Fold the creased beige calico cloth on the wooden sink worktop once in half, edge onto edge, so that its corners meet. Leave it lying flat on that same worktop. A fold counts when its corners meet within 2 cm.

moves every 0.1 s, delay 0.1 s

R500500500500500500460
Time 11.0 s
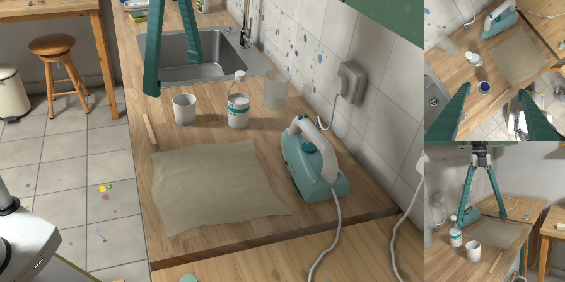C539 R475628475500600500451500413190e357528425

R500501492500498500460
R500502480500496500460
R499504466500493500500
R499506455500491500500
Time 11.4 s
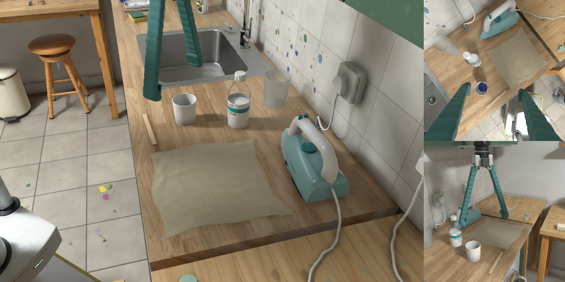C539 R475629470500600501455500411188e356528423

R500507449499489500460
R500507448498489499460
R500507449498489499460
R499507448498489500460
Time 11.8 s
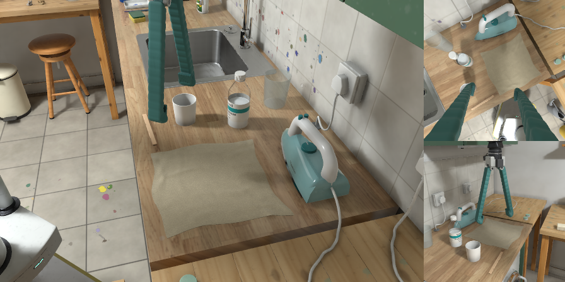C539 R476632449500600502469502405154e352526417

R500507448498489500460
R499507449497489499460
R499506449497489499460
R499507449497490500460
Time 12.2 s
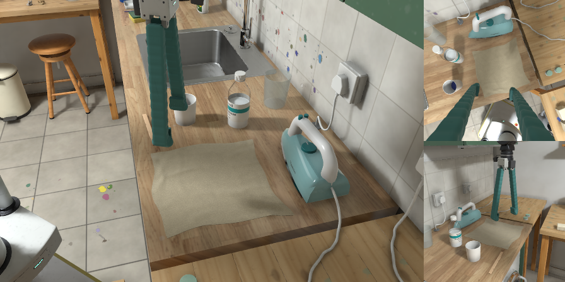C539 R476635424500600502487502401113e348525410

R500508448497490500460
R500507448497489500460
R500507448498489500460
R500509449498489500460
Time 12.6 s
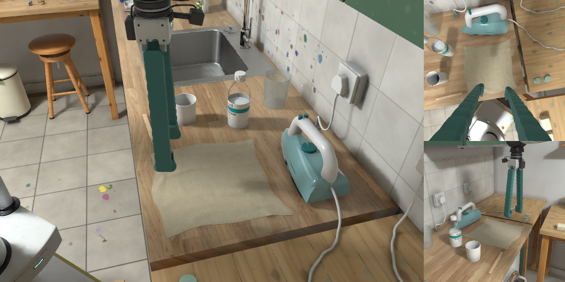C539 R476638402500600503503503400077e348525406

R500514451497489500460
R500521454497489500460
R500530460497489500500
R500537467497489499500
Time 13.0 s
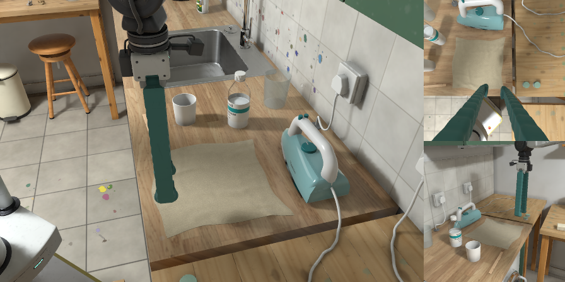C539 R477645385500600503517503402046e350526402

R499541478497492499500
R499539488498496500500
R500532495498499500500
R501523498
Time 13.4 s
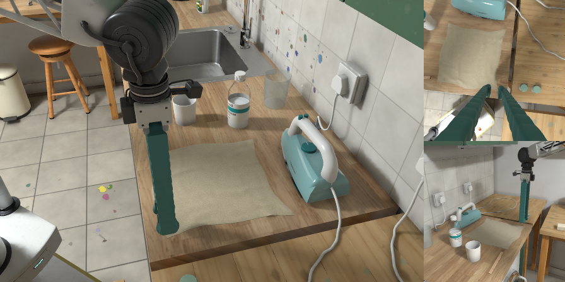C539 R477663376499600501526502404028e355527399

R500513500
R500506500
hold
hold
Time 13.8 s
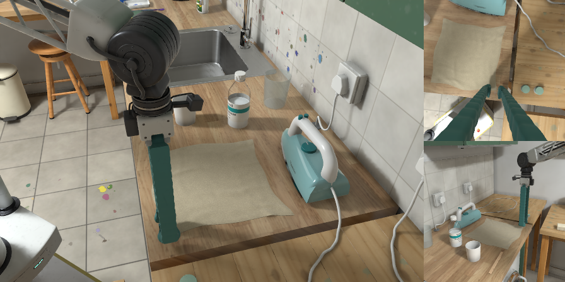C539 R477666376500600500526500404028e355527400

hold
R500501501
R501502503
R501503504
R501503505
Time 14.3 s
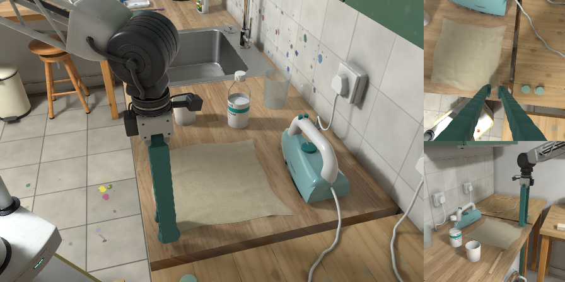C539 R477667377500600500526500404028e355527400

R501504505
R501504504
R501504504
R500504503
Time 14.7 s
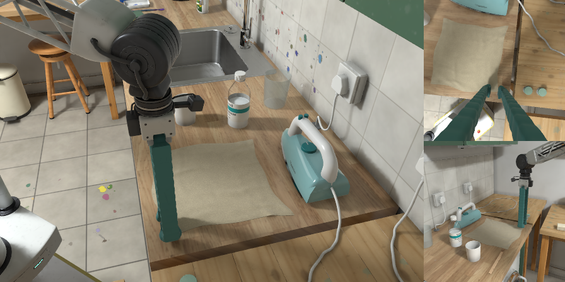C539 R477669379500600500526500404028e356527400

R500505502
R500505500
R500506500
R500506500
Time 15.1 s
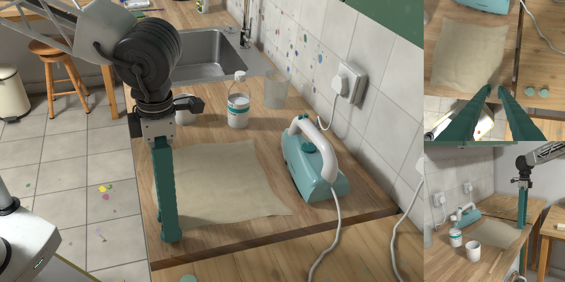C539 R477671380500600500526500404028e356527400

R500506500
R500500500
hold
hold
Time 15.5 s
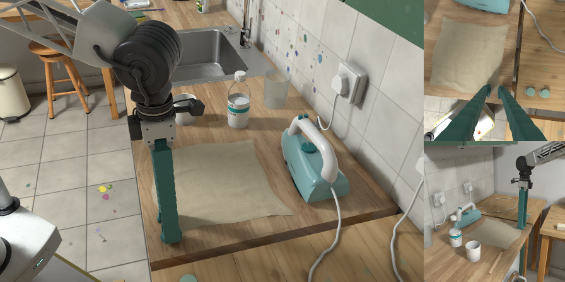C539 R477671380500600501526501404028e357527400

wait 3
R500501500
R500502500
hold
hold
R499502503500500500490
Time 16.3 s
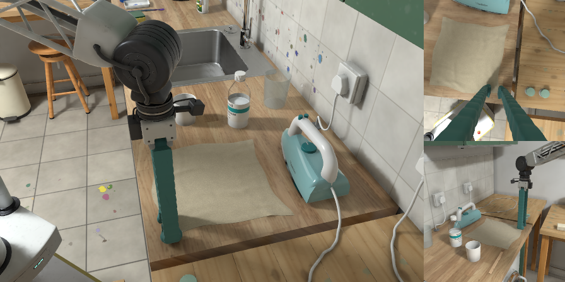C539 R477671380500600500526500404028e356527400

R498502507500500500490
R498502508499500500490
R498502508499500500490
R499502505500500500491
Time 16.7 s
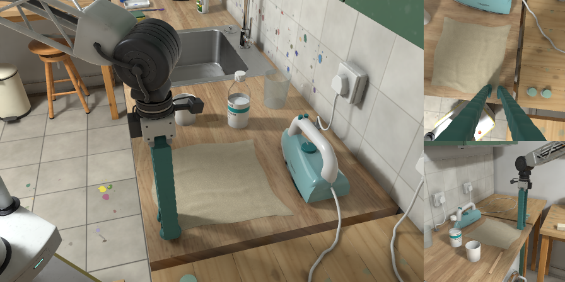C539 R477671382500600500527500404015e356527401

R499502502500500500493
R500502500500500500495
hold
hold
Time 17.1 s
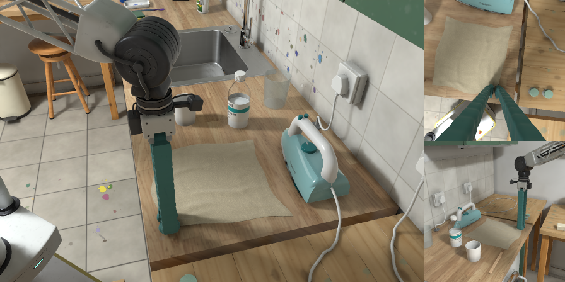C539 R476671383500600500527500404006e355527401

hold
hold
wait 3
R503494501
R505485503
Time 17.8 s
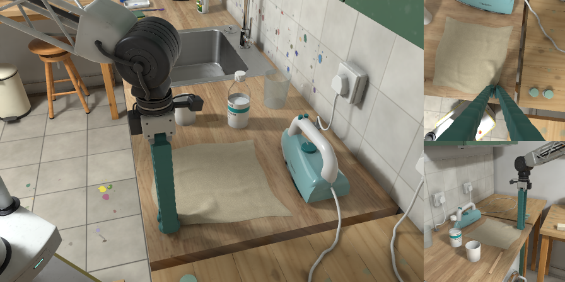C539 R477671384500600500527500404002e356527401

R507474507
R509468510
R510463513
R510460515
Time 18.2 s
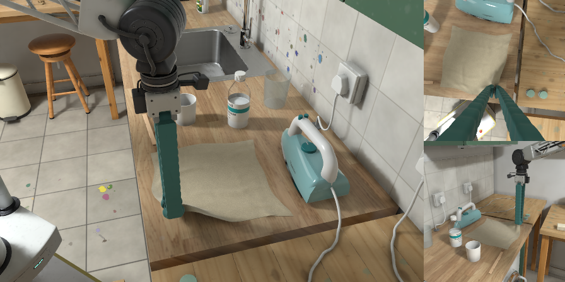C539 R480658388500600500527500404002e355527403

R509458517
R508459519
R507459521
R506460522
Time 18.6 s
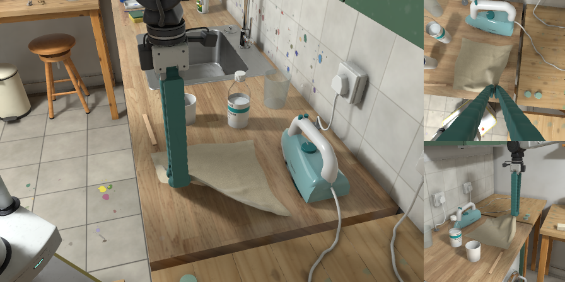C539 R483642394500600499526499404002e355527404

R503464521
R501470518
R500476515
R499482512
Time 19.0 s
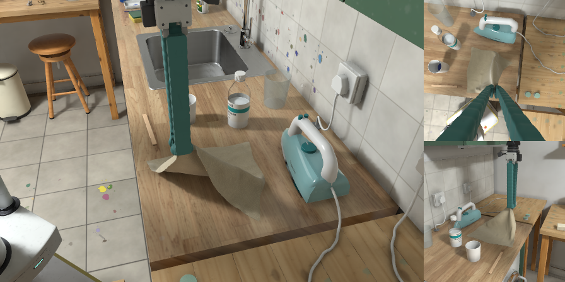C539 R484628403500600499527499404002e356527406

R499490507
R499497502
hold
hold
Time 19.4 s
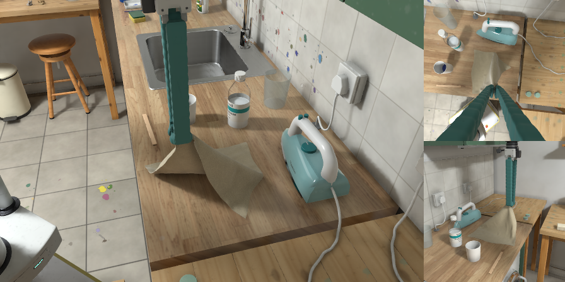C539 R484624405500600500527500404002e356527407

hold
hold
hold
hold
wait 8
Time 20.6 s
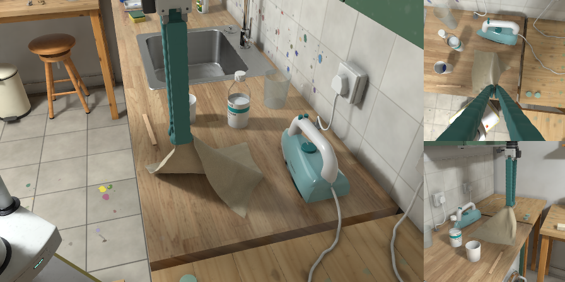C539 R484624405500600500527500404002e356527407

hold
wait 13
R499500500
R493506495
R485513490
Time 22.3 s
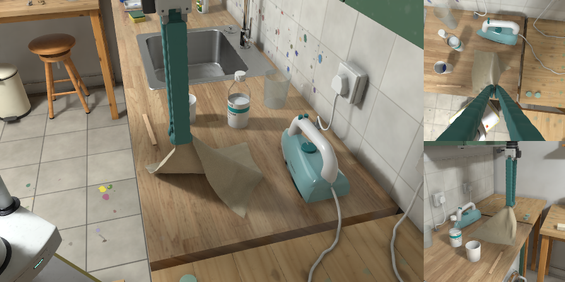C539 R484625405500600500527500404002e356527407

R478520485
R476526484
R478532487
R482533494
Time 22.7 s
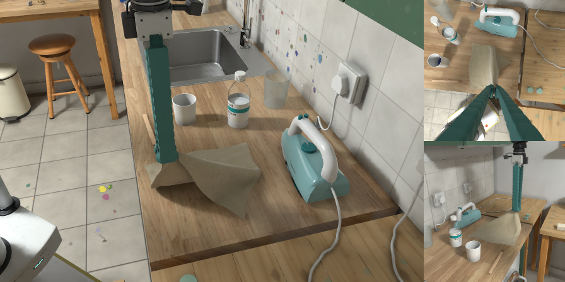C539 R475634399500600501527501404002e348525406

R483525511
R482514528
R482509537
R483512537
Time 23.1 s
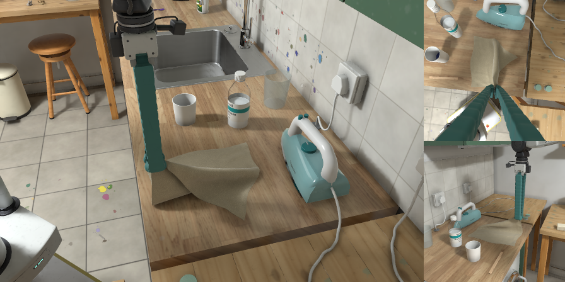C539 R468644406500600499526499404002e341524407

R484517535
R485522532
R488529528502500500500
R490533523
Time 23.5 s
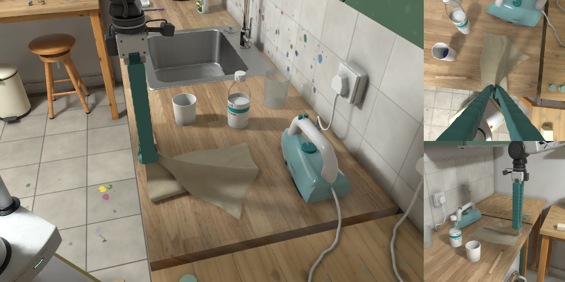C539 R461652420500600498527498404002e335523409

R494533515
R497529507
R499524502
R499519500
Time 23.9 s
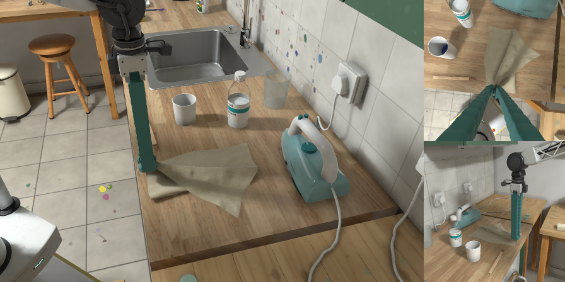C539 R458665425500600499527499404002e336524410

R500510500
R500503500
hold
hold
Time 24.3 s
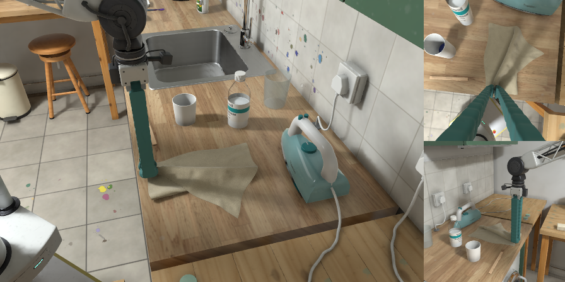C539 R458669425500600500527500404002e337524410

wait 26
R500500500500500500526
hold
hold
hold
hold
hold
hold
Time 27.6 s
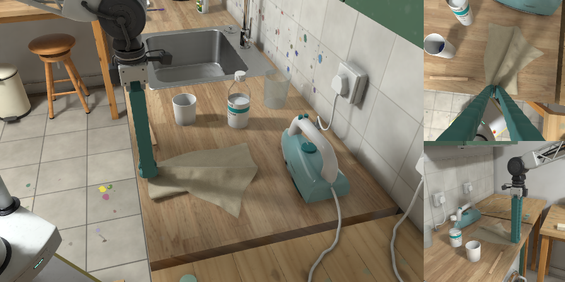C539 R458669426500600500527500404005e337524410

hold
hold
hold
R500499500
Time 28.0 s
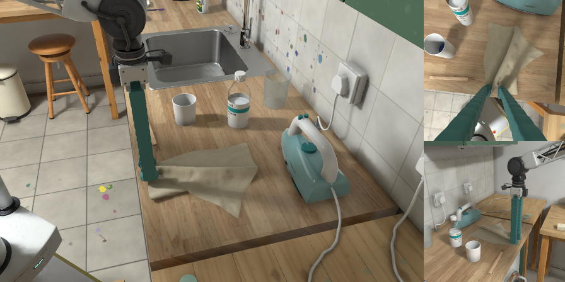C539 R458669425500600500527500404028e337524410

R500491500
R500479499
R508469494500502500500
R519464488500505500500
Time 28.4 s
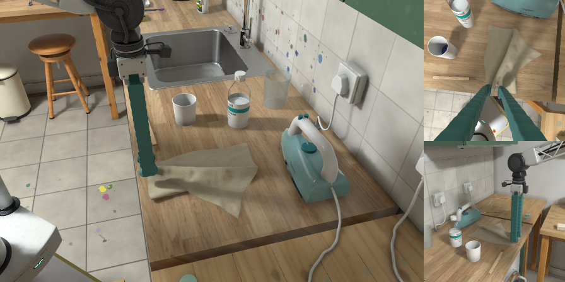C539 R459661425501600500526500403028e335524410

R531473481500508501500
R540487475500509501500
R546498471499509500500
R547501470499509500500
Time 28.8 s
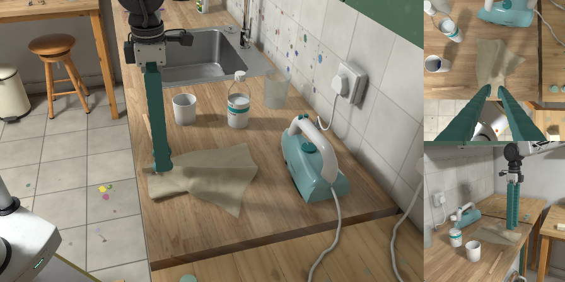C539 R475654415499600501514501401028e349526409

R547501470499509499500
R547502469499509499500
R546500470498509499500
R547501470498509499500
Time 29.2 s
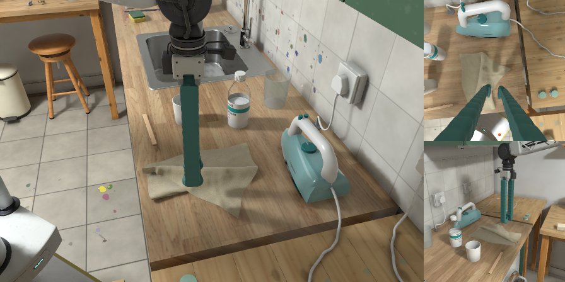C539 R493654405499600502502502400028e364529406

R546503471499509497500
R544506471500509496500
R534514478500508495500
R522522486499506496500
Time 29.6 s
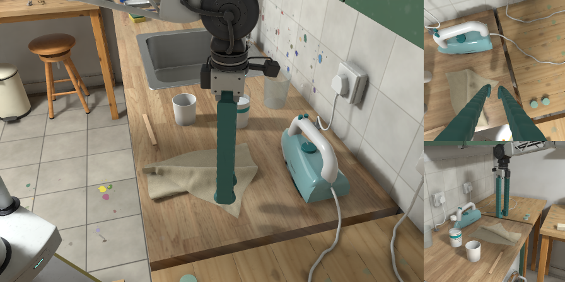C539 R512656393501600502489502401028e382535402

R510522494499503496500
R504519497
R500510499
hold
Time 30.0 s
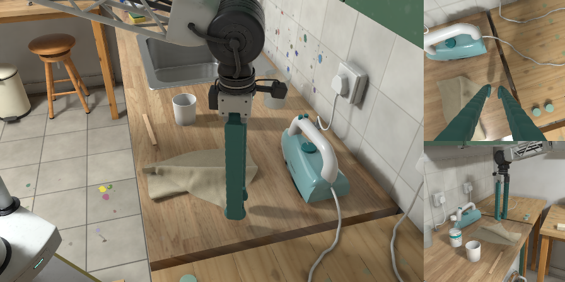C539 R516664390504600502485502401028e386537401

hold
hold
hold
R500511508499500503500
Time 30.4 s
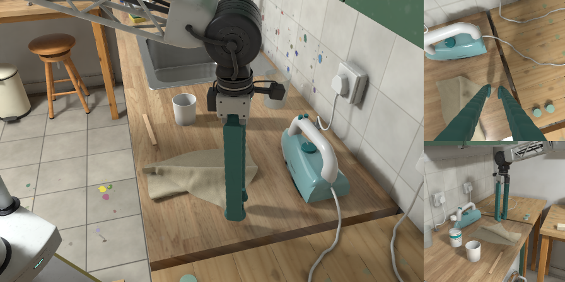C539 R516665390505600501485502401028e385536401

R500521514499499505500
R501520512499499504500
R499509504
R500504501
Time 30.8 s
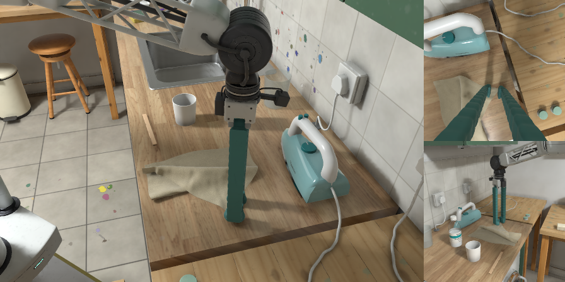C539 R516671395500600500486500401028e390539402

R500503500500500500490
R500503503500500500490
R501503506500500500490
R501503508
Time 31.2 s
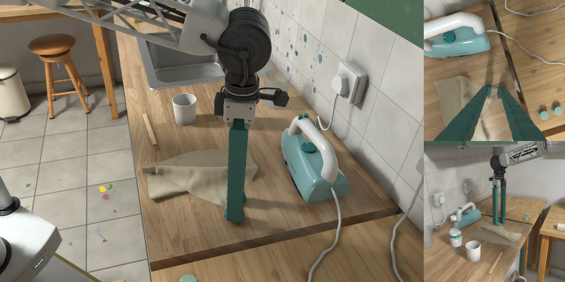C539 R516671395500600500486500401028e390539403

R501503508
R501503506500500500490
R500503503500500501491
R500503500500500501493
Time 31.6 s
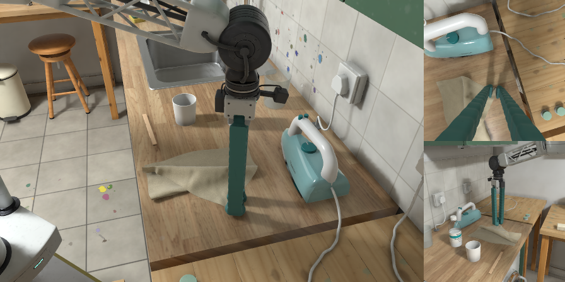C539 R516671398500600500486500401008e390539404

hold
R500502499500500500495
hold
hold
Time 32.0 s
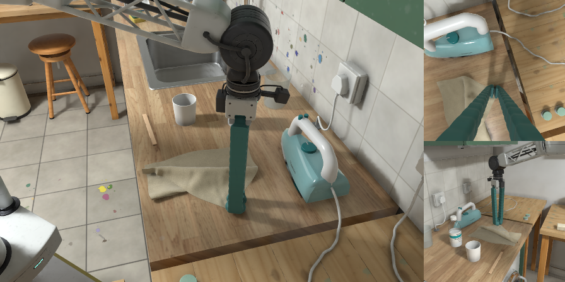C539 R516671398500600500486500401001e391539404

hold
hold
R498493501500500499500
R497483502500500498500
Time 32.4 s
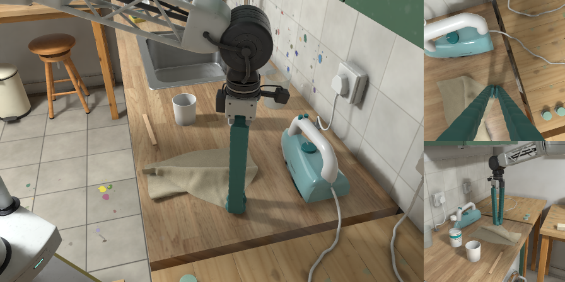C539 R516671398500600500486500401000e391539404

R497472507501500497500
R498468514501500496500
R499465523501500495500
R500467531501500495500
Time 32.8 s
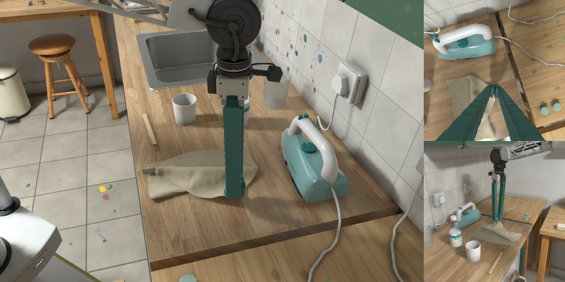C539 R515658404506600502486502401000e381535405

R503474538502500495500
R505481543502500495500
R508489545503500495500
R509496546503500494500
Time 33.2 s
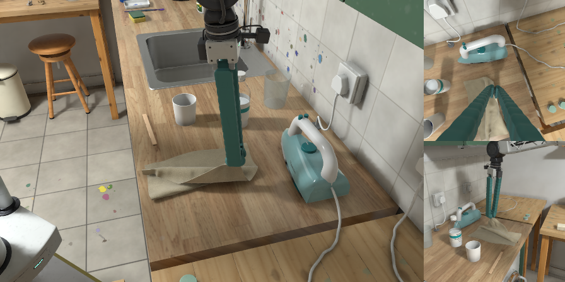C539 R516649419512599502486504401000e376533409

R509505545503500494500
R510512544503500494500
R512521539504500494500
R511527534504499494500
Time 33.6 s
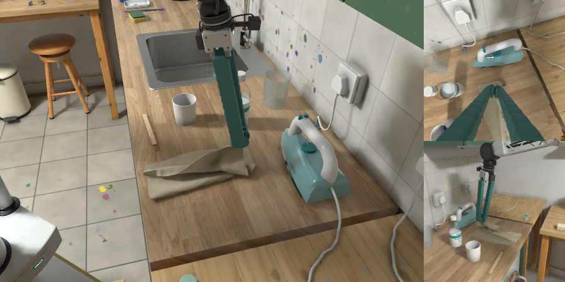C539 R521654440521598505486508401000e373532416

R509530526503499495500
R508529517503500496500
R506524509502500497500
R503518504
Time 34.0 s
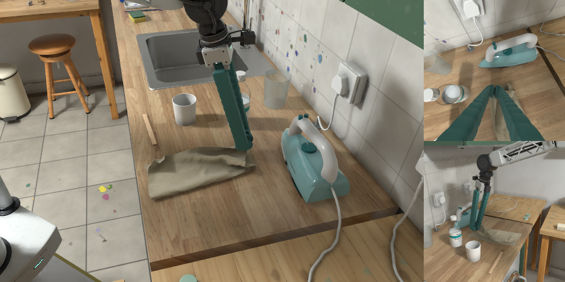C539 R524664448526596507487511401000e373532418

R501510502
R500503500501500499500
hold
R500499499
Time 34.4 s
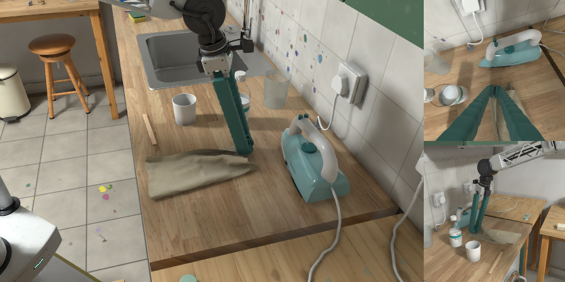C539 R524668449527596508488512401000e373532418

hold
hold
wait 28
R498489499
R497477496500500501500
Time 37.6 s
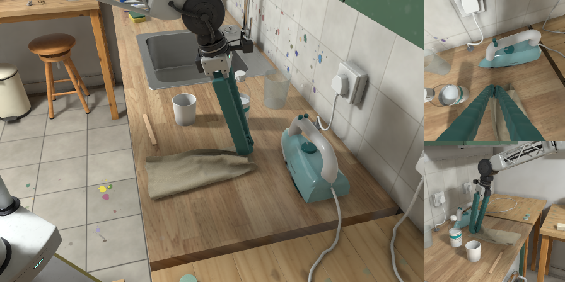C539 R524668448527596508488512401000e373532417

R495468490500499502500
R494468484499499503500
R492467475498499504500
R490470467498500505500
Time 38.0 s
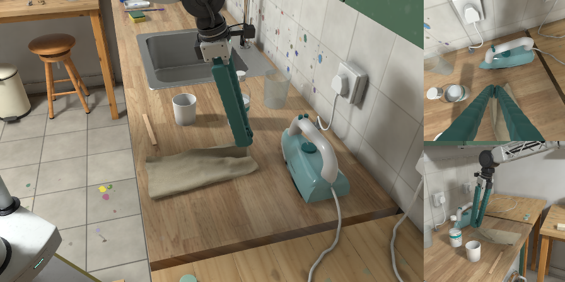C539 R522654443525597508488511401000e371531415

R489477460498500506500
R489484456498500507500
R491494453498501507500
R492502452497501507500
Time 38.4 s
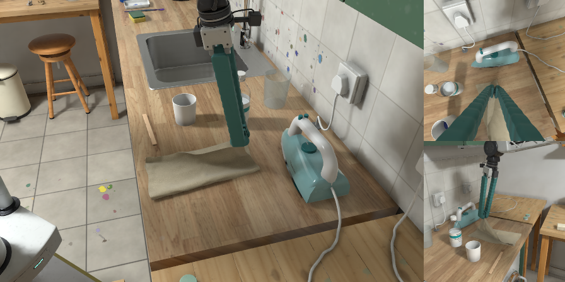C539 R519646429518598506488509401000e372532412

R492511453497501506500
R494520456497500505500
R495528461497500505500
R497534467
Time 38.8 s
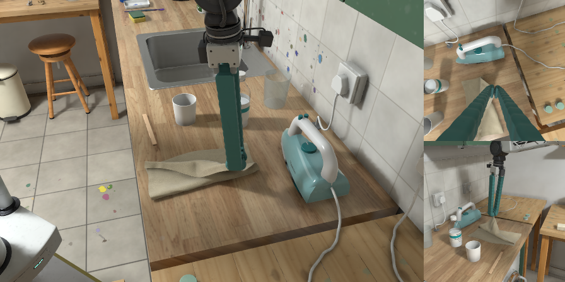C539 R516651407510599504487506401000e379534405

R499536476498501502500
R501532485
R502526493
R501518497
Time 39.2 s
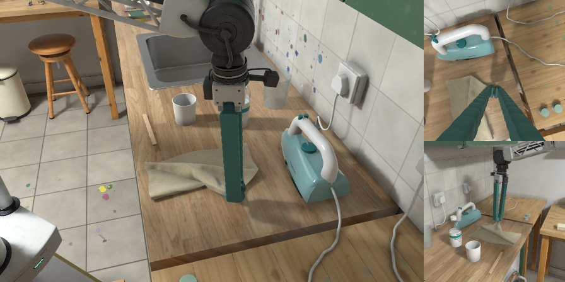C539 R516666398507600503486504401000e383536403

R500510500
hold
hold
hold
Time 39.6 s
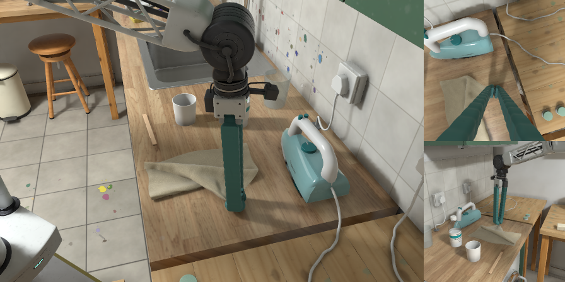C539 R516669398507600502486503401000e383536403

hold
R500500500500500500527
hold
hold
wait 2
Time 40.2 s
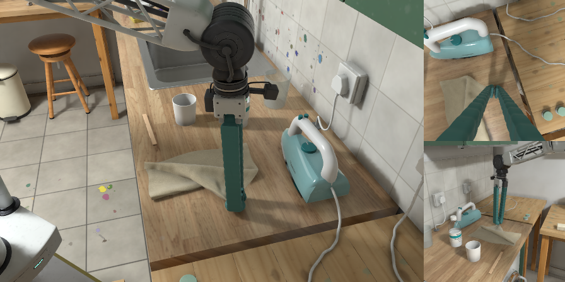C539 R516669398507600502486503401007e384536403

hold
hold
hold
R500493499
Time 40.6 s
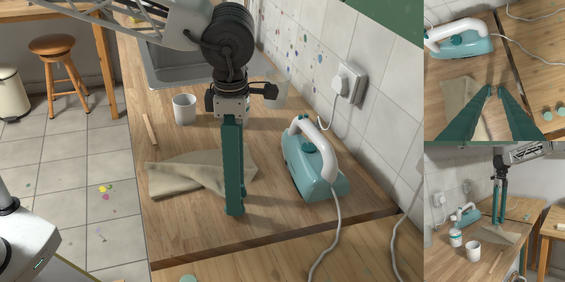C539 R516669398507600502486503401027e384536403

R500482499
R496470502500499501500
R488461508499499503500
R477465515499498504500
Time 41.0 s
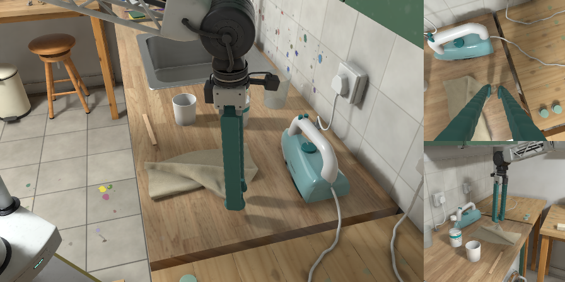C539 R515662398506600502486503401027e382535403

R465480522498498505500
R456494526499498505500
R454498528500497503500
R453499528
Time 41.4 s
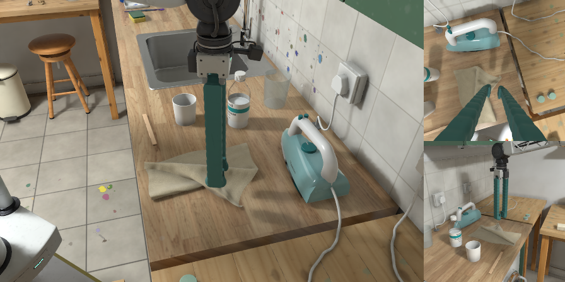C539 R502653406501600500489500401027e373532407

R453499529501498501500
R453499528501497501500
R453499528501497502500
R454501528501498502500
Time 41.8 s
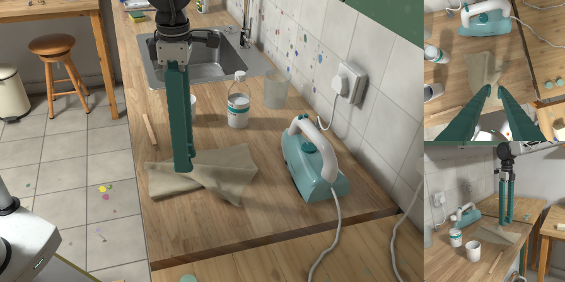C539 R479653419502600499494499400027e349526410

R454502528501498502500
R459506524502498501500
R470514517502498502500
R483519510
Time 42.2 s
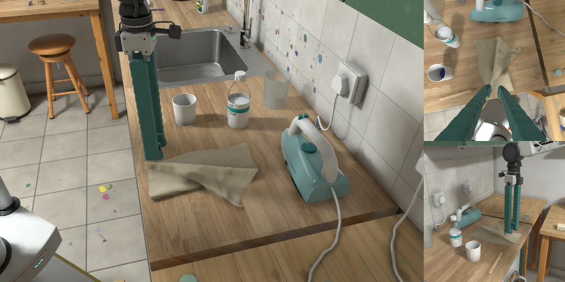C539 R463654429502600499496499400027e336524410

R493519505
R497512502
R500506500
hold
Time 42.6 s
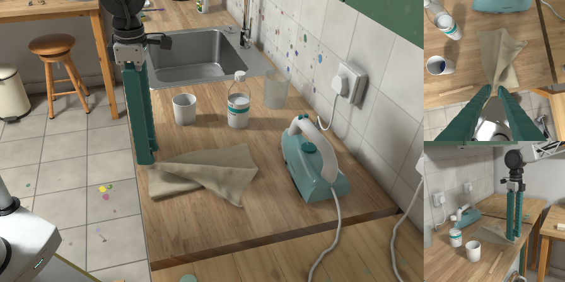C539 R458661432500600500497500400027e336524411

R500500500
hold
R500502500
R500513501
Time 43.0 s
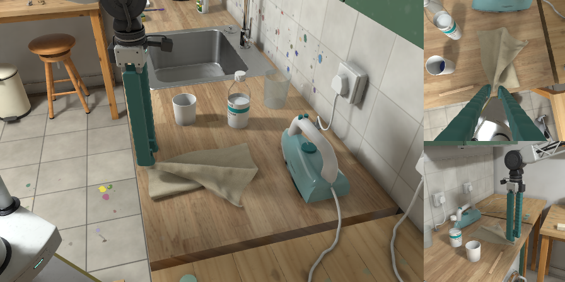C539 R458662432500600500497500400027e336524411

R500524501
R500523501
R500513500
R500505500
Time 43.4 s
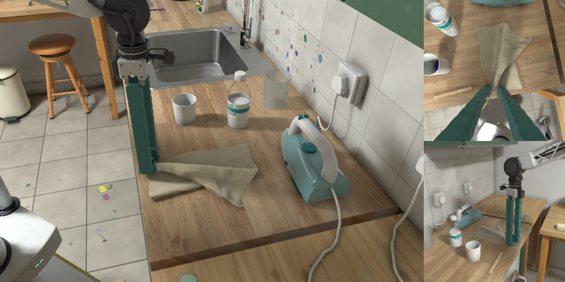C539 R458670432499600500497500400027e338524411

R500502499500500499486
R499500499
R499499498500500500472
hold
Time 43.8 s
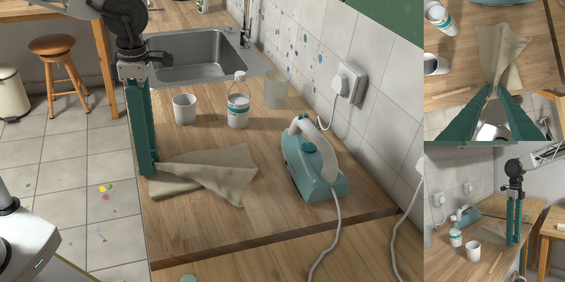C539 R458670432500600500497500400019e338524411

R500500498
hold
hold
hold
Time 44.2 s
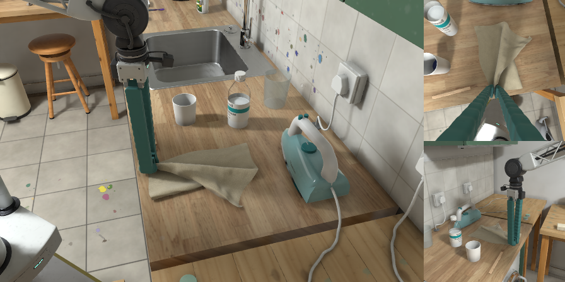C539 R458670431500600500497500400002e338524411

hold
hold
hold
hold
R502493499500498500500
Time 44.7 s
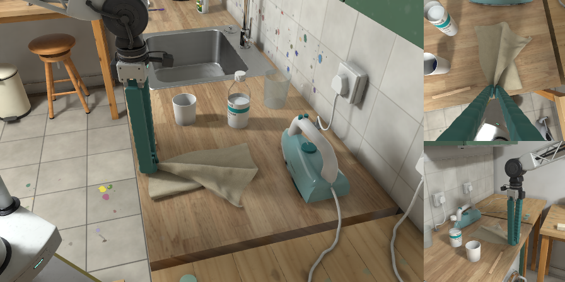C539 R458670431500600500497500400001e338524411

R504485497500496500500
R507477493500494500500
R509473491500493500500
R507475489500494500500
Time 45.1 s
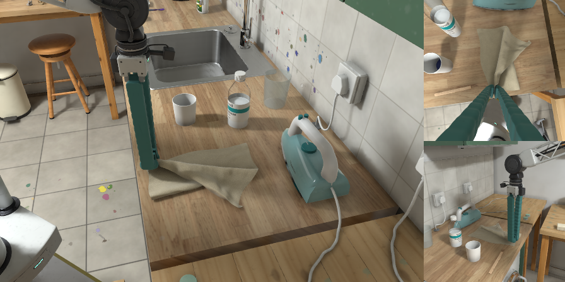C539 R460665430500600500503500400001e337524410

R505481490499495500500
R503489494
hold
hold
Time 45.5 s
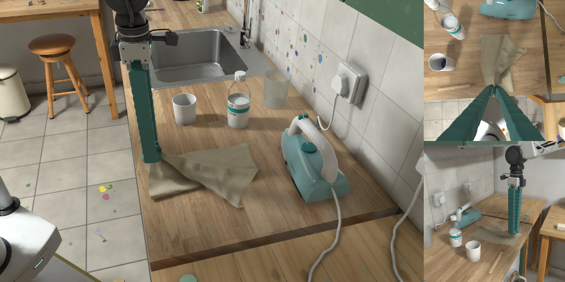C539 R462656426500600501510501400001e337524410

hold
hold
hold
hold
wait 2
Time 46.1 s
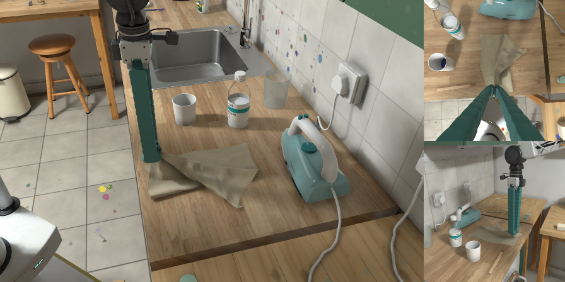C539 R462656426500600500510500400001e337524410

hold
hold
hold
hold
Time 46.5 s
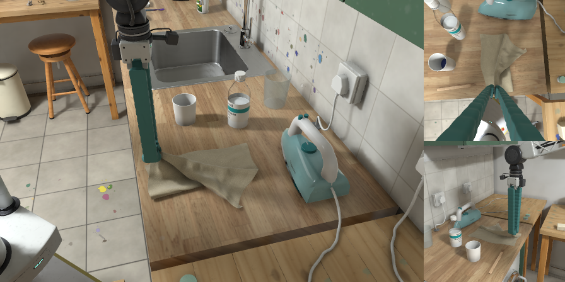C539 R462656426500600500510500400001e337524410

hold
hold
hold
hold
hold
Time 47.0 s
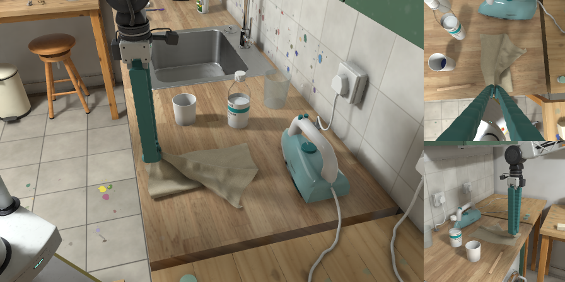C539 R462656426500600500510500400001e337524410

hold
hold
hold
hold
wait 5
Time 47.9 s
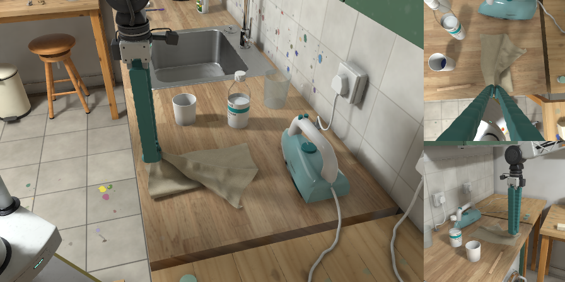C539 R462656426500600500510500400001e337524410

hold
hold
hold
hold
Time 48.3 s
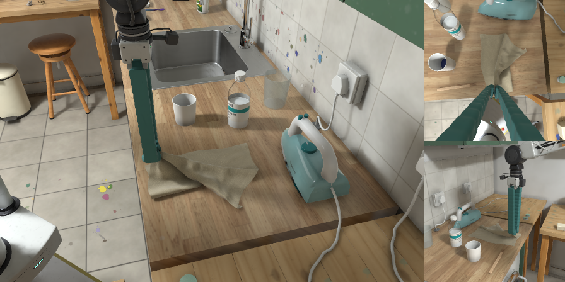C539 R462656426500600500510500400001e337524410

hold
hold
R503491494
R506482487
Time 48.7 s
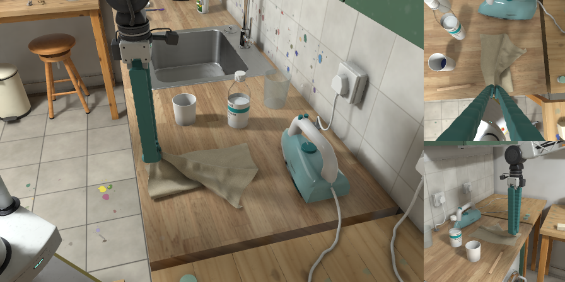C539 R462656426500600500510500400001e337524410

R509474479
R512470473
R515469467
R516472463
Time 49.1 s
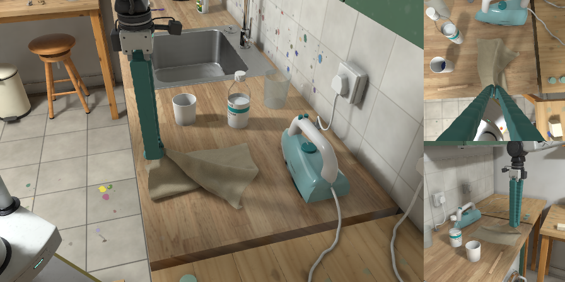C539 R466646418500600501510501400001e338524409

R517478459
R517485458
R514501461
R510515466
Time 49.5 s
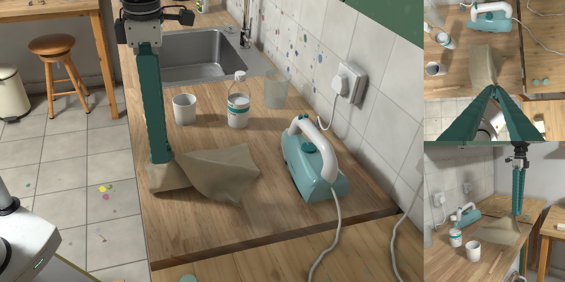C539 R474636400500600502510502400001e347525405

R506527475
R502529485
R498518500
R494503513
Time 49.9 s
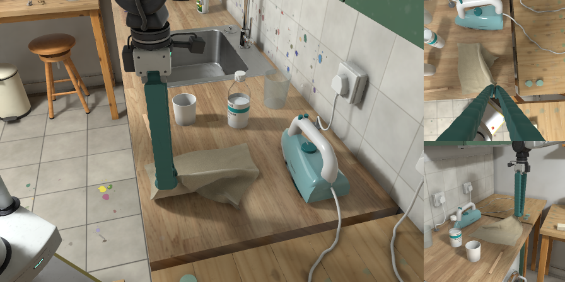C539 R476646391499600501510501400001e350526404

R490491525
R487488534
R485492539
R485500541
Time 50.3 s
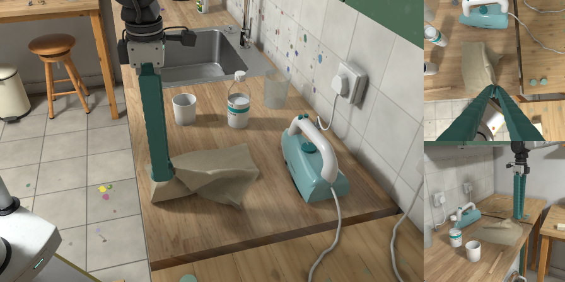C539 R472644402501600498509498400001e342524407

R485512541
R485522539
R487530534
R490534528
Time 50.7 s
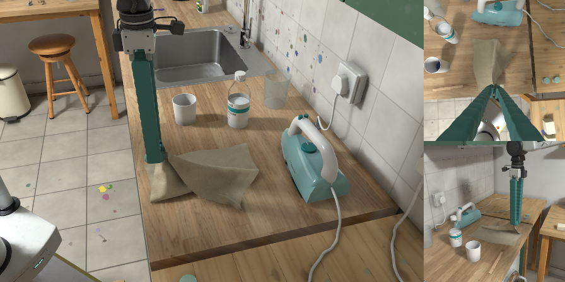C539 R466649417500600498510498400001e339524409

R493535519
R495532511
R497528504
R499522501
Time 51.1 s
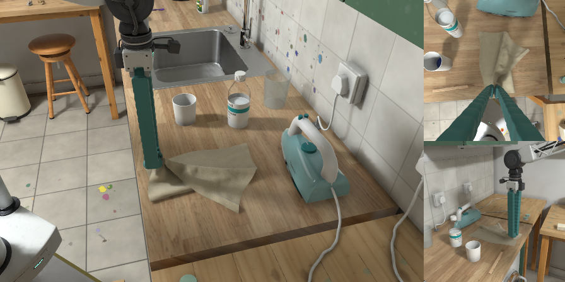C539 R462663426500600499510499400001e339524410

R500512500
hold
hold
hold
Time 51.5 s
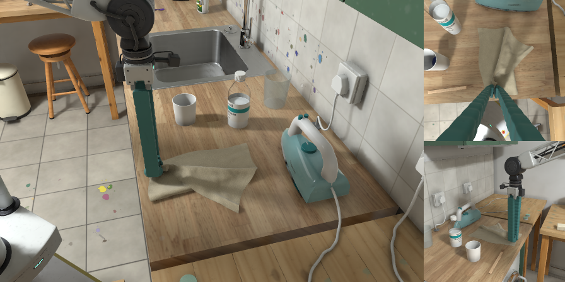C539 R462669426500600500510500400001e340524410

R500500500
hold
hold
hold
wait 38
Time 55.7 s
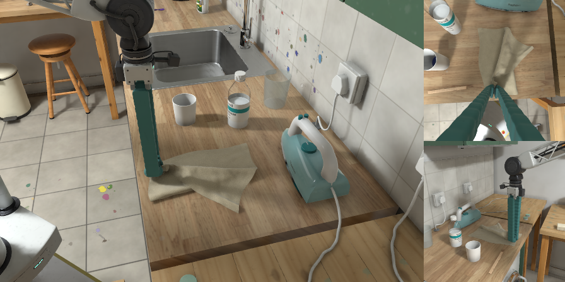C539 R462669426500600500510500400001e341524410

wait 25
R500500500500500500526
hold
hold
hold
hold
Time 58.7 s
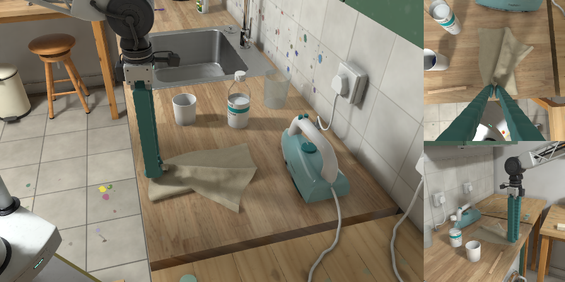C539 R462669426500600500510500400016e341524410

hold
hold
hold
R500499500
R500491500
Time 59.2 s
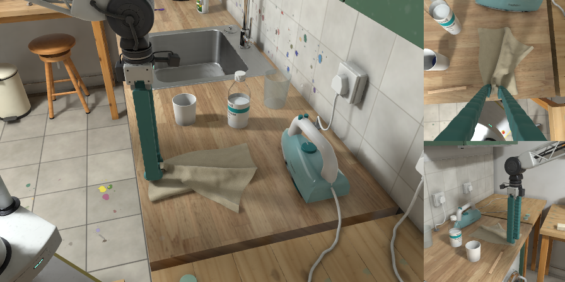C539 R462669426500600500510500400028e341524410

R500480500
R507470495500501500500
R517464490500503500500
R529473483500504501500
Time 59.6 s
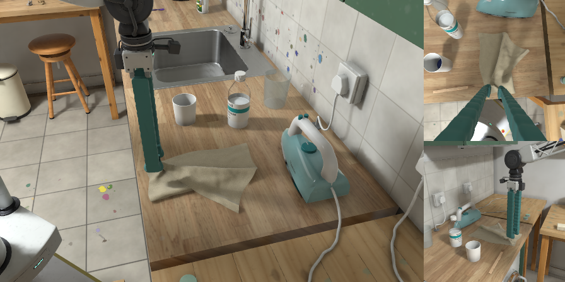C539 R466657424501600500508500400028e340524410

R538487477500504501500
R545498473500505500500
R546499473499505500500
R546501473499505500500
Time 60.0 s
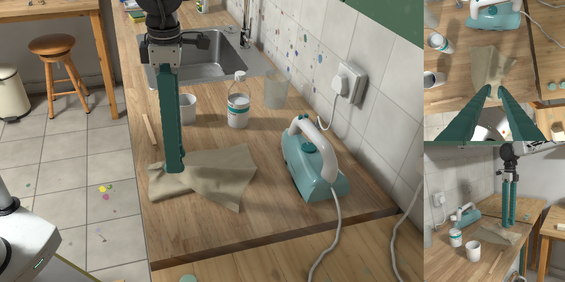C539 R481654416499600501502501400028e352526409

R546502473499505499500
R545500472499505498500
R544500473498505498500
R544504474499505496500
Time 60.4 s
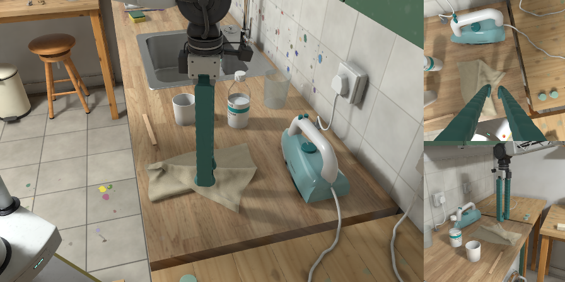C539 R502654403499600501494501400028e376533406

R543507475500504494500
R532514479501504493500
R520521488500503494500
R509521495
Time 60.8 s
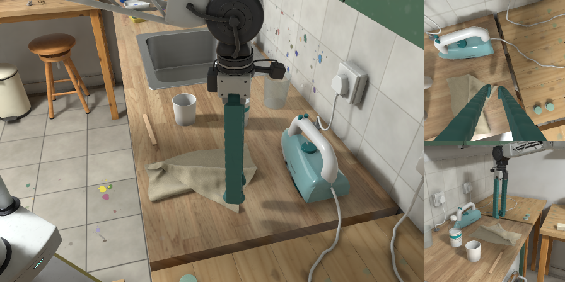C539 R516658396504600503488503401028e384536402

R504518499
R500511500
R499504500
hold
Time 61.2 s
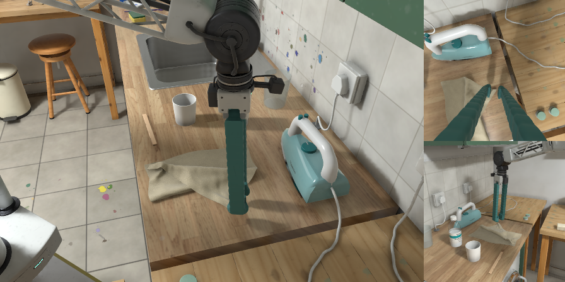C539 R517665395507600502488503401028e384536402

hold
hold
R497511507499501504500
R495521512498502507500
R497521509498501506500
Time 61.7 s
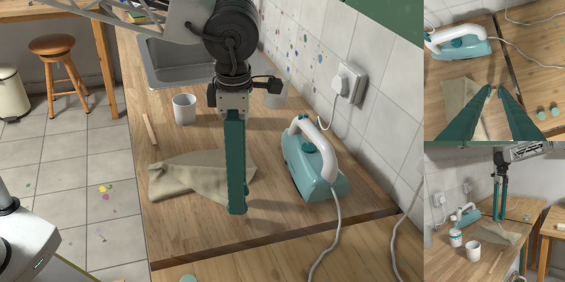C539 R517668397504600501487502401028e388538403

R498509503
R499503500
R500503500501500500490
R500503503501500500490
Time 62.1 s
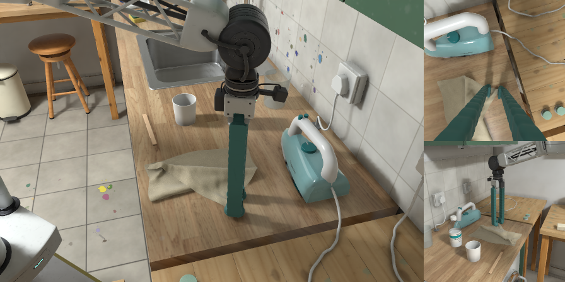C539 R516671398500600500486500401028e390539404

R501503507500500501490
R501503509
R501503508500500500490
R501503505500500500491
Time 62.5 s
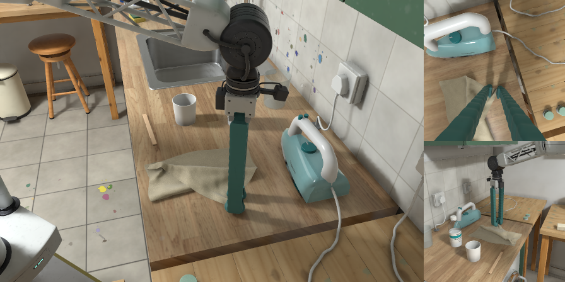C539 R516671401500600500486500401017e391539405

R500503502500500500494
hold
R500502499500500500495
hold
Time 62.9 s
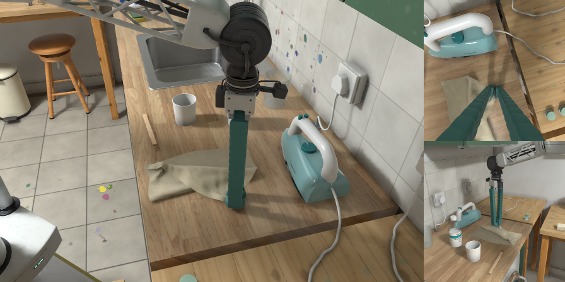C539 R516671402500600500486500401002e390539405

hold
hold
hold
hold
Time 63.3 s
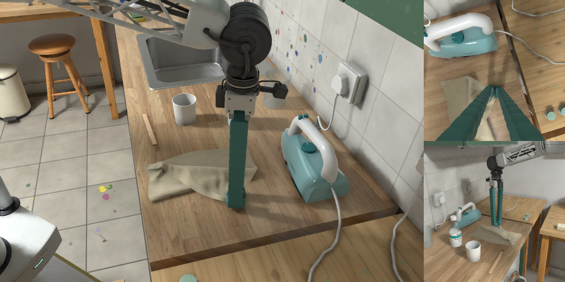C539 R516671402500600500487500401001e390539405

R499491500501500496500
R497479501502500492500
R494466503
R494461504
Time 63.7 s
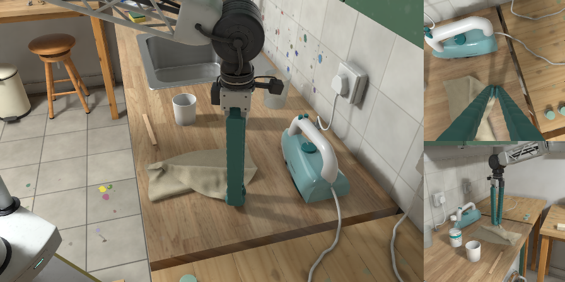C539 R516667402505600502487502401001e385536405

R495459506
R499461507
R509484508501500499500
R518509508502500496500
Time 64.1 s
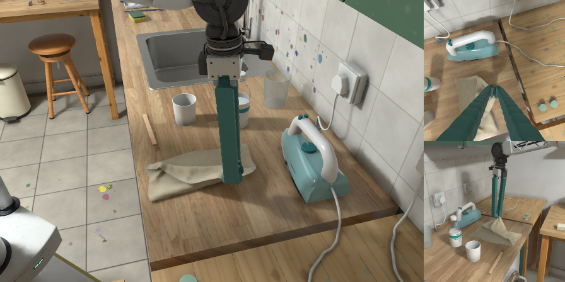C539 R514649405508600502487503401001e378534406

R520523508502500495500
R517520509502500494500
R510506517502500494500
R505491526501500495500
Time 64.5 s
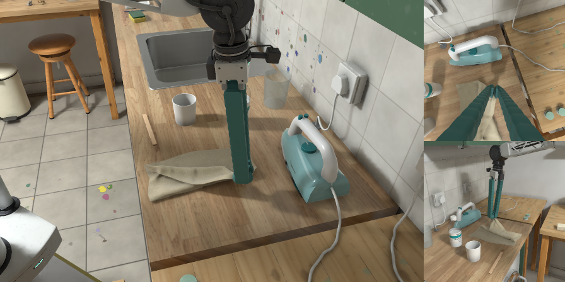C539 R522657409513599504487506401001e379534407

R503483536501500496500
R505487542502500496500
R505495546503500495500
R505505547503500494500
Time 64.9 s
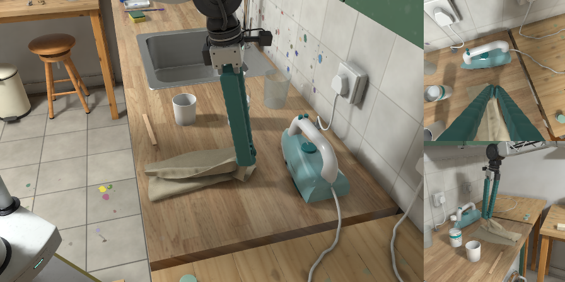C539 R523652422519598505487507401001e376533410

R504515545503499495500
R503521539503499496500
R502526530503500497500
R501526522
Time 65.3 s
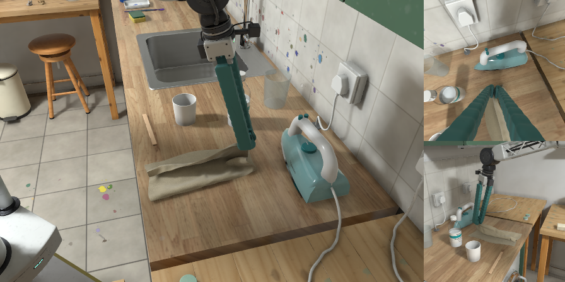C539 R525657441525597506488510401001e373532416

R500523513502499498500
R500519507
R499510503
hold
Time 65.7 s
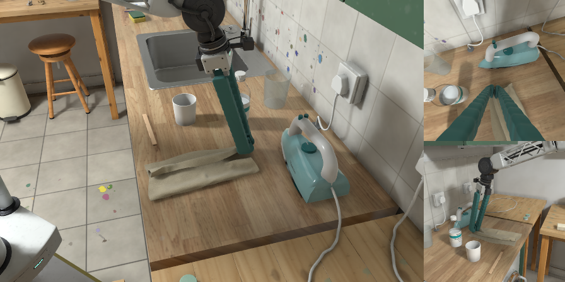C539 R525667448528596508488512401001e373532417

hold
hold
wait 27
R500500500500501500526
hold
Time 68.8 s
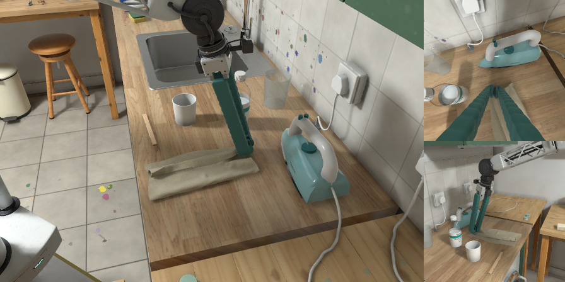C539 R525668448528596509489512401001e373532417

hold
hold
hold
hold
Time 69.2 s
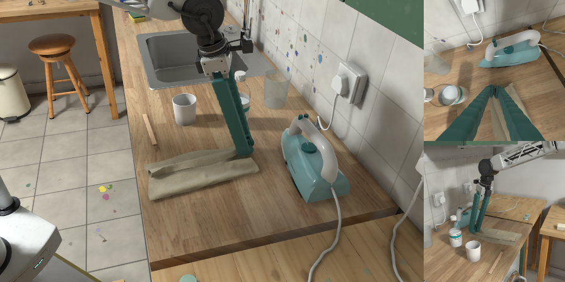C539 R525668448528596508488512402005e373532417

hold
hold
R500499499
R500491499500499500500
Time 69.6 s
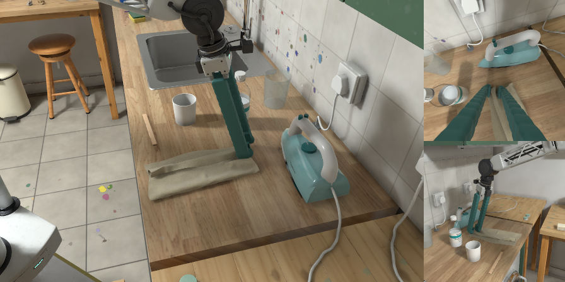C539 R525668448528596508488512402027e373532417

R499483500
R497476499499499501500
R493475497499498502538
R486480494497494504500
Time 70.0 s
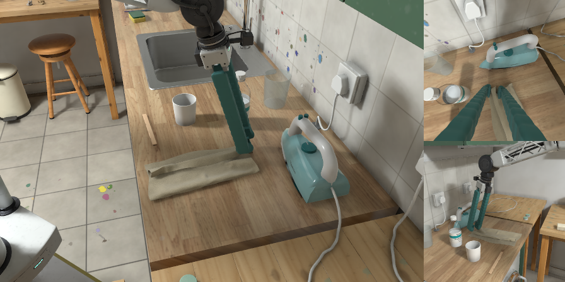C539 R524662448527596508489512401027e372532417

R479487492496489506500
R475495491495486507500
R473498489495485507500
R473500489495485508500
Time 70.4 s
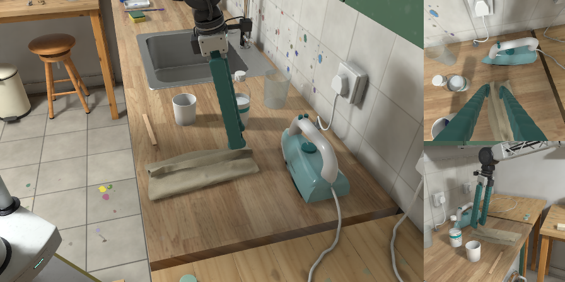C539 R516656444520598506502506400044e370531416

R473502489495486508500
R475507490496486508500
R477511491496486507500
R485516494497489506500
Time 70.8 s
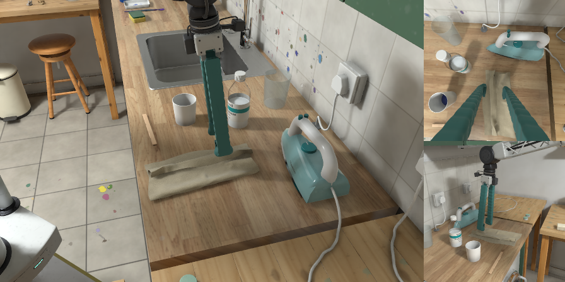C539 R504657439509600503526501403065e370531416

R492515497499494503500
R498510499
R499503499500499501500
hold
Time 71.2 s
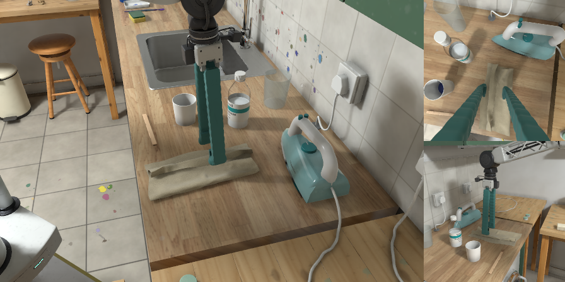C539 R501662438505600502533500406065e371531416

hold
hold
R507512503499500502500
R513524505498500504500
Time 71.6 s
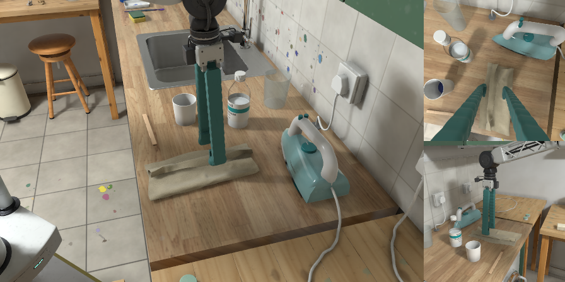C539 R501663438504600502534500406065e372532416

R512525504499500504500
R503513501
R499506500
R499504500
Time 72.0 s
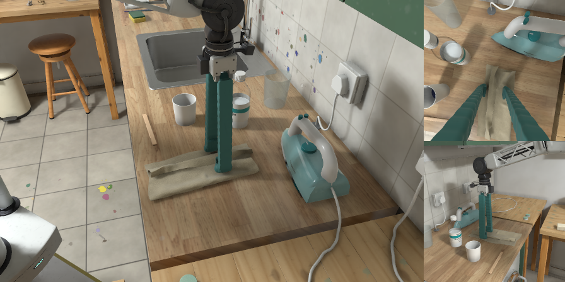C539 R505671439500600500534500406065e382536418

hold
R500503500500500500500
hold
hold
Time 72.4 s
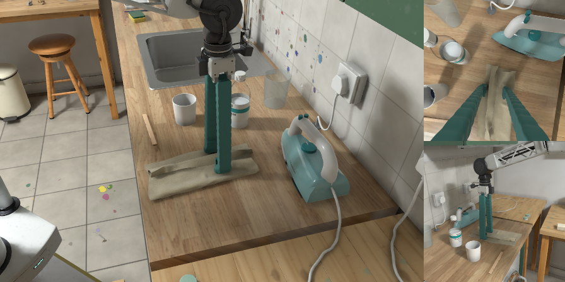C539 R505671439500600500534500406066e381535418

R500502499500500500506
R501502497500500500513
R501502496
R502503496500500500520
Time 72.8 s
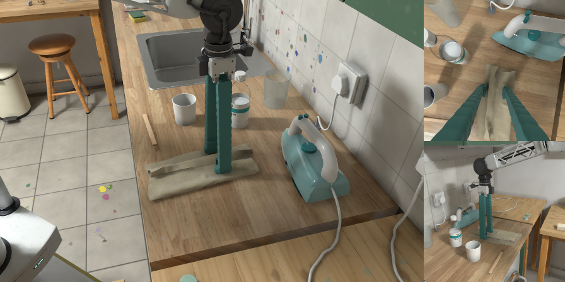C539 R505671439500600500534500406066e382535418

R501503496
R501503496
R501502497
hold
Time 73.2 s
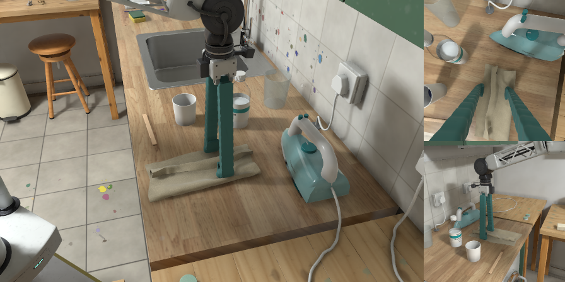C539 R505671437500600500534500406085e382535418

hold
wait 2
R500496500
R500489500
R499481500
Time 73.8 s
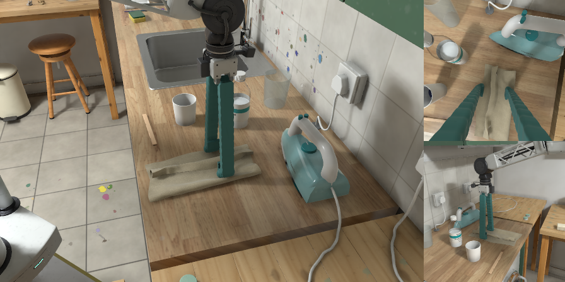C539 R506669437500600500534500406086e382535418

R499478499
R500484499
hold
hold
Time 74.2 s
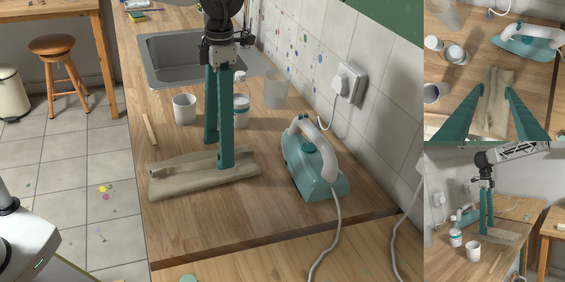C539 R505663437500600500534500406086e380535417

hold
hold
R498500496501500500460
R495501490501500500460
R492501485501500501460
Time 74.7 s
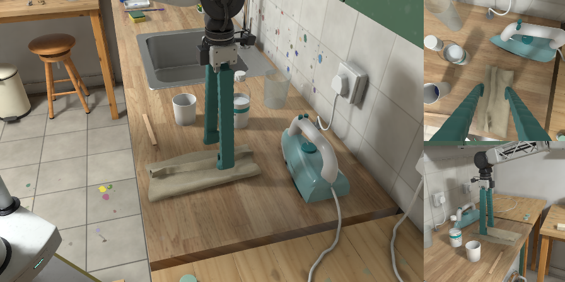C539 R505664437500600500534500406086e380535417

R490503484501500501500
R490504484501500501460
R491503485501501500460
R493504487501500501460
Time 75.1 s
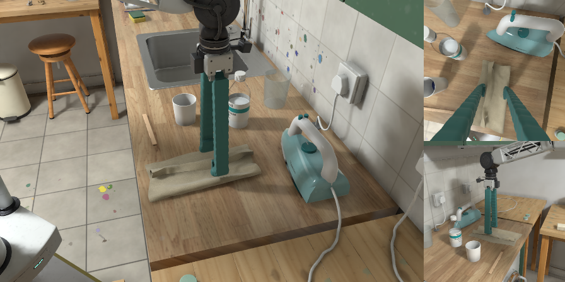C539 R502665430499600502534502406068e377533414

R494503489501500501460
R496504492500500500460
R497502494500500500460
R498507497499500500467
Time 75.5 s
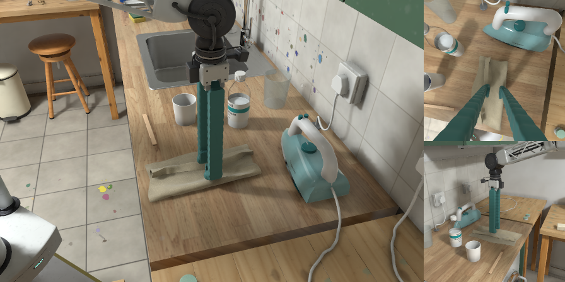C539 R499666425499600504534504406028e375533411

R500513499
R500512500
R500509500500500500507
R498504503
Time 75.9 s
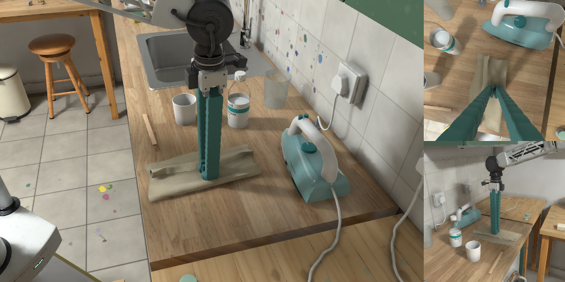C539 R499671424499600503534504406000e376533412

R498501506500500500526
R497501508
R497501508500500500538
R497501507
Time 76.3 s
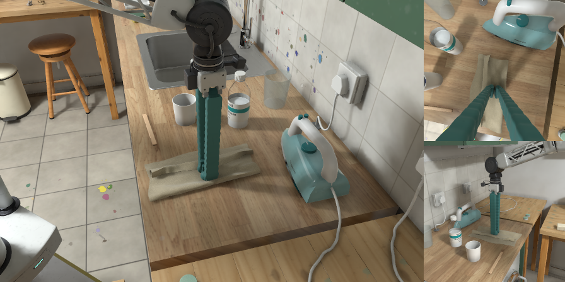C539 R498671427499600503534503406010e375533413

R498501507501500500537
R498501507
R497501507501500501532
R497502507
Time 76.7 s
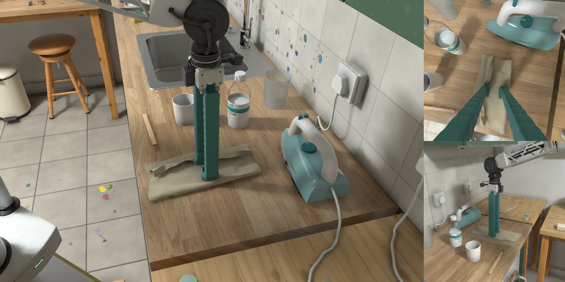C539 R497671430499600503534503406041e374532413

R498502507500500500527
R498502507
R497502507501500500522
R497501507
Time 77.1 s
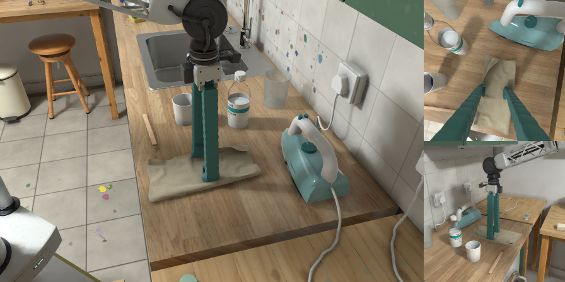C539 R496671433499600503534503406077e374532414

R498501506
R499501504
hold
hold
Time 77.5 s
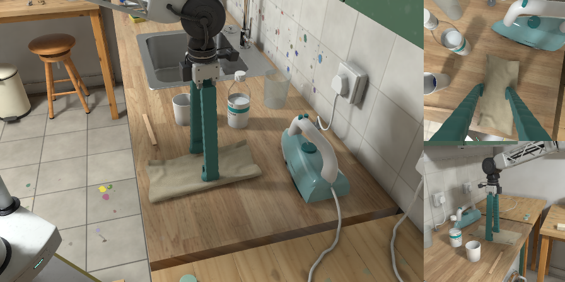C539 R495671435499600503534503406090e373532415

hold
R499495500499500500500
R499488500497500499500
R500479500
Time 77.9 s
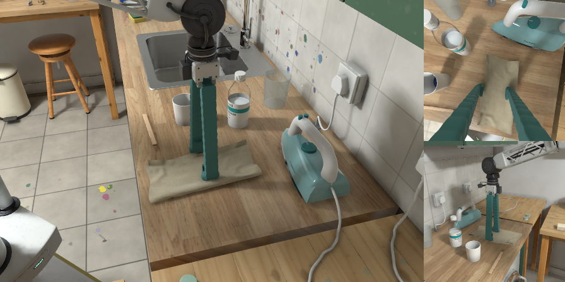C539 R495670435499600502534502406089e373532415

R500475500499500500500
R500482499
R500493500
hold
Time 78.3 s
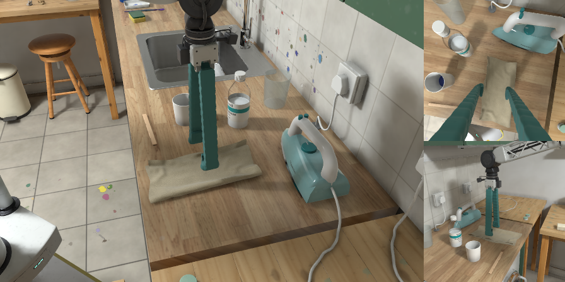C539 R495662435500600500534500406089e370531416

hold
hold
R509500504500500498508
R520500509501500495500
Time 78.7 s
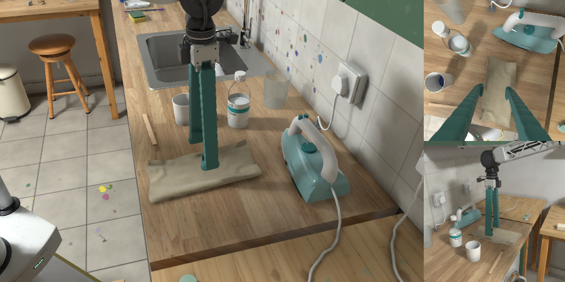C539 R496662436501600500534500406089e371531416

R530500514502500492500
R535499516503500490500
R535499516503500490500
R529500513503500492500
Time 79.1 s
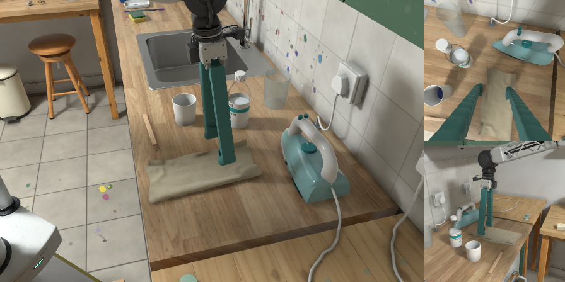C539 R508662441510599503534499406096e372532417

R518504507502500499500
R507509502500500506500
R503513501499500511500
R501512501499500511500
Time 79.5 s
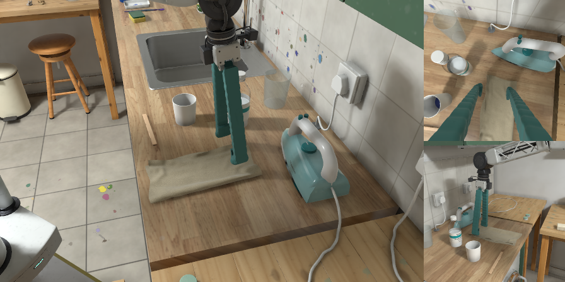C539 R514665444506600504533502406097e384536419

R501514500499500507500
R499514500
R500511500
R500508499500500500486
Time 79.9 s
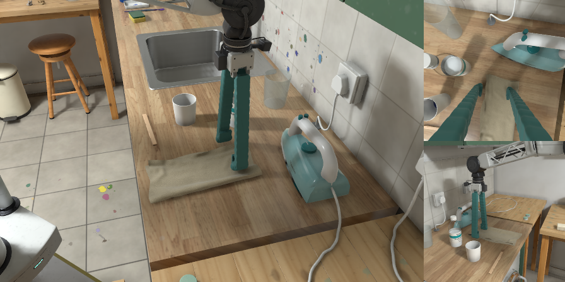C539 R515670444499600503533503406097e391540420

R500504496
R501500493501500500472
R503500492
R503500492
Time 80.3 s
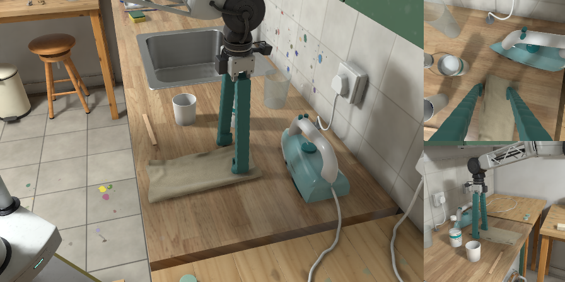C539 R515671443499600503533503406096e392540420

hold
R500501498
R499502500498500500500
R499503501495500499500
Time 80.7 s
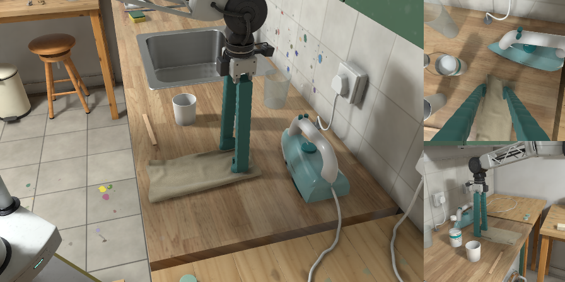C539 R516671441499600502533502406070e392540419

hold
hold
hold
hold
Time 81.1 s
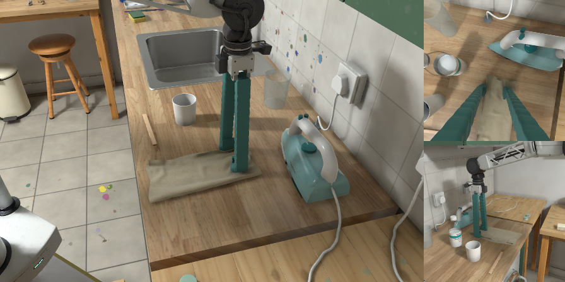C539 R516671441500600499533499406070e392540421

hold
R500502499499500499500
R500502499499500499506
R501502499
R501502497499500500512
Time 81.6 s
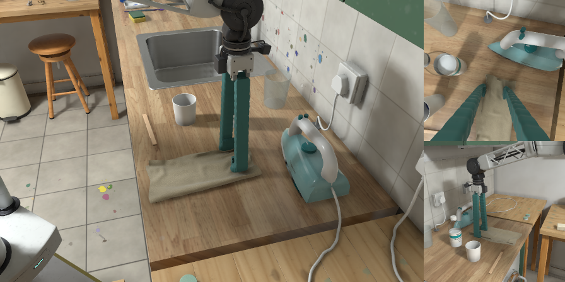C539 R516671441501600499533498406070e391540421

R501502496
R501502496499500500512
R501502496
R501502496
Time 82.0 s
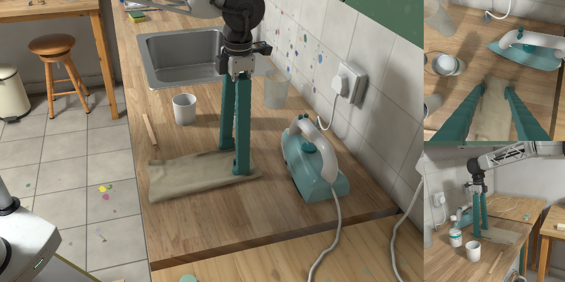C539 R516671440500600498533498406086e392540420

hold
hold
hold
R500497501501500500500
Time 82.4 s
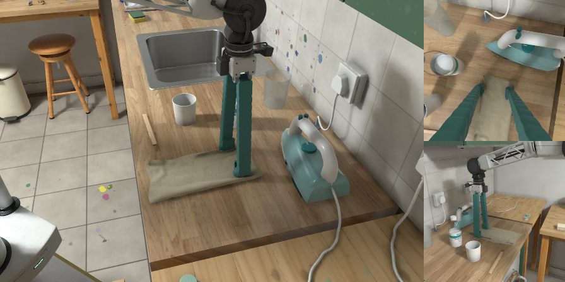C539 R517671439500600499533499406089e392540420

R499492502
R498486504501500500500
R498483505
R500488503
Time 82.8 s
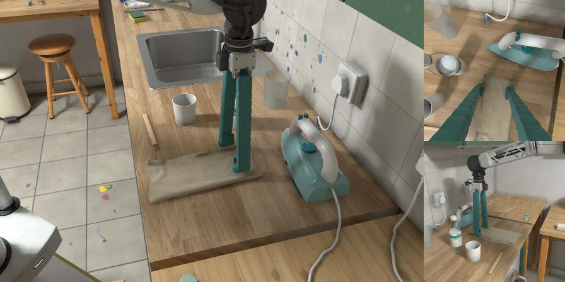C539 R516668440500600500533500406089e391540419

hold
hold
R499500500
hold
hold
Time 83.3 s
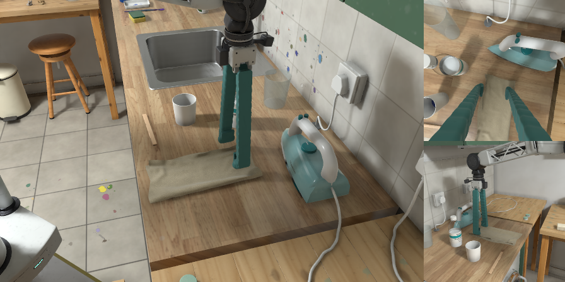C539 R516666441500600500533500406089e391539420

R499508502501500500500
R498515505503500501500
R499515504
R501509500502500500483
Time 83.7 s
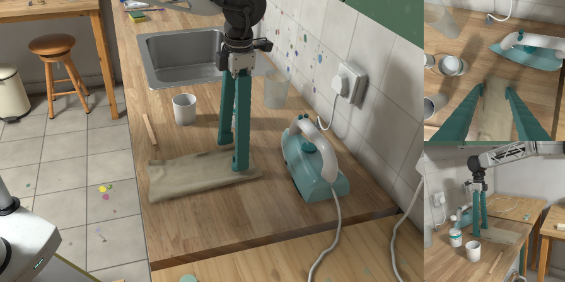C539 R515670442499600502533503406089e392540419

R501503496
R501500493501500500500
R501500495
hold
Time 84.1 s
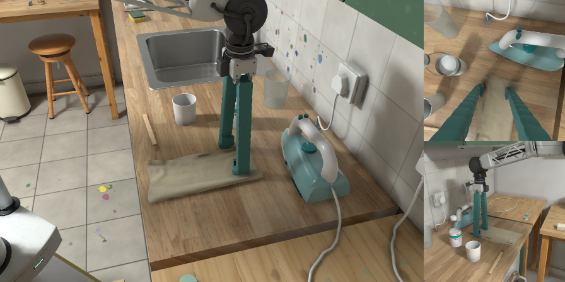C539 R516671440499600504533504406082e392540418

R500502500497500499500
R500504501494500498500
hold
R500502500498500500505
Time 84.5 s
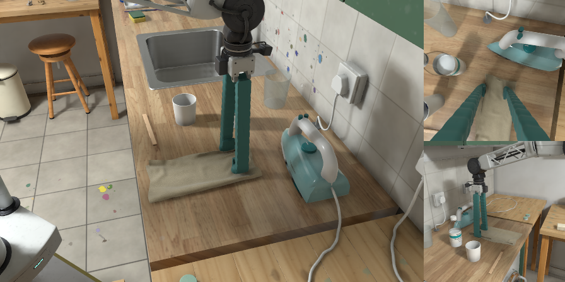C539 R516671441501600499533499406072e391540420

R501502498
R501502497500500500511
R501502496
R501502497500500499507
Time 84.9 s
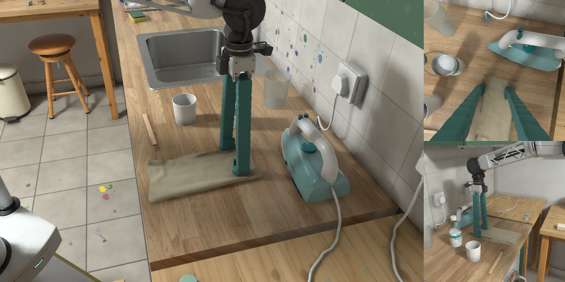C539 R516671439500600499533499406083e392540420

R501502497
R501502497499500500500
hold
R500502498
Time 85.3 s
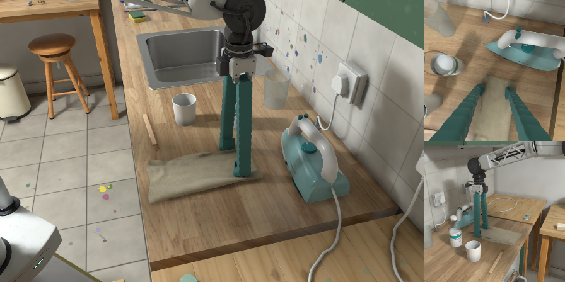C539 R517671439500600499534499406088e392540420

hold
R500502499
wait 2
R500497500500500500500
R499492502501500500500
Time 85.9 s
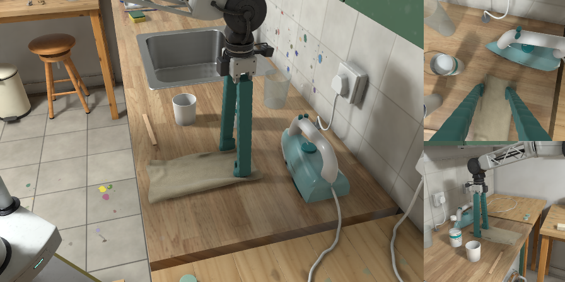C539 R517671439500600499534499406088e392540419

R498485504
R498482505
R499488503
R500496501
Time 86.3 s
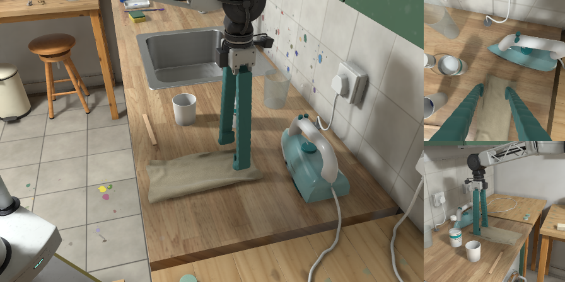C539 R516665440500600500534500406088e390539420

hold
hold
hold
R505499500501500500460
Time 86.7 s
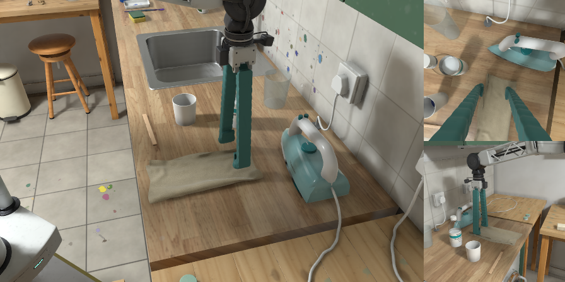C539 R516665440500600500534500406088e391539420

R511498500501500500460
R516498500501500501460
R518498500502500501500
R518500499502500500460
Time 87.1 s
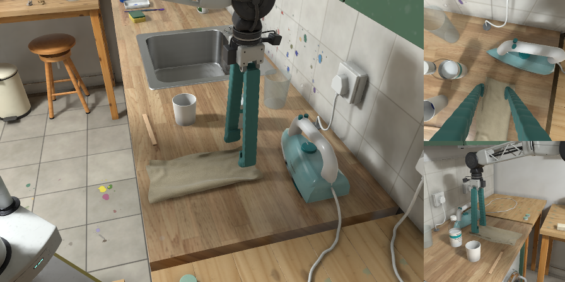C539 R521664441499600501534501406080e395541420

R515499499501500500460
R511499501501500500463
R507501501
R503507500
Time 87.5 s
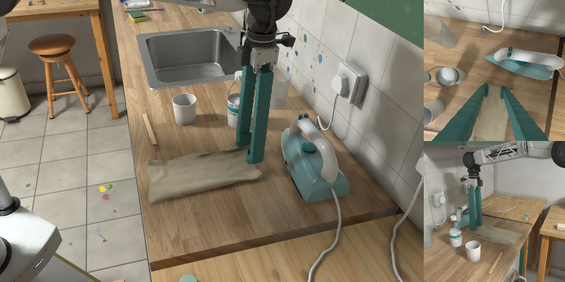C539 R527664441498600503534504406044e402545419

R501516500501500500500
R500517500
R500512500500500499512
R499507502
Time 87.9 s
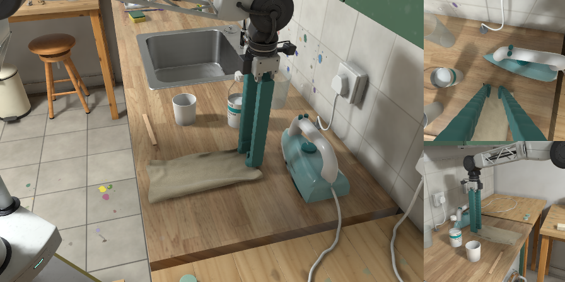C539 R528671441498600504533504406030e403546419

R497502505500500500524
R498502507500500500500
R498502507500500500534
R498502507
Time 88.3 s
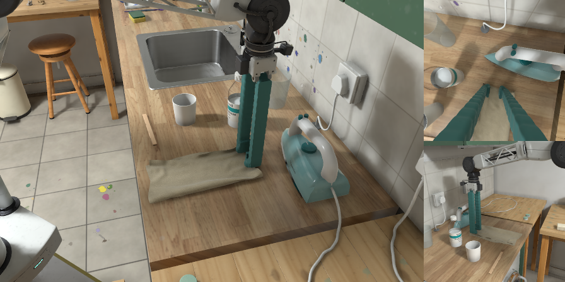C539 R526671443499600503534503406044e402545421

R498502505500500500500
R499502503
R500502501500500500500
R500502500498500499500
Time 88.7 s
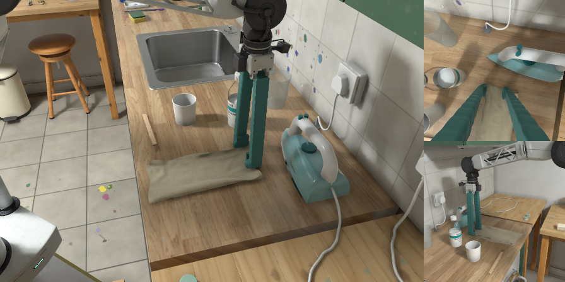C539 R526671445499600502534502406064e402545422

R500503500496500498500
hold
hold
hold
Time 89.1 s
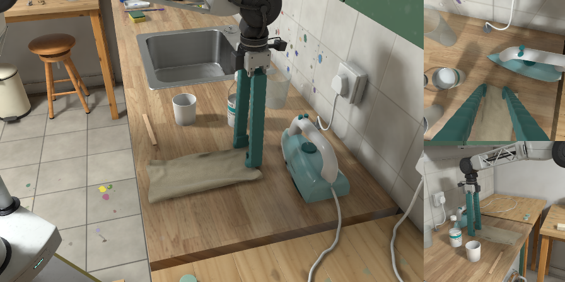C539 R526671445501600499534499406064e400545423

R500496499501500501500
R499490499501500500500
R496486498503500494500
R492484498504500487500
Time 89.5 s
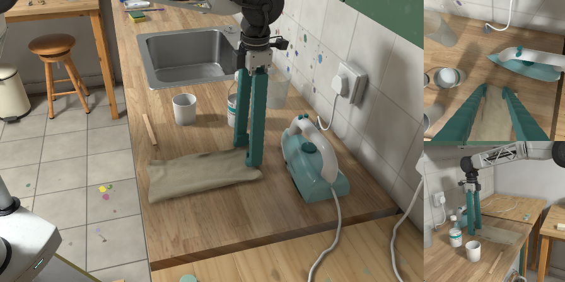C539 R526669445501600500534500406064e400545422

R489483496505500483500
R486484497504500484466
R472487496501500495500
R457493497498500507500
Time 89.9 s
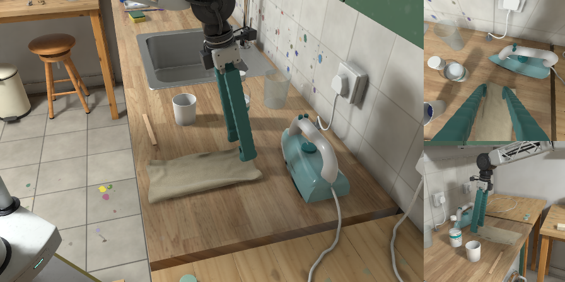C539 R518662443521598506534499406064e372532416

R451498498496500513500
R449498498496500514500
R448499498497500513500
R448500497498500511500
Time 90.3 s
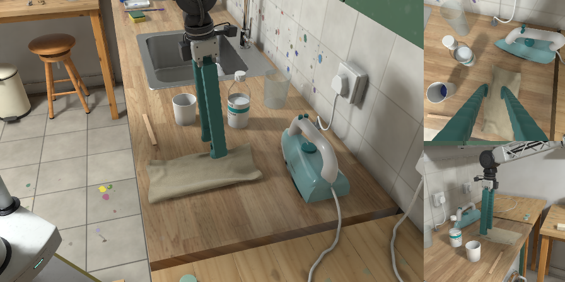C539 R500661442508600502534499406048e368531417

R447499497
R447499496499500504500
R447499493
R450502490
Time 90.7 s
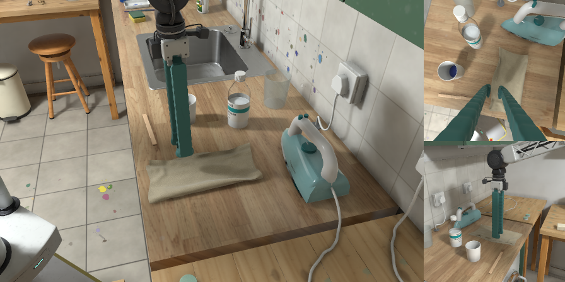C539 R478661440502600500534499406030e356527415

R457502489
R468503490
R483502494
R494501497
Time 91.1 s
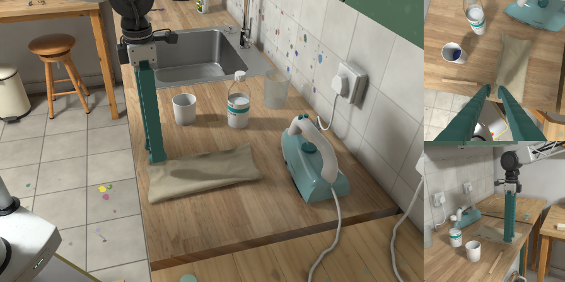C539 R462662436501600500534500406030e339524412

hold
hold
hold
R499509501500500500497
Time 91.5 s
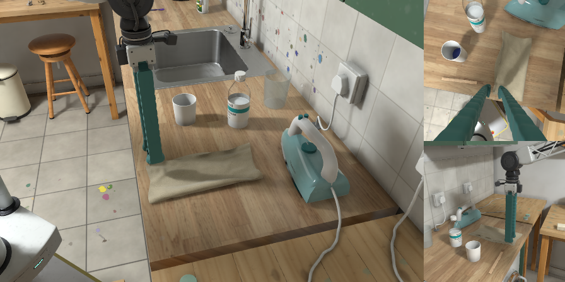C539 R461662435500600500534500406030e339524412

R499519501
R499520501
R499514500500500500484
R500507499
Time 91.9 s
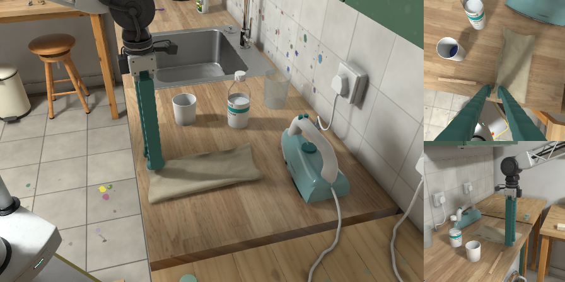C539 R461670436500600500534500406022e341524412

R501503497500500500477
R501500495
R502500495
hold
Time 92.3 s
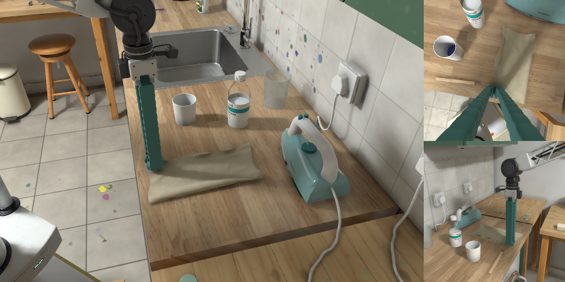C539 R461670434500600500534500406001e341524412

hold
hold
hold
hold
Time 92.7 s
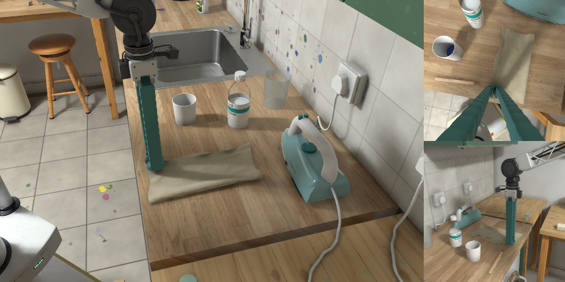C539 R462670434500600500534500406001e342524412

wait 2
R497499499
R494499498
R492499497
R493500497
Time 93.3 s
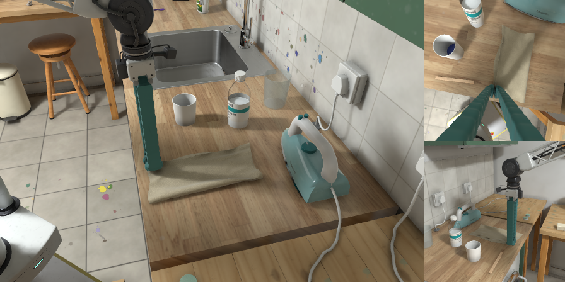C539 R460670433500600500534500406001e339524411

R495500498
R498500500500500500513
R499500502
R499500504500500500527
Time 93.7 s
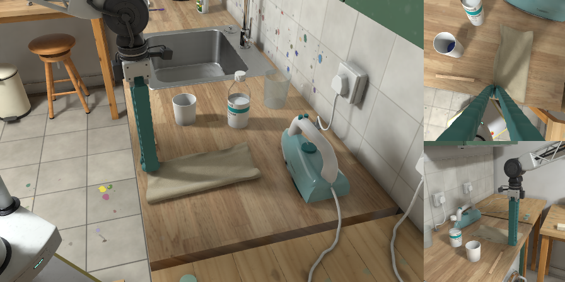C539 R458670433500600500534500406001e338524411

R498500505
R498500505
hold
hold
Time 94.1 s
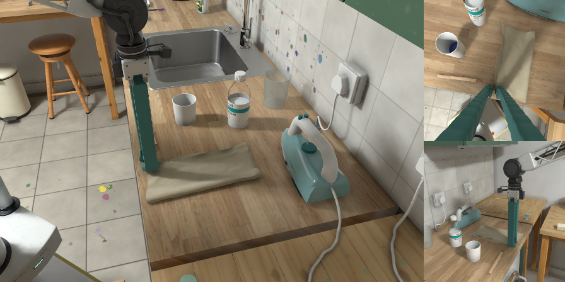C539 R458670435500600500534500406019e338524411

hold
hold
hold
hold
R499498504501500501500
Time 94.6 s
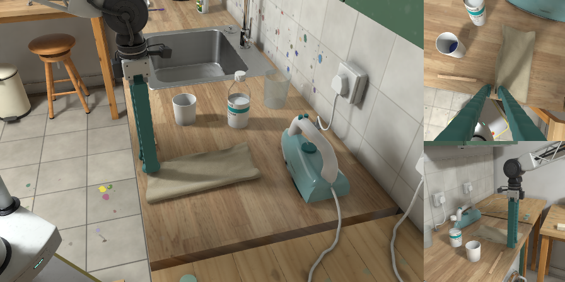C539 R458670435500600500534500406028e338524411

R498496508
R497498510502500501500
R497501510
R498504506
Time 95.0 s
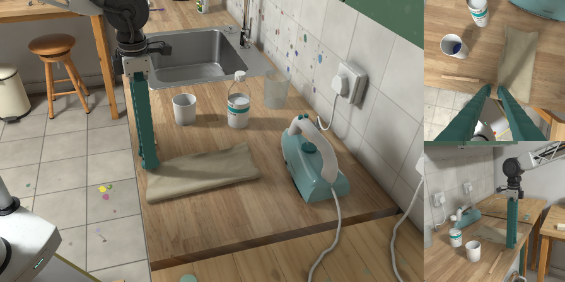C539 R457670438499600502534502406028e338524412

R499506503
hold
R499502500
hold
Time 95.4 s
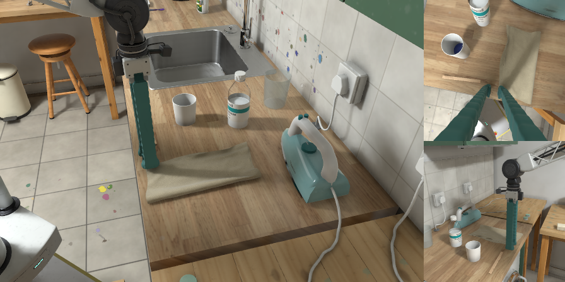C539 R456671439499600502534502406028e338524412

hold
R500494500
R500483500500500500540
R500470497499500499540
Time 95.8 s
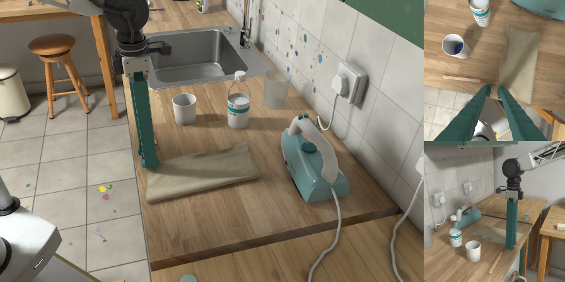C539 R456669439499600502534502406028e338524412

R501462493499500499540
R502459481499500500540
R503460469499500501540
R504463461499500501539
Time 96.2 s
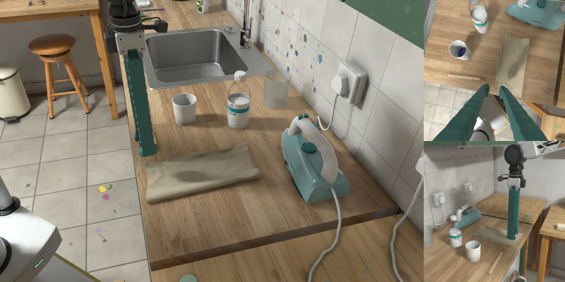C539 R457651432500600501534501406050e332523410

R504467459
R504475465
R503482474
R502491486
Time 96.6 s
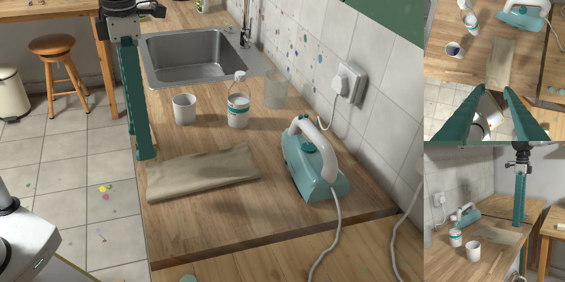C539 R459640418500600502534502406080e331523408

hold
hold
R500500500
hold
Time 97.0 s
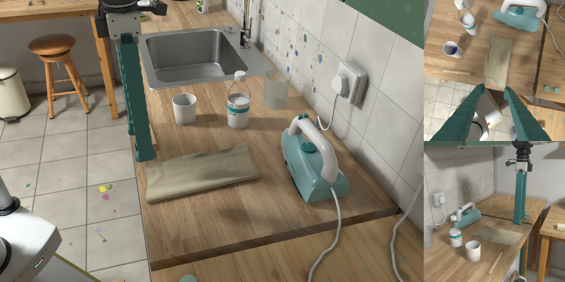C539 R459639417500600500534500406080e331523408

hold
hold
hold
hold
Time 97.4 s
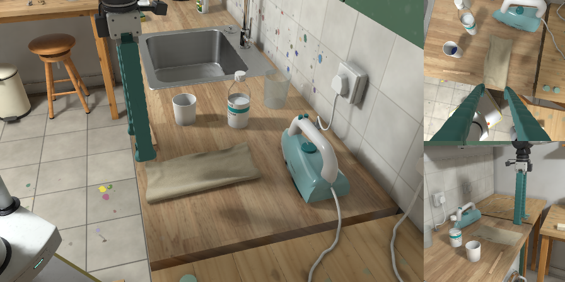C539 R459639416500600500534500406080e332523408

hold
hold
hold
hold
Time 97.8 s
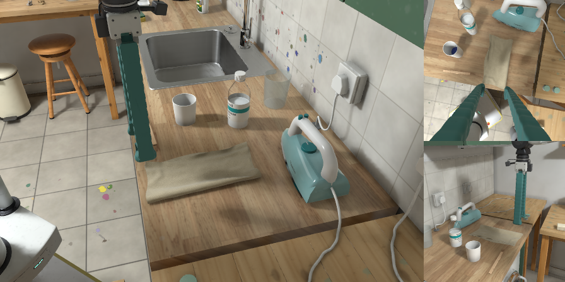C539 R459639416500600500534500406080e332523408

done
